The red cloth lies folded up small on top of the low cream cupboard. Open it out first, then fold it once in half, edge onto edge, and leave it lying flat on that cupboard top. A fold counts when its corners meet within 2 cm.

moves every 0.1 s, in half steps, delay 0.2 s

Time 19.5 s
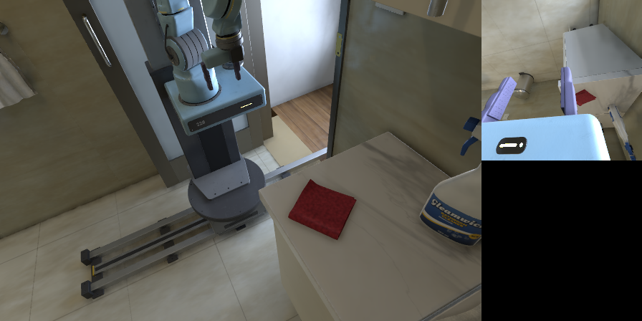C546 R480602430500600501592500540072e443496477

hold
R500504500
R500516500e500516500
R500532500e499534501
R500542500e500542500
R500552500e506542495
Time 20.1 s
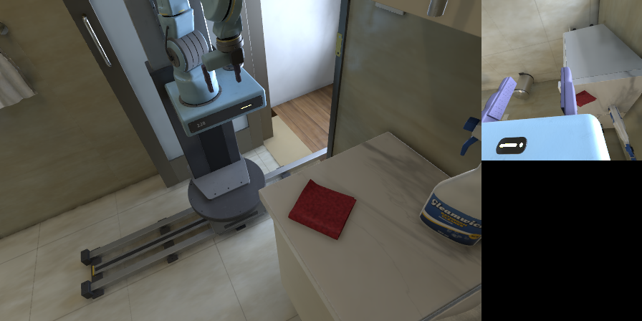C546 R480605430500600501592500540072e443497476

R500552500e506542495
R500542500e500542500
R500540500e499542501
R500542500e500542500
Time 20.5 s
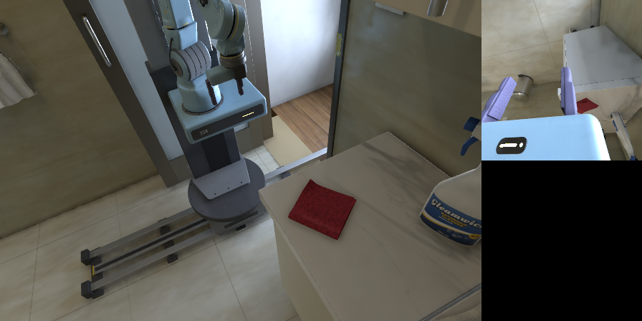C546 R480615430500600501592500540072e444506475

R500540500e499540501
R500540500e499540501
R500538500e499540501
R500530500e493540507
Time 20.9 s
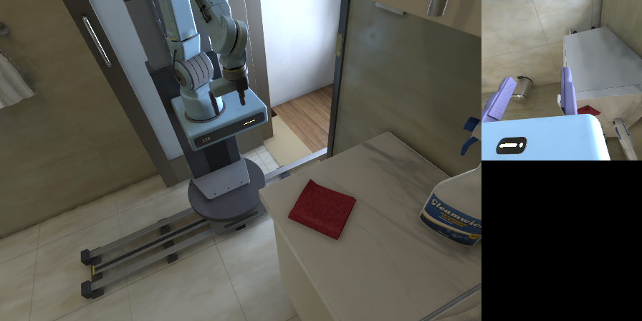C546 R480624430500600501592500540072e444516475

R500514500e491528508
hold
hold
hold
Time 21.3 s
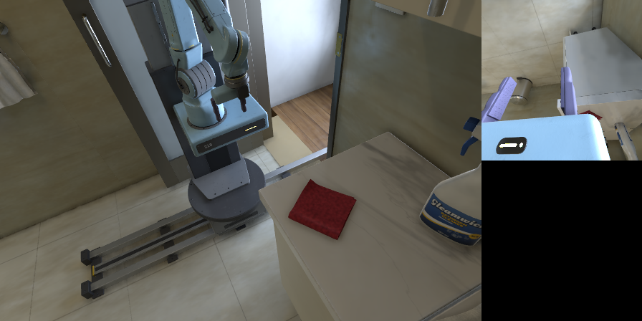C546 R480629430500600501592500540072e443524477

hold
hold
R496502498 B500502500
R490502495 B500505500
R486500494 B500508500
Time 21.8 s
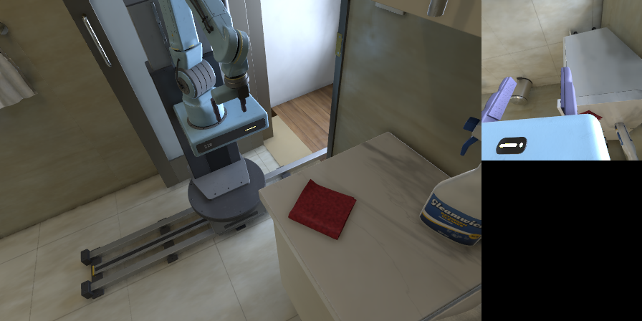C546 R480630430500600501592500540072e443523477

R480500491 B500510500
R476500489 B500512500
R473500489 B500513500
R473500489 B500514500
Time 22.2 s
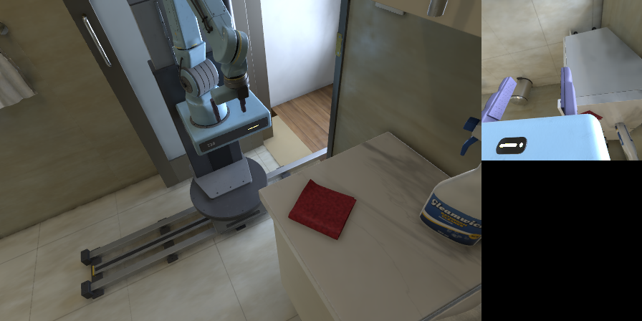C546 R480630430500600501592500540072e445523478

R473500489 B500514500
R476500489 B500514500
R476500489 B500513500
R480500491 B500510500
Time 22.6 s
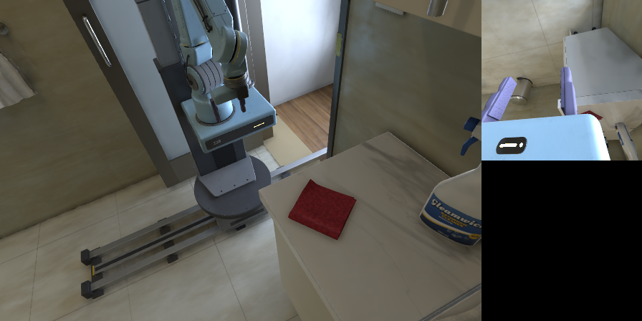C546 R480630430500600501592500540072e449523481

R483500494 B500508500
R490500495 B500505500
B500503500
hold
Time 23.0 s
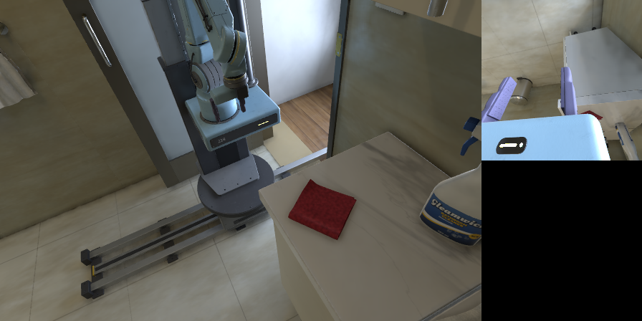C546 R480630430500600501592500540072e452523483

hold
hold
R513494455500490500488
R527488412500478500500
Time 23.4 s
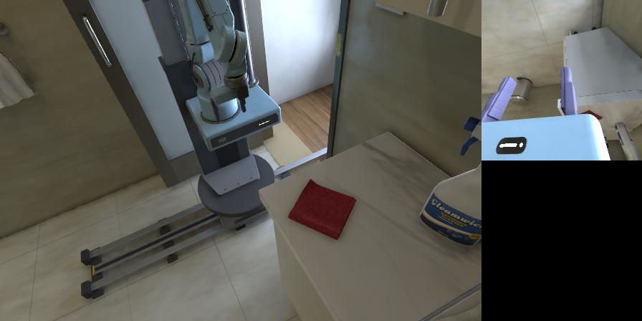C546 R480630430500600501592500540072e453523483

R533488395500474500500
R530486398500474500500
R530488398499476501500
R531488396499476501500
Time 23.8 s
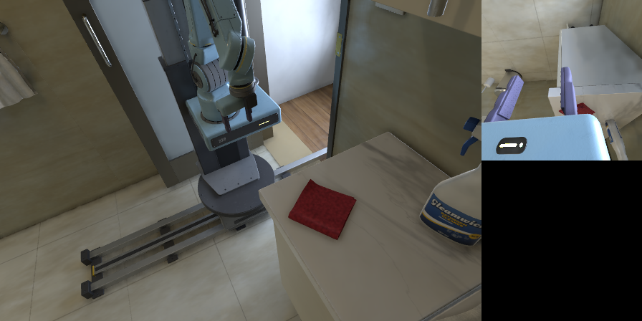C546 R486627412500600501585499553060e461525473

R531486399499476499500
R531488396499474499500
R530488398500474500500
R530488398500476500500
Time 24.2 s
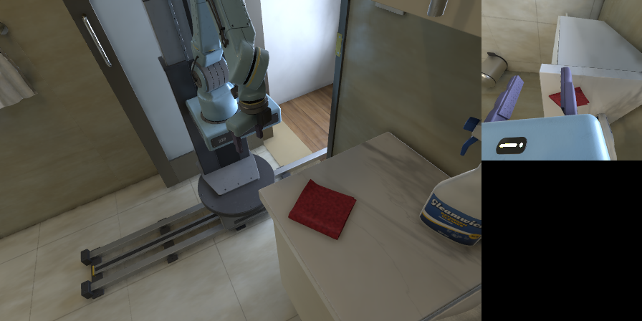C546 R493624389500600501573500568060e470530457

R531488399499476499500
R530488403497476500500
R517492440
R506498483499496499500
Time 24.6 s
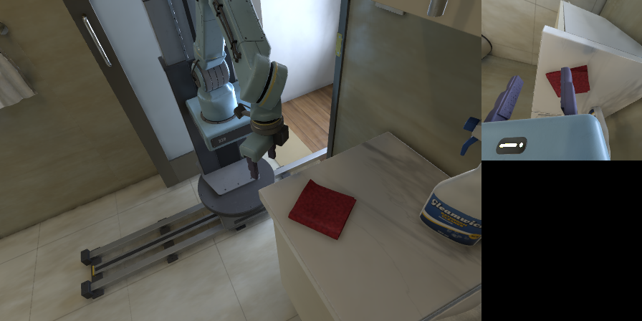C546 R500621367500600501558500581060e476538441

hold
hold
R539522488496500496490
R579546476493500490500
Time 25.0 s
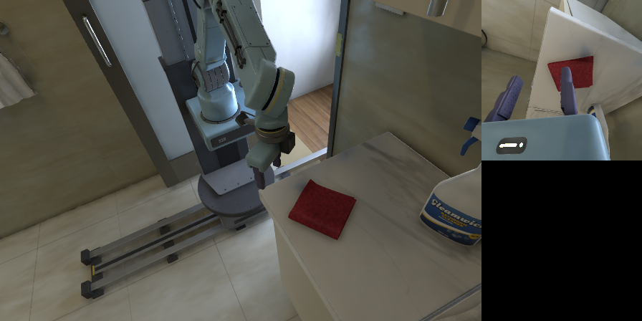C546 R501621362500600500555500584060e478542435

R599558470492500488500
R594554472492502488500
R596554470492502488500
R589554472492500488500
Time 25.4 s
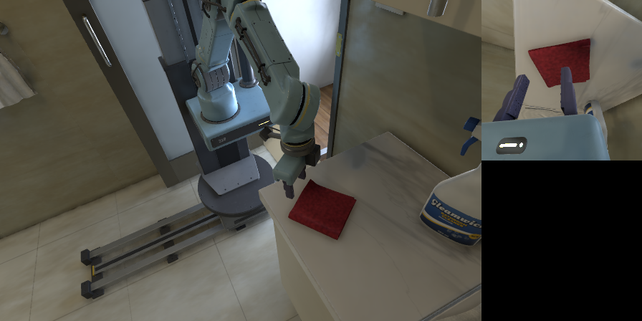C546 R517630357507600495555500584050e484548430

R563546482493500490500
R533538491
R513532496
R504526499
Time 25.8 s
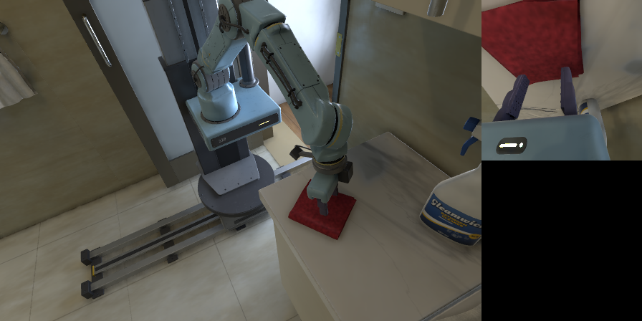C546 R533641352514599491555500583050e492557423

R500516500
hold
hold
R517504489499510499500
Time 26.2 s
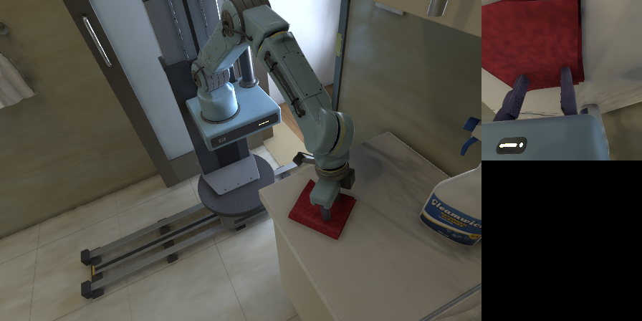C546 R534645352514599490555500583050e493560422

R537506479497522497500
R548506472497528497500
R548504472497530497500
R549506468496532496500
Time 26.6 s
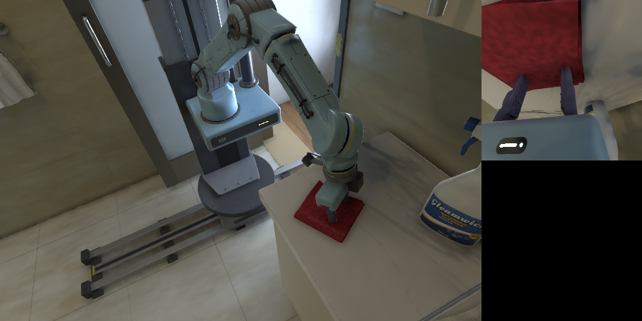C546 R539645349514598487564501577050e496562421

R550504469496532496500
R549504470496530496500
R550504469496530496500
R550504469497532497500
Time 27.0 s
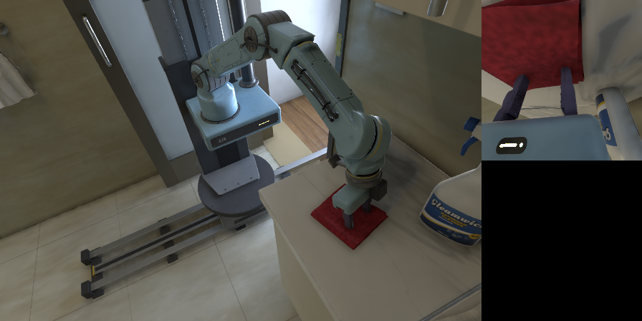C546 R550645342513597481580501560050e505571420

R548504472497530497500
R530504485497518497500
R511502495499506499479
R504488499
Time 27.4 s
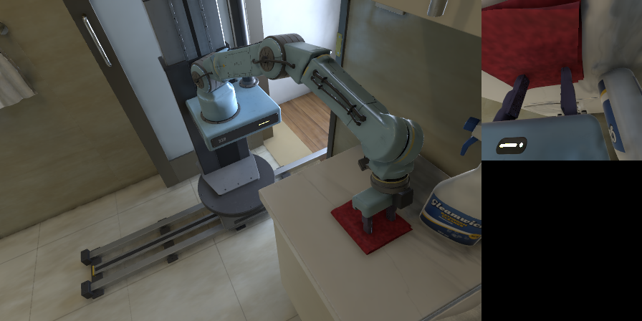C546 R560645336510597477591500541050e512584417

R507472502
R513462505
R518464508
R515482505
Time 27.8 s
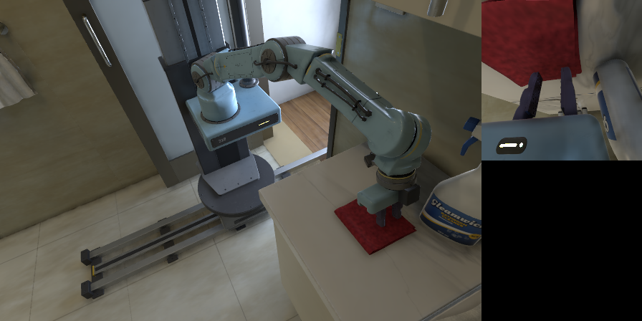C546 R561641336510597476592500540029e513585417

R506494503
hold
hold
R503522500
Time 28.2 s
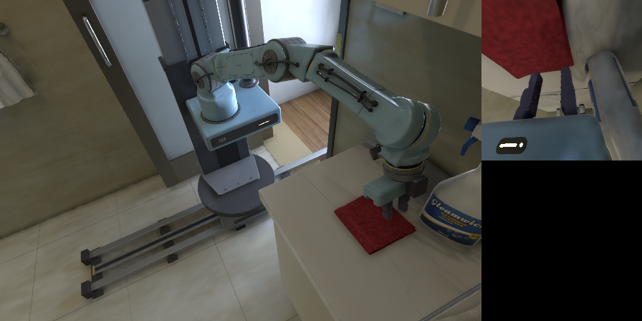C546 R563638337510597476592500540029e514586417

R503542500
R501542499
R500526500
hold
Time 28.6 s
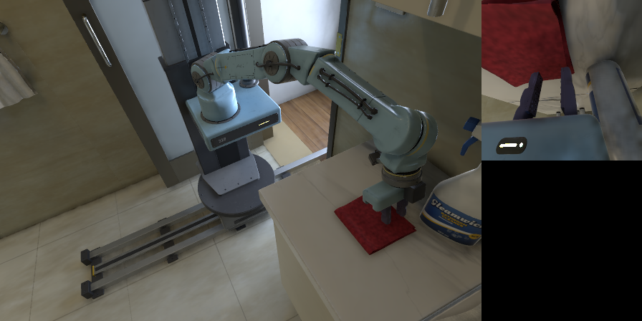C546 R564643337510597476592500540029e514587417

R500504500
hold
hold
R492504497
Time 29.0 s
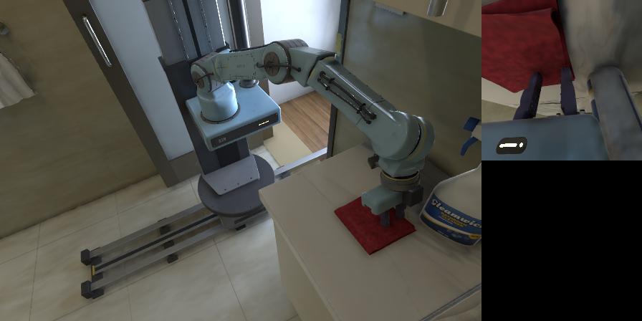C546 R564645337510596476592500540029e515587417

R486502494500500500471
R482502492
R483504491
R489504494
hold
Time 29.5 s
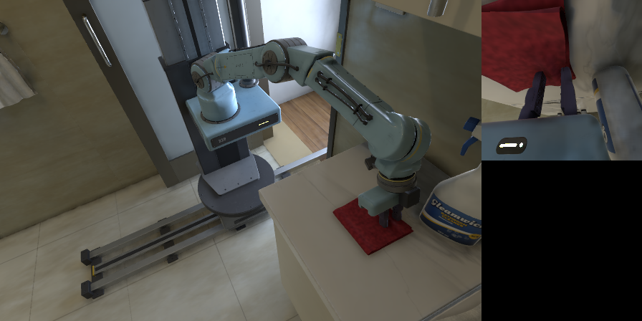C546 R561645336510596476592500540018e513586417

hold
hold
R472470488503500497500
R444440476504500493500
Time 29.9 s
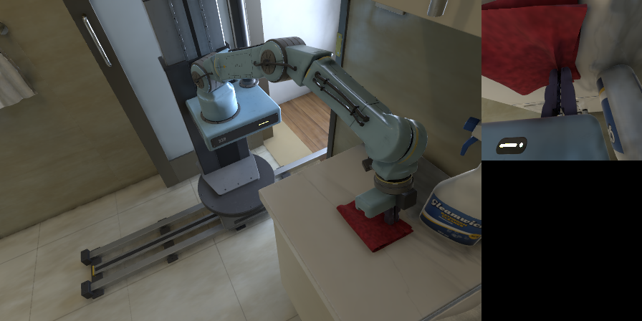C546 R560645335511596476592500540002e513585417

R430428470506500489500
R429436471507500487500
R422456466509500480500
R420480465511500473500e432482471
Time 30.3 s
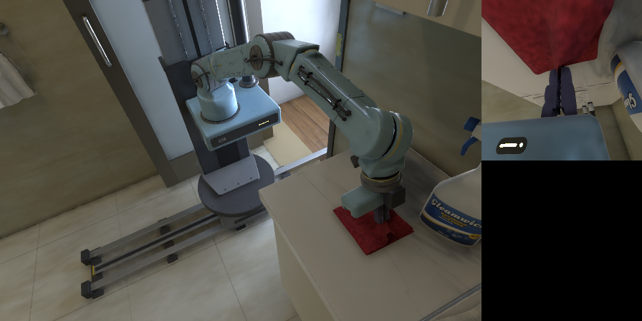C546 R551635331515596478591495540002e505580414

R426508468514500471500
R440526474514500471500
R453540479514500474500
R464548485513498476500
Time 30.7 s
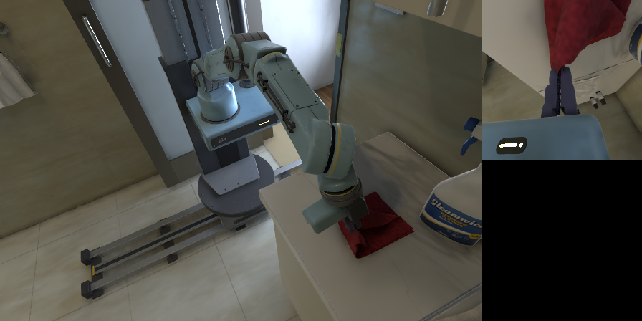C546 R534630324532594486589475539002e491576408

R472552488513498479500
R475548488512500481500
R486530494507500487500
R494510500503500494510
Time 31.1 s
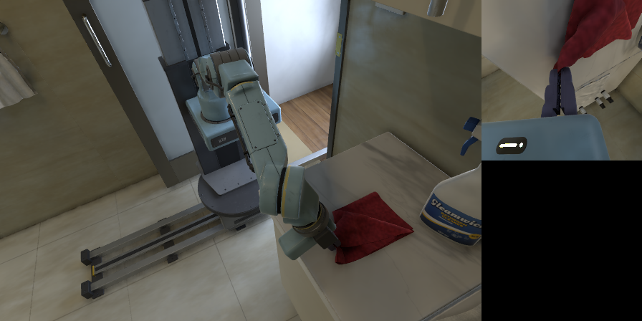C546 R526640320549587496582456536002e480582400

hold
hold
hold
hold
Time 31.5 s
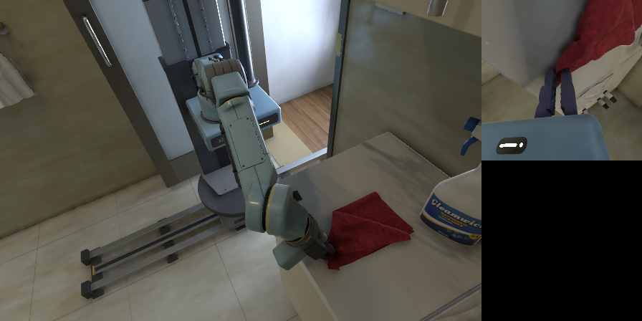C546 R524643320554584499579450534012e477585398

hold
R478492491
R461478482
R472450488
R503430500500500503517
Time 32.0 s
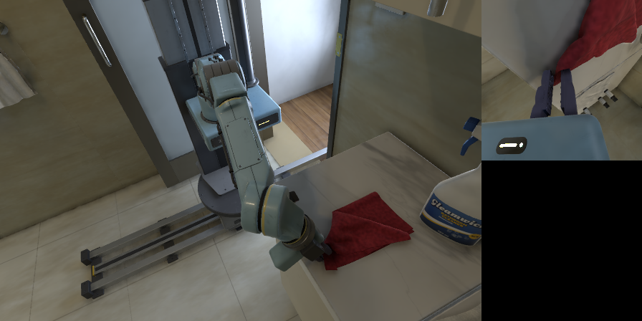C546 R521642318554584499579450534012e476585397

R534442512494506511500
R557468520489510521500
R574482529488512525500
R578490531488514528500
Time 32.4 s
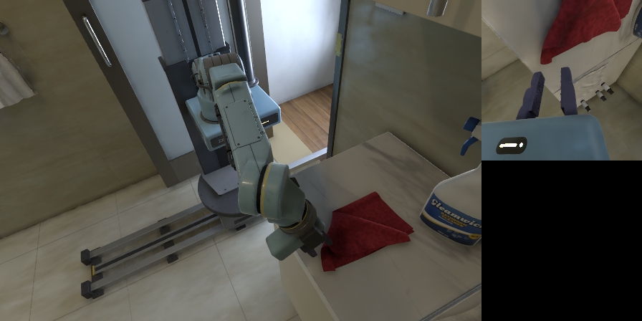C546 R523630319549587495583456533029e476582399

R581492531486516529500
R581492531485514528500
R581490531485514528500
R575492531486514526500
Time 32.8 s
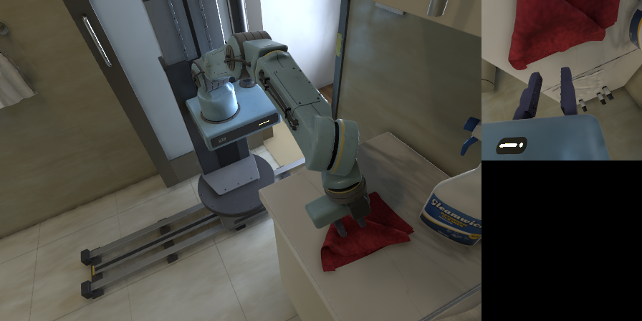C546 R540628325528594482594477527029e493576409

R548498518494508517500
R514500506
R499500499500500500500
hold
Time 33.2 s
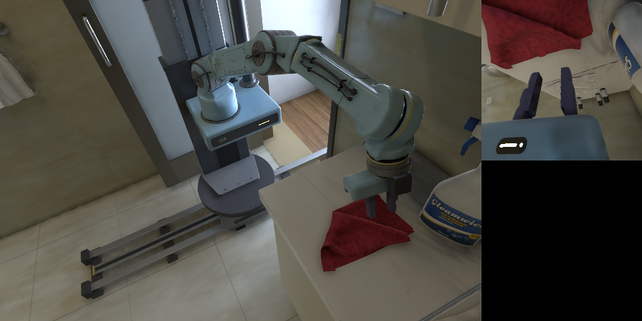C546 R553626330512596473598494521029e508580416

R503504497500502500500
R513524490496512501500
R527542482490520504500
R535550481490524504500
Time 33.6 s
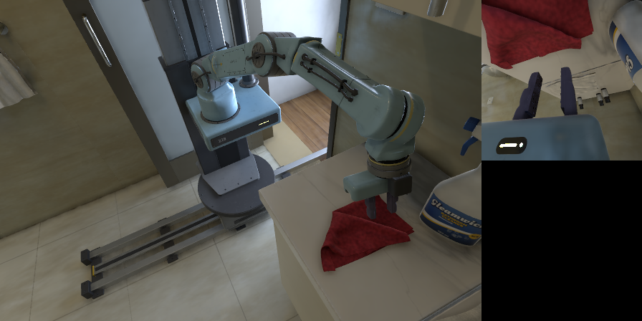C546 R553627330511596473598494519029e508581415

R529546481490524504500
R527544485490522504500
R520534492494514503500e498590474
Re496548484
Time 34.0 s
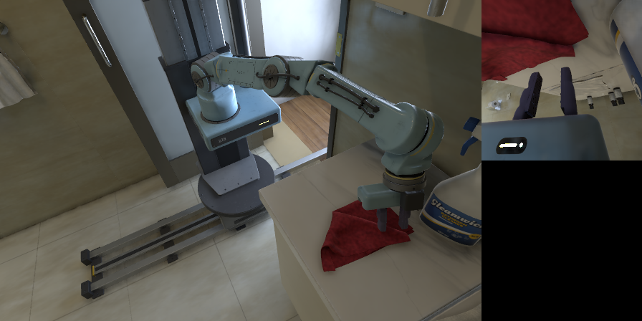C546 R560637326502593464600498502029e513595412

hold
hold
hold
R500502500e504494504
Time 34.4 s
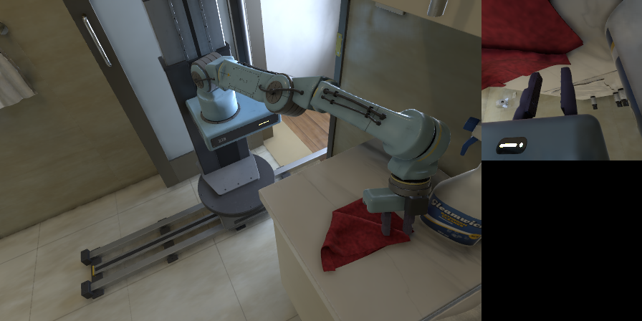C546 R562640325500593462600499497029e513606409

R504508499496500501500e516480517
R510518499493500501500
R508522503
R503520500497500500500
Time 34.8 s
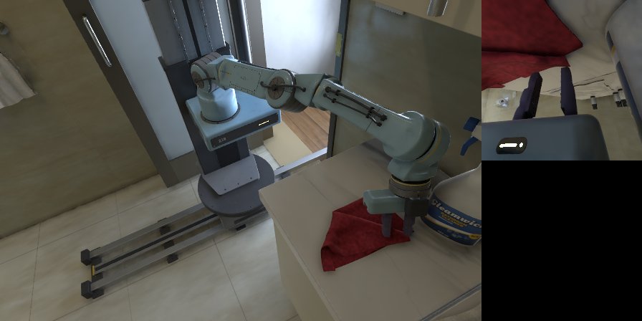C546 R562642325499592461600500498029e515605410

R500512500
R499506501
R489504500
R477502499501500501471
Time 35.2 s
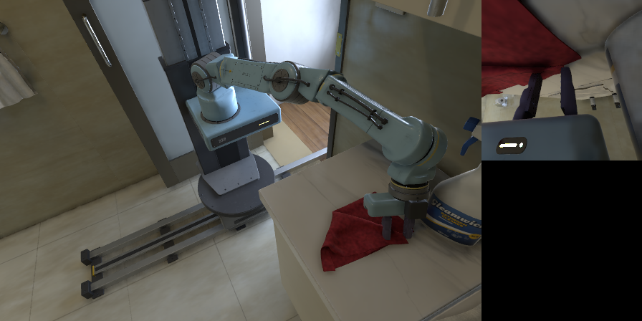C546 R563645325499591459600500497029e518601414

R469504499
R470502501
R482502501
hold
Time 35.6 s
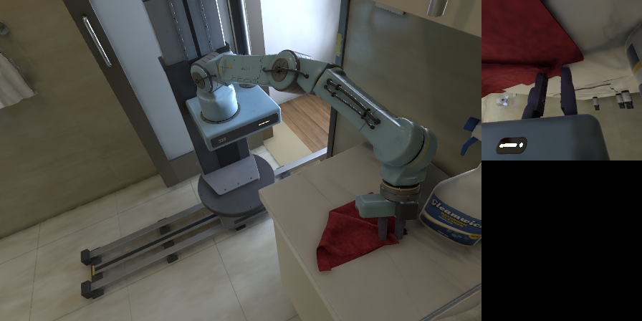C546 R557645325499591459600500498015e518595417

hold
hold
R483474514511490500500
R462444527523480498500
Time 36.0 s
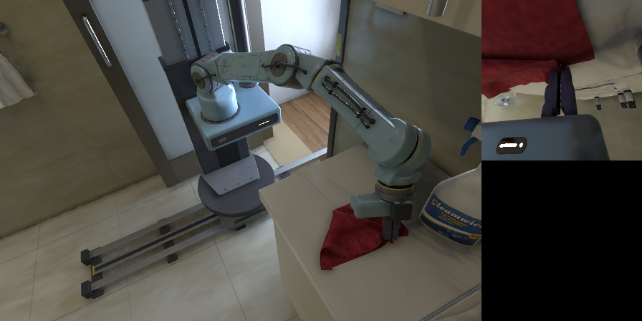C546 R556645326499591459600500498002e518592418

R452428534528476498500
R451436535528474498500
R439450538524474496500
R421458544519472496500
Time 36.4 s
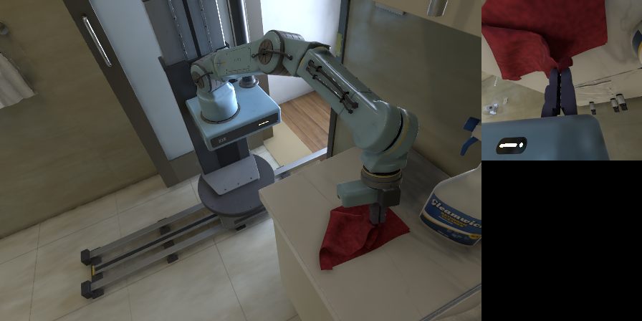C546 R548634331505597475599498512002e512582418

R409476547514472495500
R407492547510474493500
R410510544507478490500
R424520539502484487500e450448523
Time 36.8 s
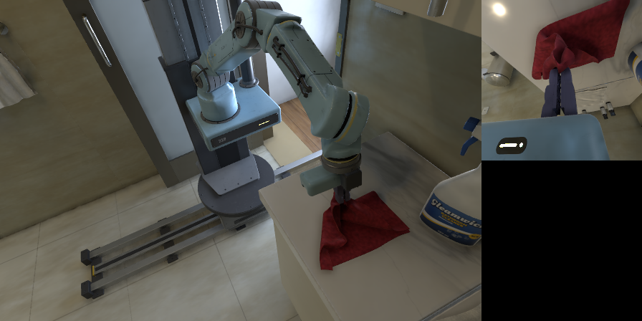C546 R531627341513599489595492532002e500565422

R438532531498492486500e456458520
R447534525493498484500
R454540521493500481500
R457544521493500481500
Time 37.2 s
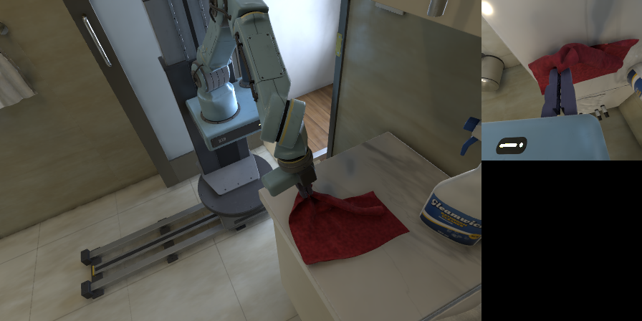C546 R515632349523597491590482541002e488552427

R460544519492500483500
R461540517493500484500
R476524512496500490500
R493510504499500496510
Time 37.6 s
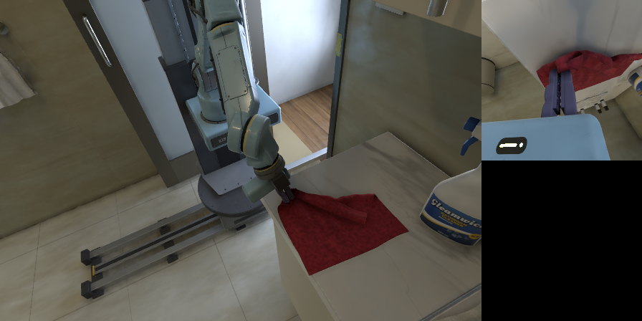C546 R506641353536592485587473542002e477548427

hold
hold
hold
hold
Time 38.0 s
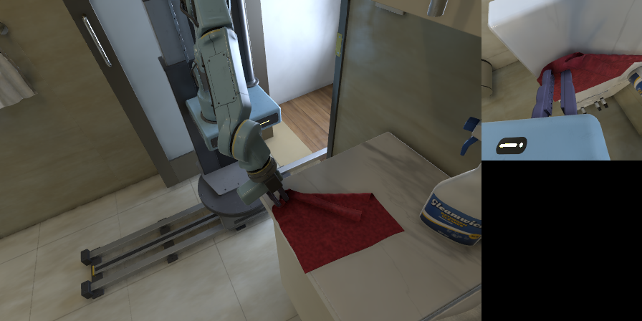C546 R504643354539591484586470542012e473547426

hold
R478490509
R458478520
R468450524
R498430524501500501517
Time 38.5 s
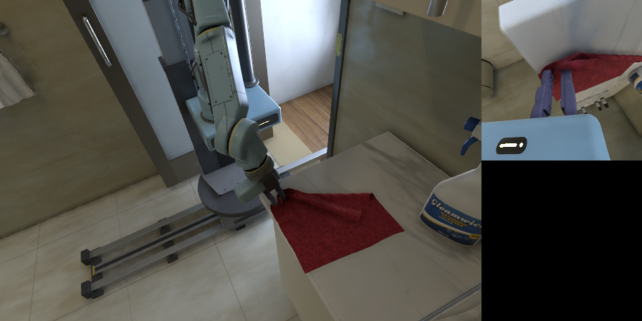C546 R501642356539591484586470542012e472546426

R529438525507506510500
R553458524512512519500
R573478525513516523500
R581484525513518526500
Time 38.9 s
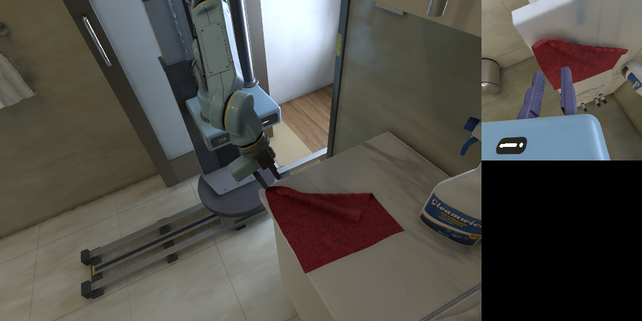C546 R502629361534593486588473538029e471540436

R583486527513516526500
R583486527513516526500
R580486526513518526500
R576486525513516523500
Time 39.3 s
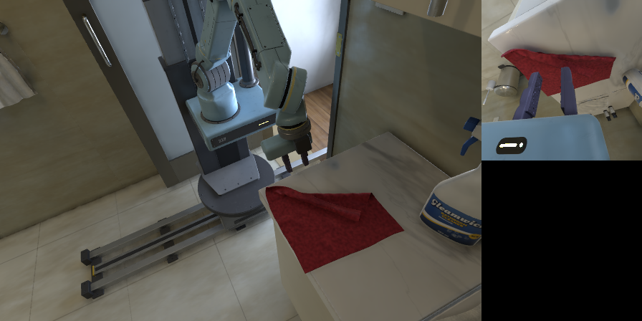C546 R519626367515599493596488525029e487542441

R546492514508510514500
R515498505
hold
hold
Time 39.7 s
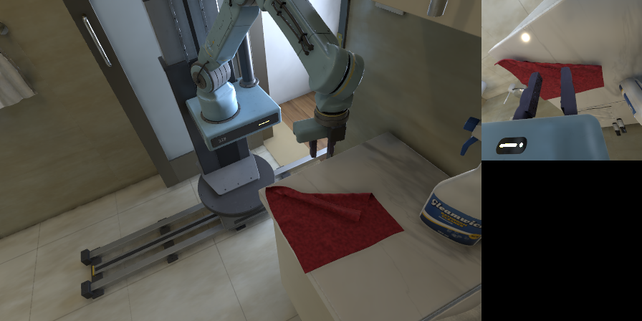C546 R532623371500600499599500514029e500548442

R509514472501514499500
R522528444500530500500e537552457
R526536431499536501500e541564453
R527530436497536500500e533566450
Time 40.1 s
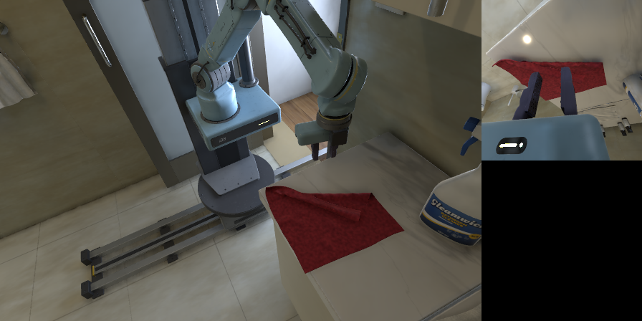C546 R533625367500600500600500507029e501550440

R525530433499536499500e527572447
R526532437499536499500e521574447
R526532434497536500500
R525530438497534500500
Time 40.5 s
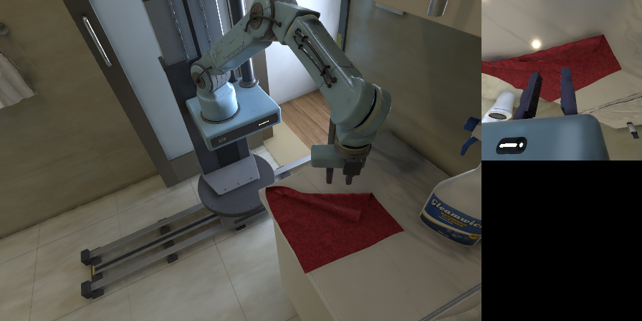C546 R539632352499600499598500479029e509565429

R514520462499522499500
hold
hold
R503500500
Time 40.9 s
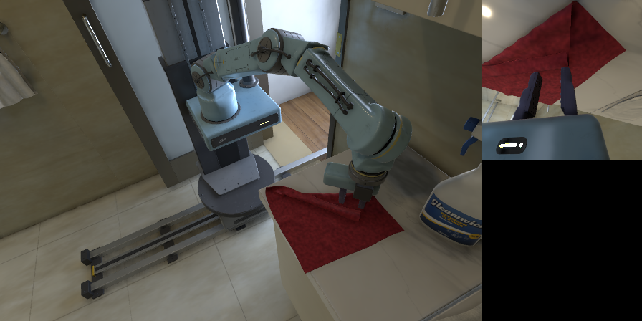C546 R543637342499600498591500460029e511581418

hold
R500500500
R499504499
R499524496499504501500
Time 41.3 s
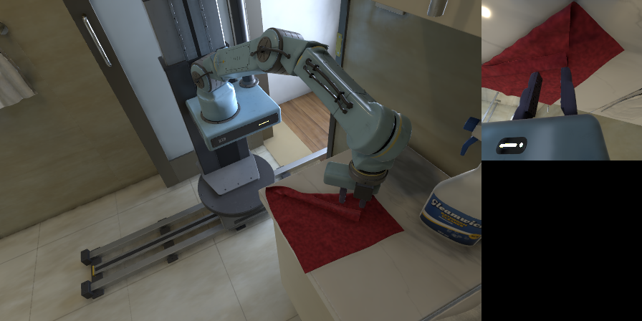C546 R544637342499600498592500460029e511581418

R499546496499506501500
R500546497499504501500
R499528499
R500514500
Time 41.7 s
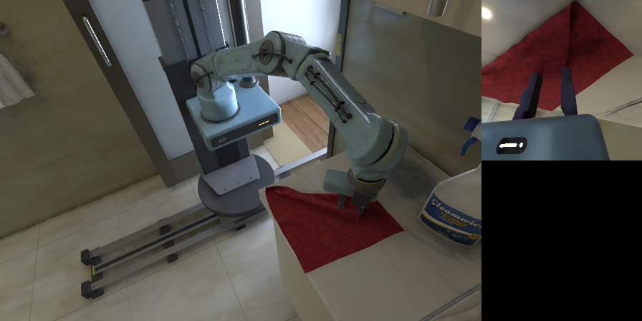C546 R543644342498600497590500457029e512583417

R499506501
R489504505
R477504511500500500471
R471504513
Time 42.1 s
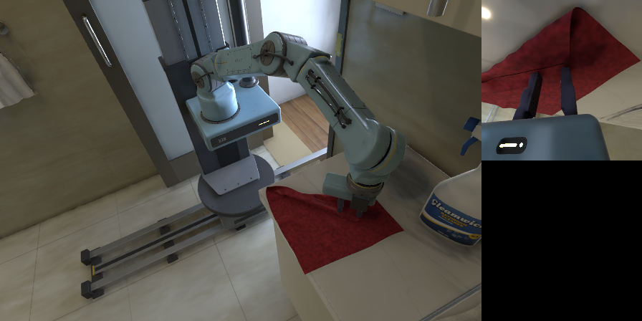C546 R543646342498600497590500457029e513583418

R473502512
R484504507
hold
hold
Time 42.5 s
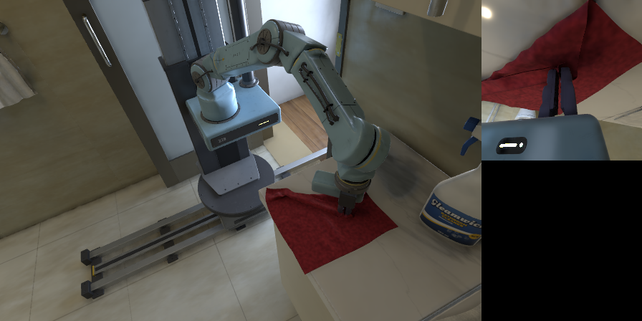C546 R537646344498600497590500457002e512577421

hold
hold
R508484514501486499500
R516466529504472499500
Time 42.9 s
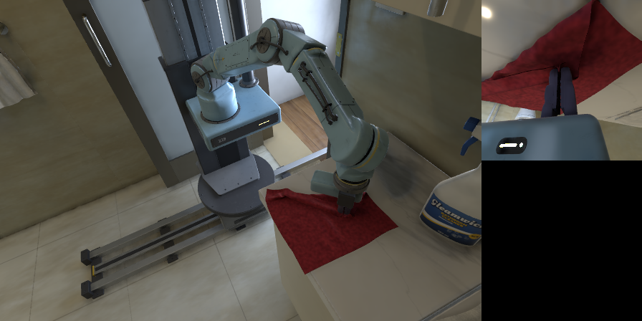C546 R537646344498600497590500457002e511577421

R517458536504466499500
R516464534503466500500
R513470540503466500500
R508478547503466500500
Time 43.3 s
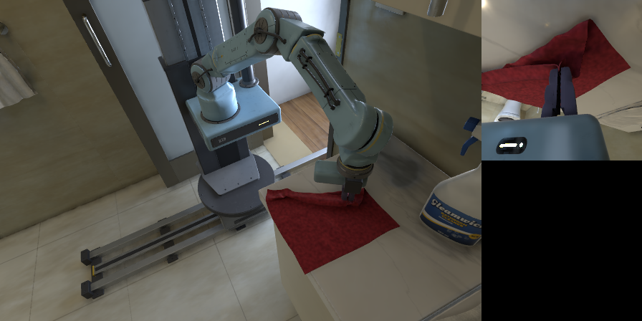C546 R540639350500600499597500476002e510572424

R501492551501468501500
R500500555500468500500
R498508554500468500500
R497514555500468500500
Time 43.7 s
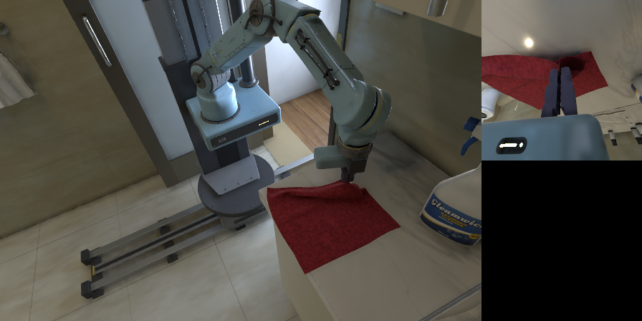C546 R542636361500600500600500501002e509563431

R497520555501472501500
R497526552501478501500
R497532549500480500500
R497532544500482500500e502488523
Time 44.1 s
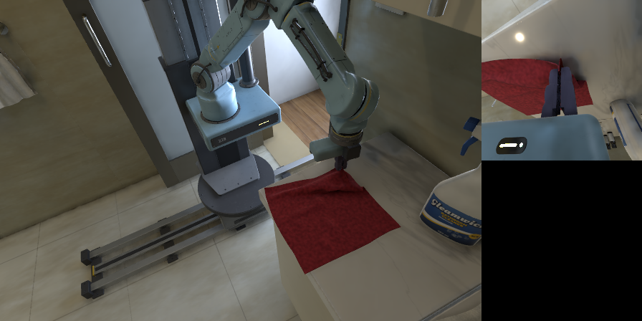C546 R541639373500600500597500523002e507555438

R496520528
R500506508500496500518
hold
R500500500
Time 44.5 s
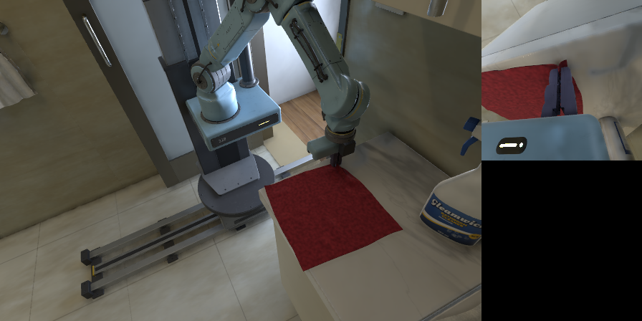C546 R541645381500600500594500533003e507553442

hold
hold
hold
R507478507500500500509
R512452516
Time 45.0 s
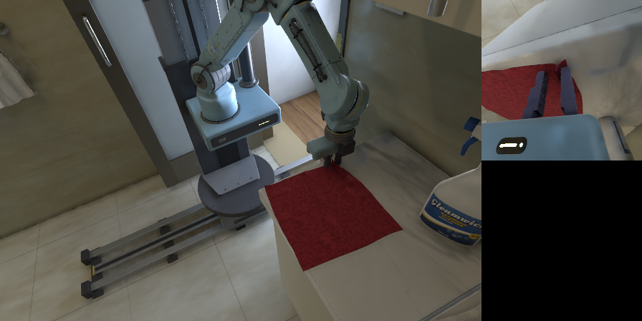C546 R540645381500600500594500534020e507552443

R512426513
R510420505
R504448502
hold
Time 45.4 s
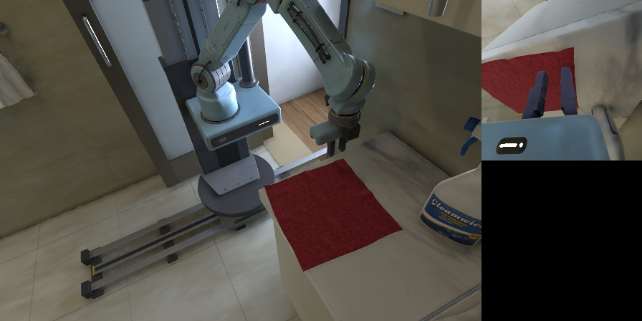C546 R543633383500600500594500534023e505549446

hold
hold
R500500500
hold
hold
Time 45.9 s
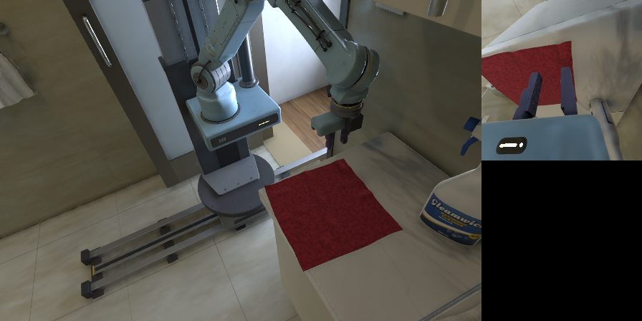C546 R543628383500600500594500534029e503547448

R507512458497502500540
R512524417496502498540
R514532401496502498540
R514526404494502497535
R516528403493502498500
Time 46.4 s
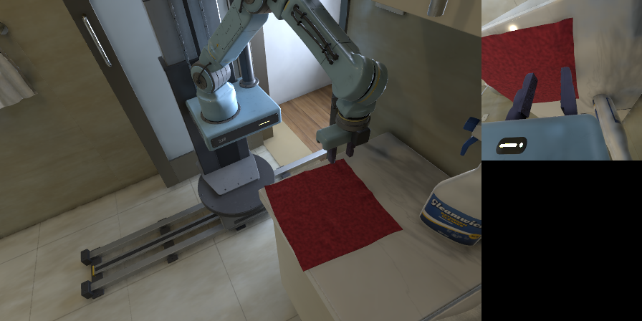C546 R545632371500600498595500533043e506552441

R514530401493502498500
R514530407494502497500
R513534414494504497500
R509532445
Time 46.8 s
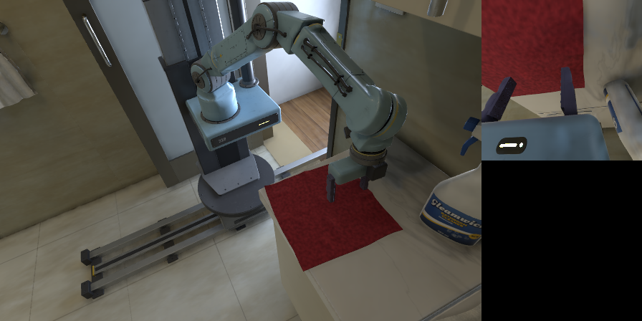C546 R548638350501600493595501531072e510568426

R505528479
R502526496
R501526499
R500516500
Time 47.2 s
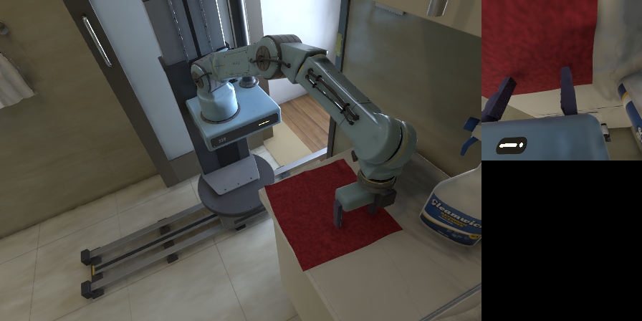C546 R550644340502600492595500530072e510583416

R500508500
hold
hold
R524506496496498498500
R544504494492496497500
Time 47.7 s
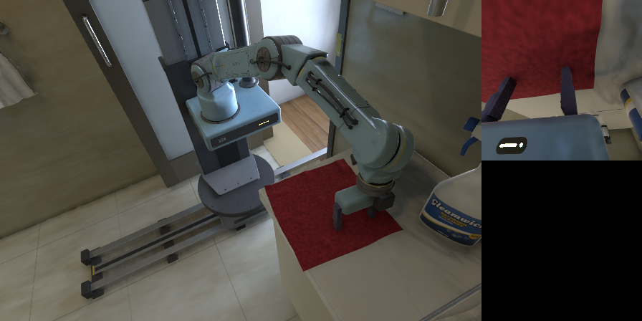C546 R550646340503600491595500530072e510584416

R535502497493496498500
hold
R503504500499500499500
hold
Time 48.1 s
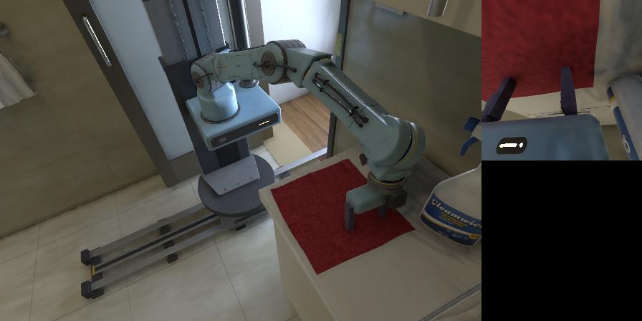C546 R556646339504599487595500532072e513587416

hold
R498480507500500500460
R497456520503500500460
R493452548504500502460e506440544
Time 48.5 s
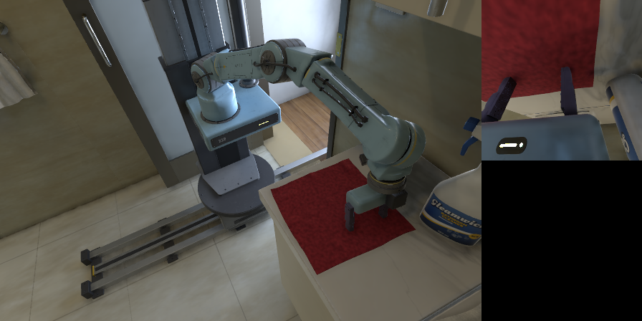C546 R556646340504599487595500532071e513586416

R488464575507500502500e509420565
R486470593508500503500e502414572
R483470596508500503500
R484472597508500503500
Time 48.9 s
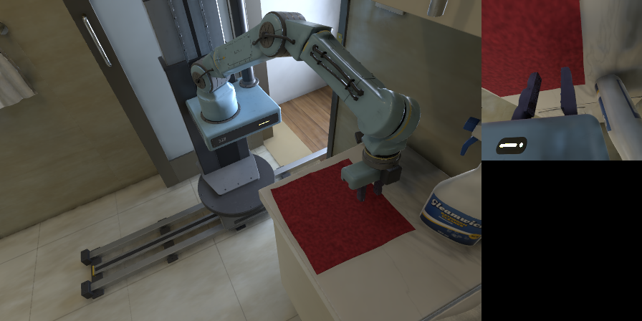C546 R554637352504599490595499532029e513574425

R483474599510500505500
R481472597510500505500
R484474591508500503500
R490484559506500503500
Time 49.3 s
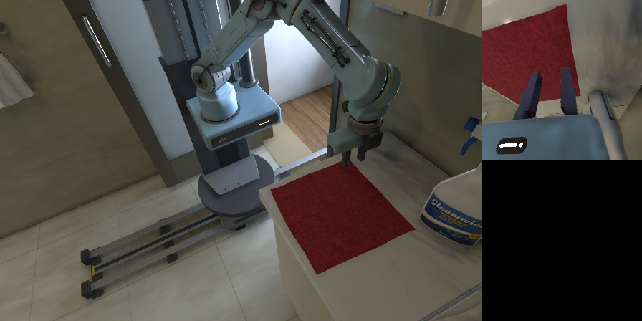C546 R550631373501600497595500532029e511557440

R498494521
hold
hold
R504540496500496500500
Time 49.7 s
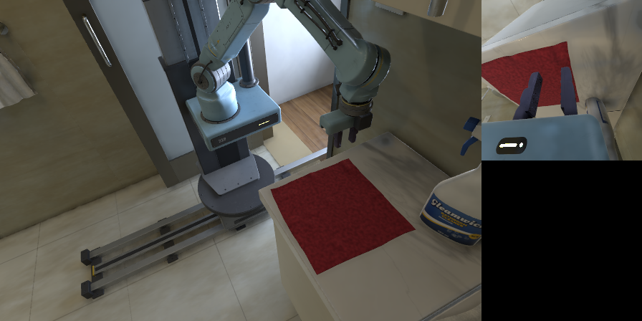C546 R548628383500600500595500532029e507549449

R507576493500492500500
R509578495500492500500
R504556496500496500500
R501542499
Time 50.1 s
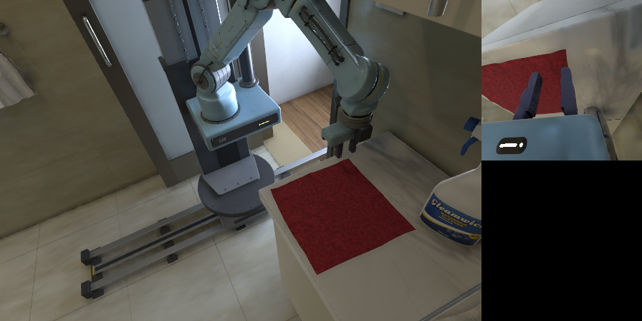C546 R549639383500600500594500535029e510552446

R500530500
R500514500
R499506499
R487506495
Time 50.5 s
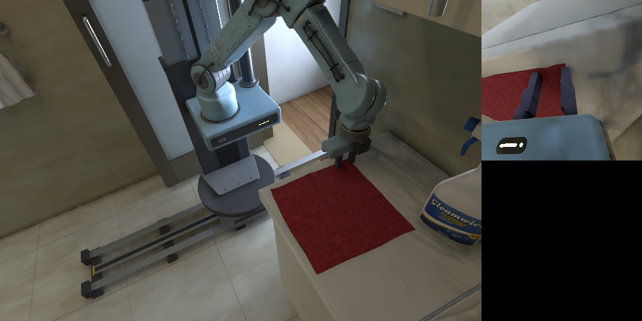C546 R550646382500600500593500536029e512556443

R476506489500500500471
R469506488
R472506491
R483506494
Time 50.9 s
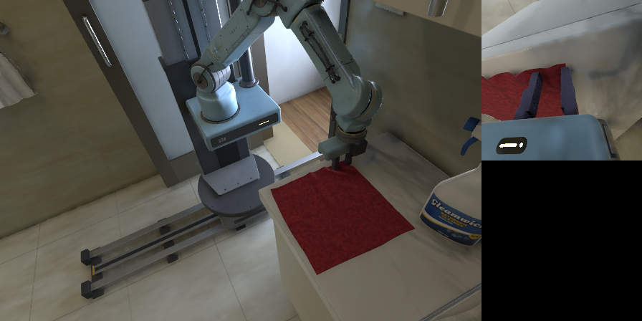C546 R547646381500600500593500536025e511556443

hold
hold
R479464492
R458422485
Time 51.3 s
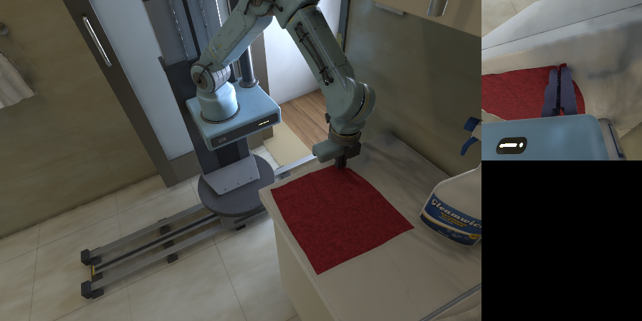C546 R544646380500600500593500536002e509555442

R441406478503500494500
R434420477506500489500e443462501
R424446475508498482500
R416472475511498473500
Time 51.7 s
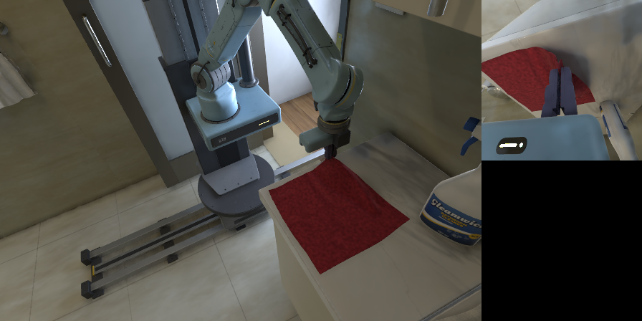C546 R534631376503600501593497536002e502548443

R415506473515500469500
R427534478514500468500
R440554483514500468500
R454560486514500471500
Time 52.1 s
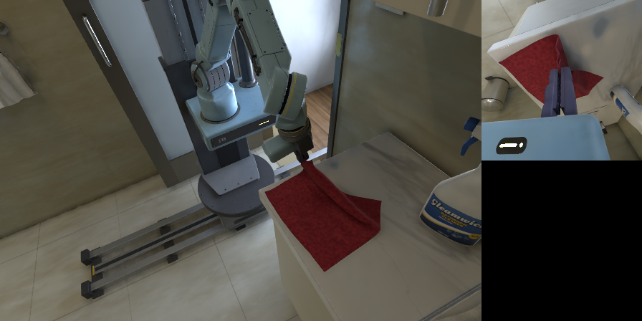C546 R516628371523597510590475536002e487543438

R466562490512500475500
R478556494509500480500
R486534497505502487500
R494512497502502496510
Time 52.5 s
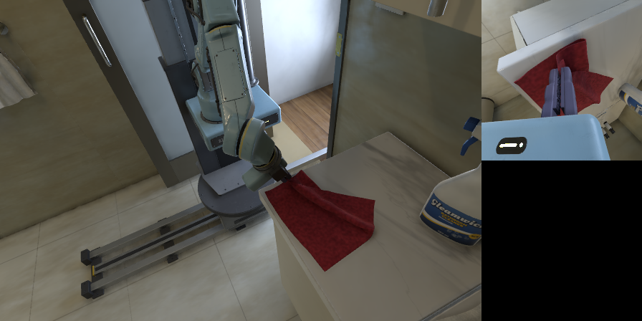C546 R507641368542589519582454532002e476548426

hold
hold
hold
hold
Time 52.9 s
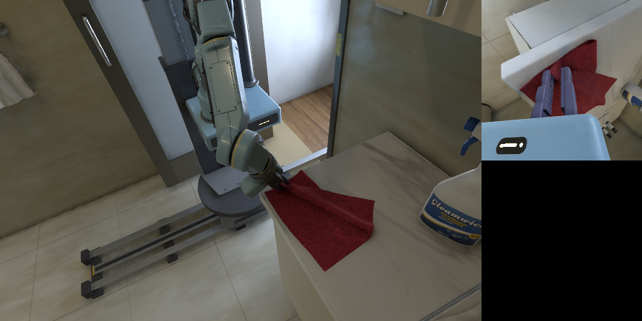C546 R506643368546587520581450531012e474550422

hold
R495472494
R495444486500498500517
R515438481499494501500
R540448479494490505500
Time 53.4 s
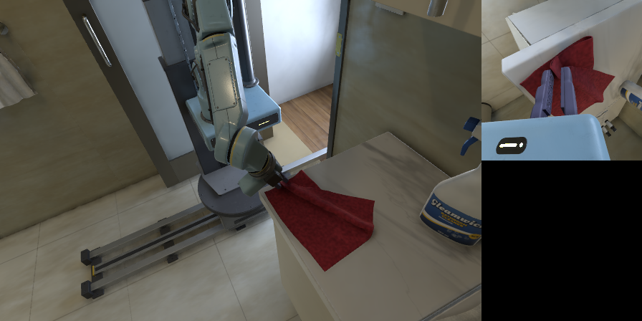C546 R505639367546587519581450531012e474550423

R551468482490482510500
R553484483487474512500
R553496483487472515500
R556496483485470517500
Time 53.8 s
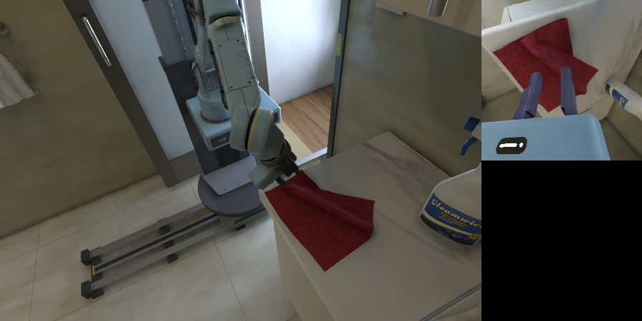C546 R514629362539590519579457543029e477549425

R556496480483470516500
R556498480484470515500
R554496482484472515500
R556496480484472515500
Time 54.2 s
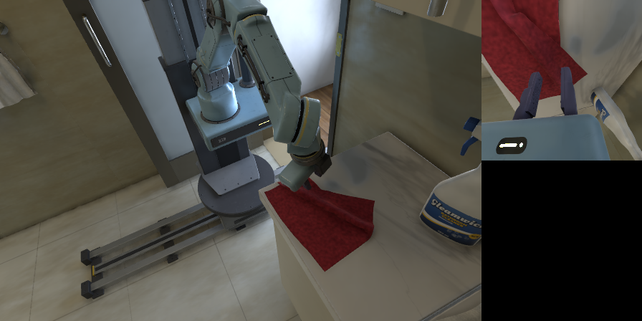C546 R526629358523596515571472564029e486554423

R556496480485472517500
R554496479485472517500
R556496480484472515500
R553496483485472514500
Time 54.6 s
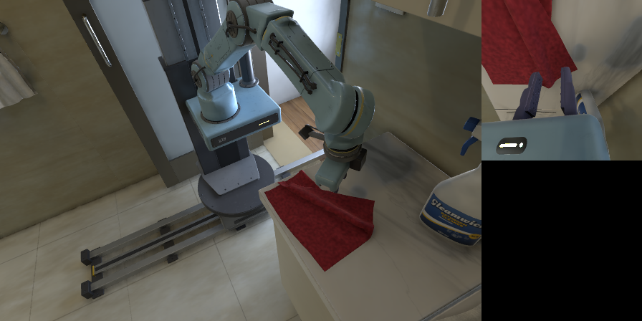C546 R538628354509599508558489581029e496561422

R531498490491484508500
hold
R499500499
hold
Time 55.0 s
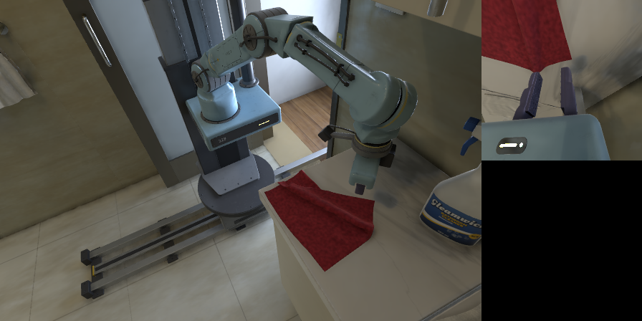C546 R547627351500600500545500589029e504569420

R503506500
R516538496500496500500
R528574495500494500500
R531582495500496500500
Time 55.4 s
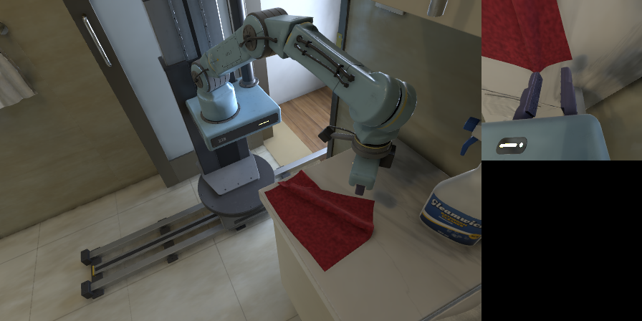C546 R547628351500600500545500590029e504570420

R523564498500496500500
R510544499
R503534500
R500516500
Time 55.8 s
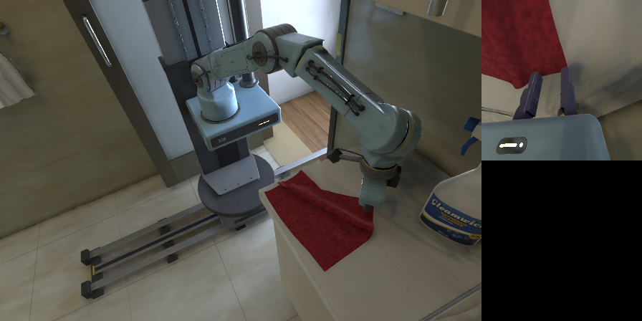C546 R553644350500600500541500591029e508578417

R500506497
R495506489
R489506477500500500471
R485506470
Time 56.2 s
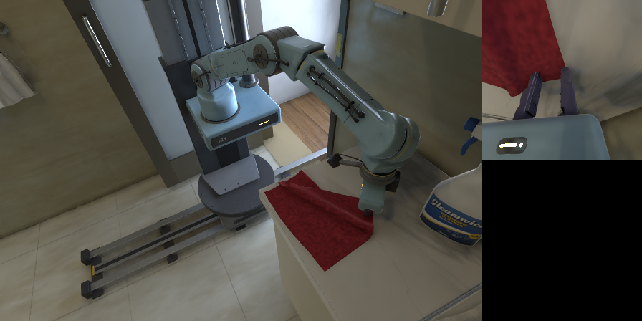C546 R553646350500600500541500591029e509580417

R485506473
R489506483
hold
hold
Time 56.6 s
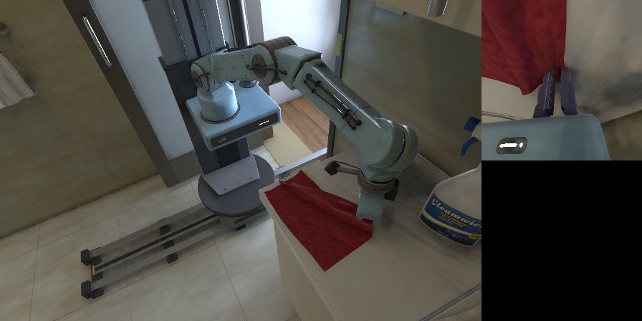C546 R550646344500600500541500591004e507584413

hold
R483470497493514496500
R466434496485526490500e479414539
R461420493483530485500
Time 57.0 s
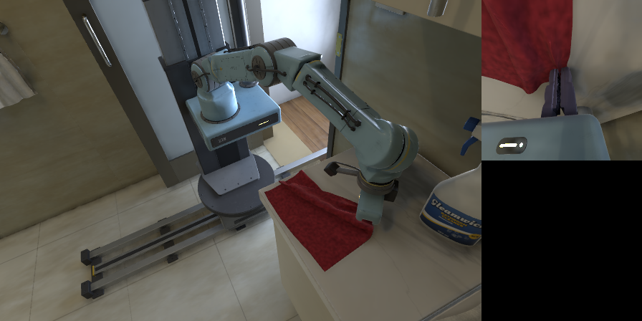C546 R550646344501600499542500591002e507584413

R468436486488530484500
R467456474496530481500
R467470465501528477500
R467488454505526476500
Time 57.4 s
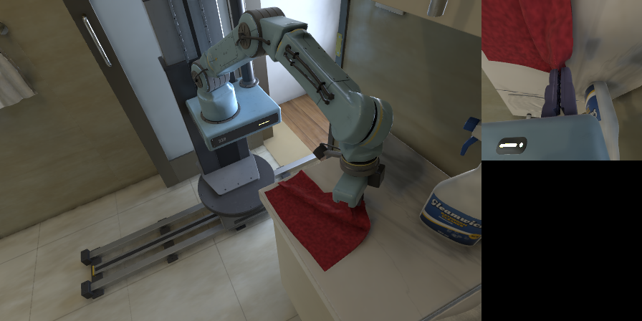C546 R542631341510599488562503578002e502568419

R469500450508526473500
R468516448511524471500
R470528454514520471500
R473538457515516472500
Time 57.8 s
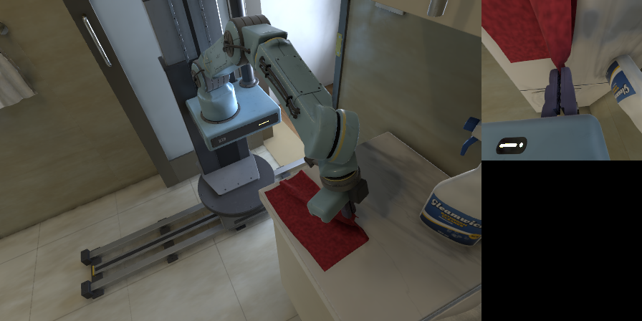C546 R535629331526596489576487564002e493569414

R476546462518516472500
R480552470518514472500
R482552475516510474500
R489530486509504483500
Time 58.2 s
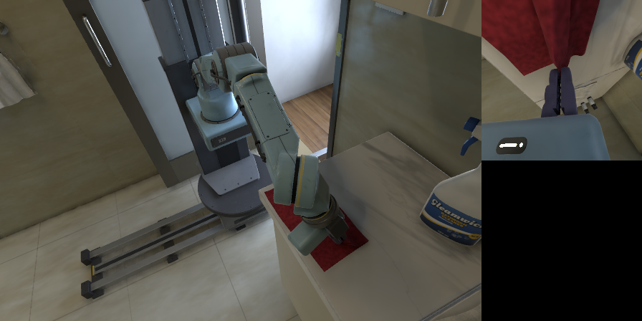C546 R529638322545589496578463551002e484579403

R496510496503502494510
hold
R500502500500500500500
hold
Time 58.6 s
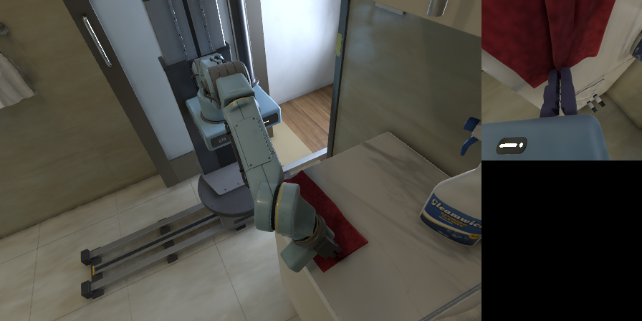C546 R527643320554584499575453546006e479587398

hold
hold
R493472501
R489444502500500503488
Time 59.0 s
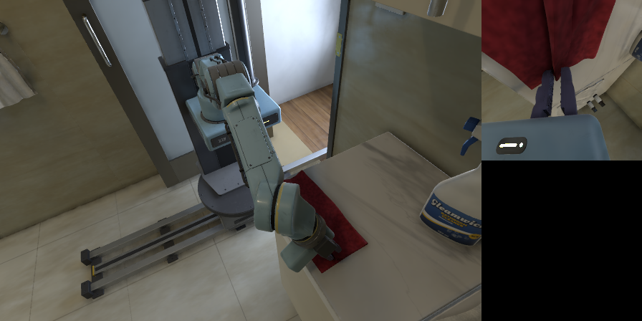C546 R527643320554584499575452546012e479586398

R501438516497500508500
R520456528492500515500
R527478532489500524500
R523494528488498531500
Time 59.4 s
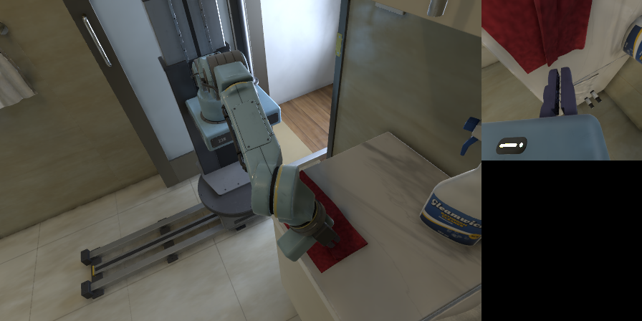C546 R527633322550587498577457546000e479581400

R525504526488498534500
R525504529486500535500
R525504529486500535500
R523504528488500534500
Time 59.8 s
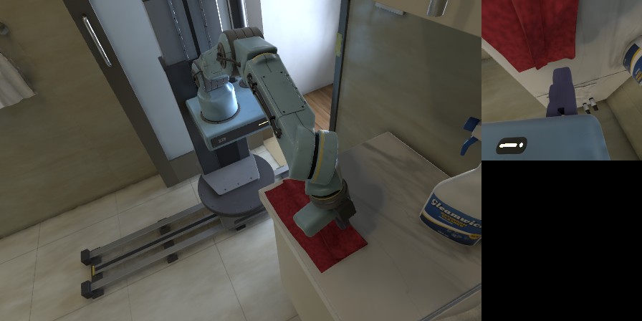C546 R532632328529595489584480550000e489573409

R515504516492500521500
hold
hold
hold
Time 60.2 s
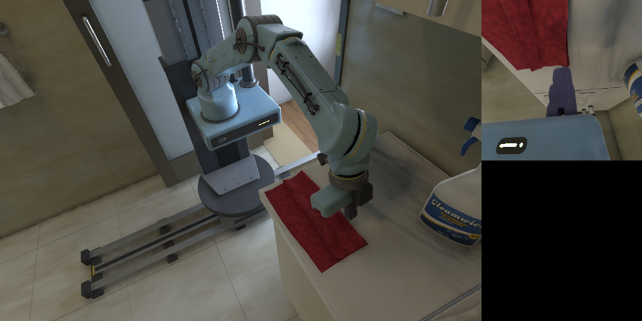C546 R536633333511598482586500551000e500571416

R501500501
hold
R493494513503502500529
R481484535506508503500
R467480558508512503500
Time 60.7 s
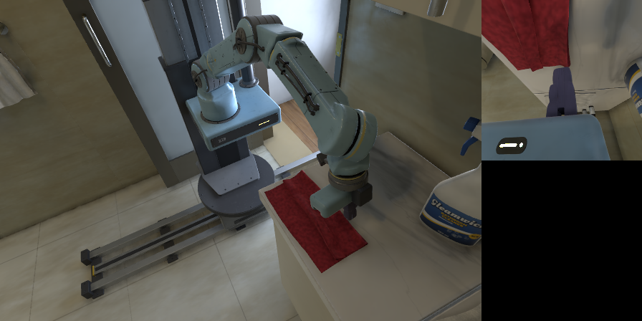C546 R536633333511598482586500551000e500571416

R458490578513516505500
R449498586514518506500
R448500590514518506500
R446500592514518506500e488446560
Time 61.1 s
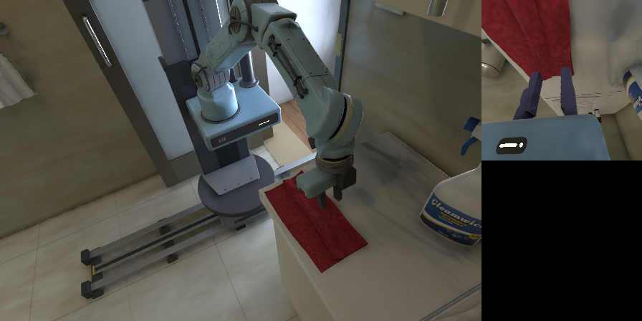C546 R529630345507599488590499543029e497559425

R446500592515520508500
R461500572511516506500
R481500532506506503500
hold
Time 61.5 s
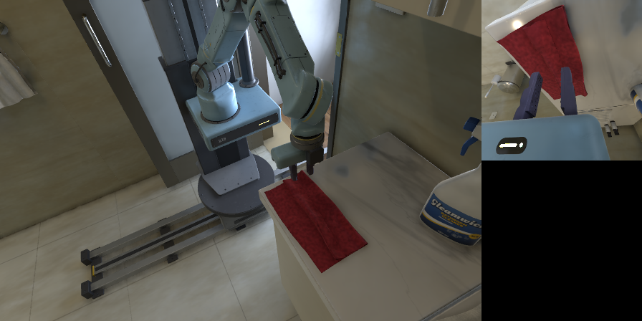C546 R518630365501600497596499529029e494547438

hold
hold
R503528509498486504471
R507556519498472507500
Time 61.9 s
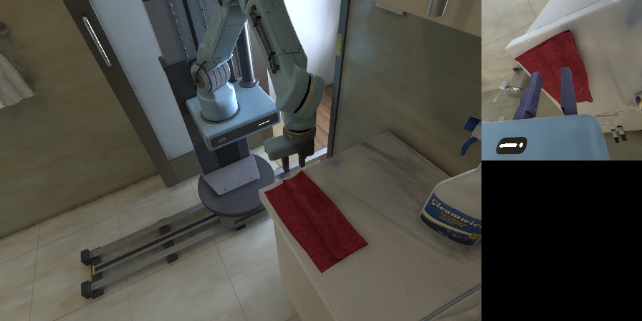C546 R515630369500600500596500527029e493545440

R507560519498472507500
R502552514497478506500
R503544509499488501500
R503536503500496500500
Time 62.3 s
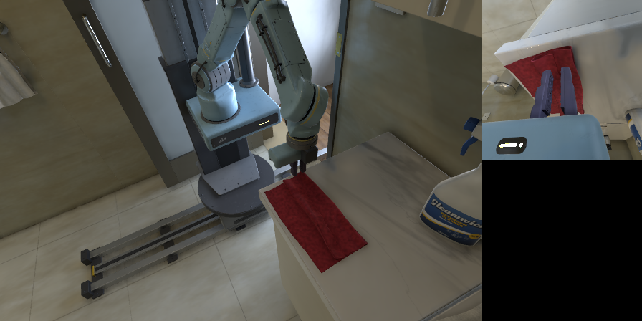C546 R516639372496600499591504541006e495547439

R499520499
R500506500500500500540
R500506500500500500540
R500506500500500500540
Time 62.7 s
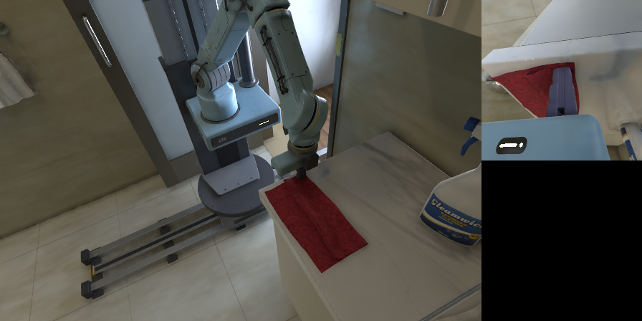C546 R516646373496600497589505546000e497549438

R500506500500500500540
R500506500501500501540
R500506500501500501537
hold
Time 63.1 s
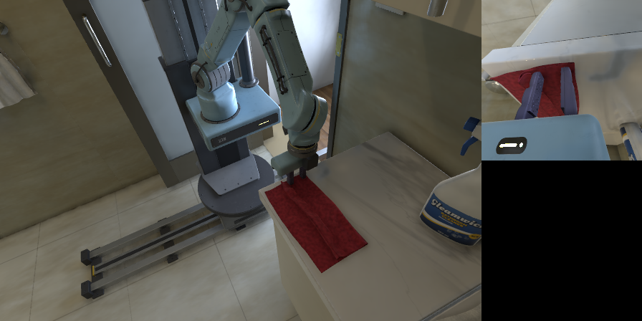C546 R516646373496600497588505546034e497549438

hold
hold
hold
R496480498
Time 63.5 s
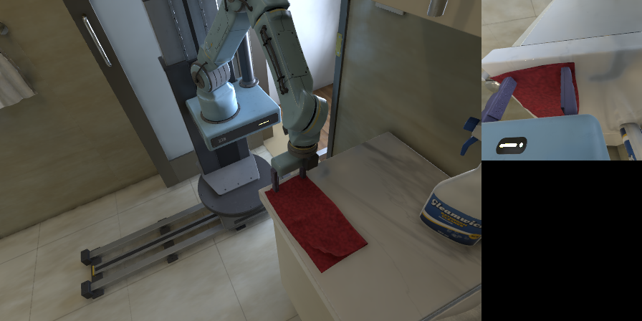C546 R516646373496600498588505547071e497549437

R489454497
R464438490499504499500
R438438481500504497500
R422442475503504497500
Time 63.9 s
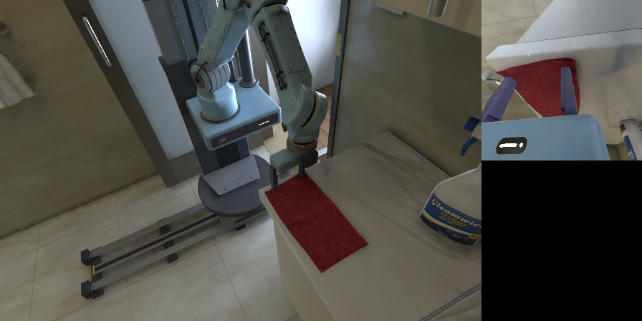C546 R515641373496600498588505547071e495547439

R419444475503504497500
R416444475501506499500
R416444475500506497500
R420448476502504496500
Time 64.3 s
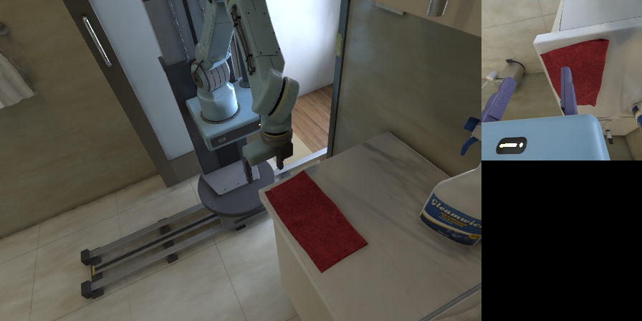C546 R500628368498600499590503544071e485541440

R424450478503504497500
R452470484
R483490494
hold
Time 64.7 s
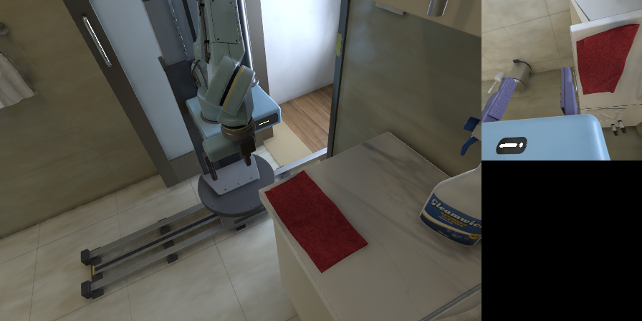C546 R482617363500600500592500540071e475539439

hold
hold
hold
hold
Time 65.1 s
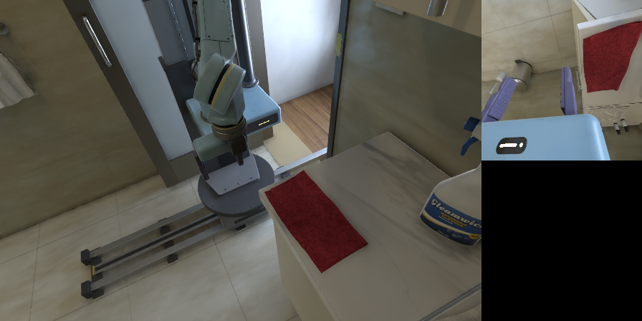C546 R480615362500600500592500540071e474539439

hold
hold
hold
hold
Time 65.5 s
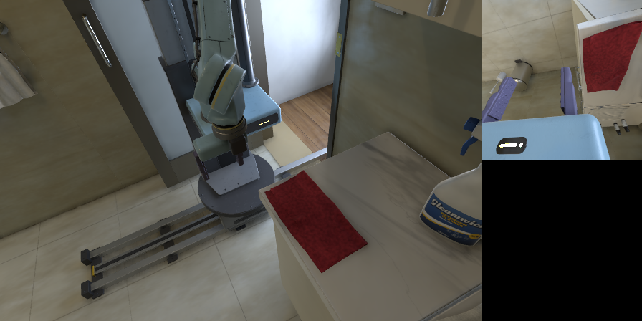C546 R480615362500600500592500540071e474539439

hold
hold
hold
hold
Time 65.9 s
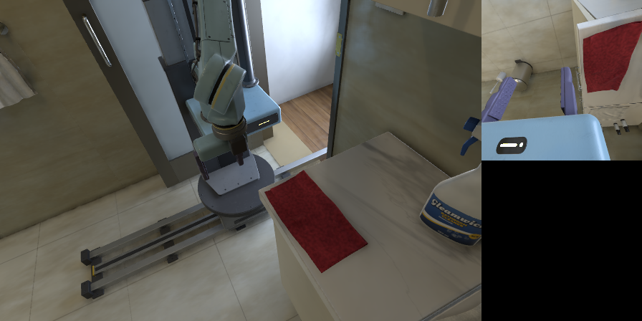C546 R480615362500600500592500540071e474539439

done
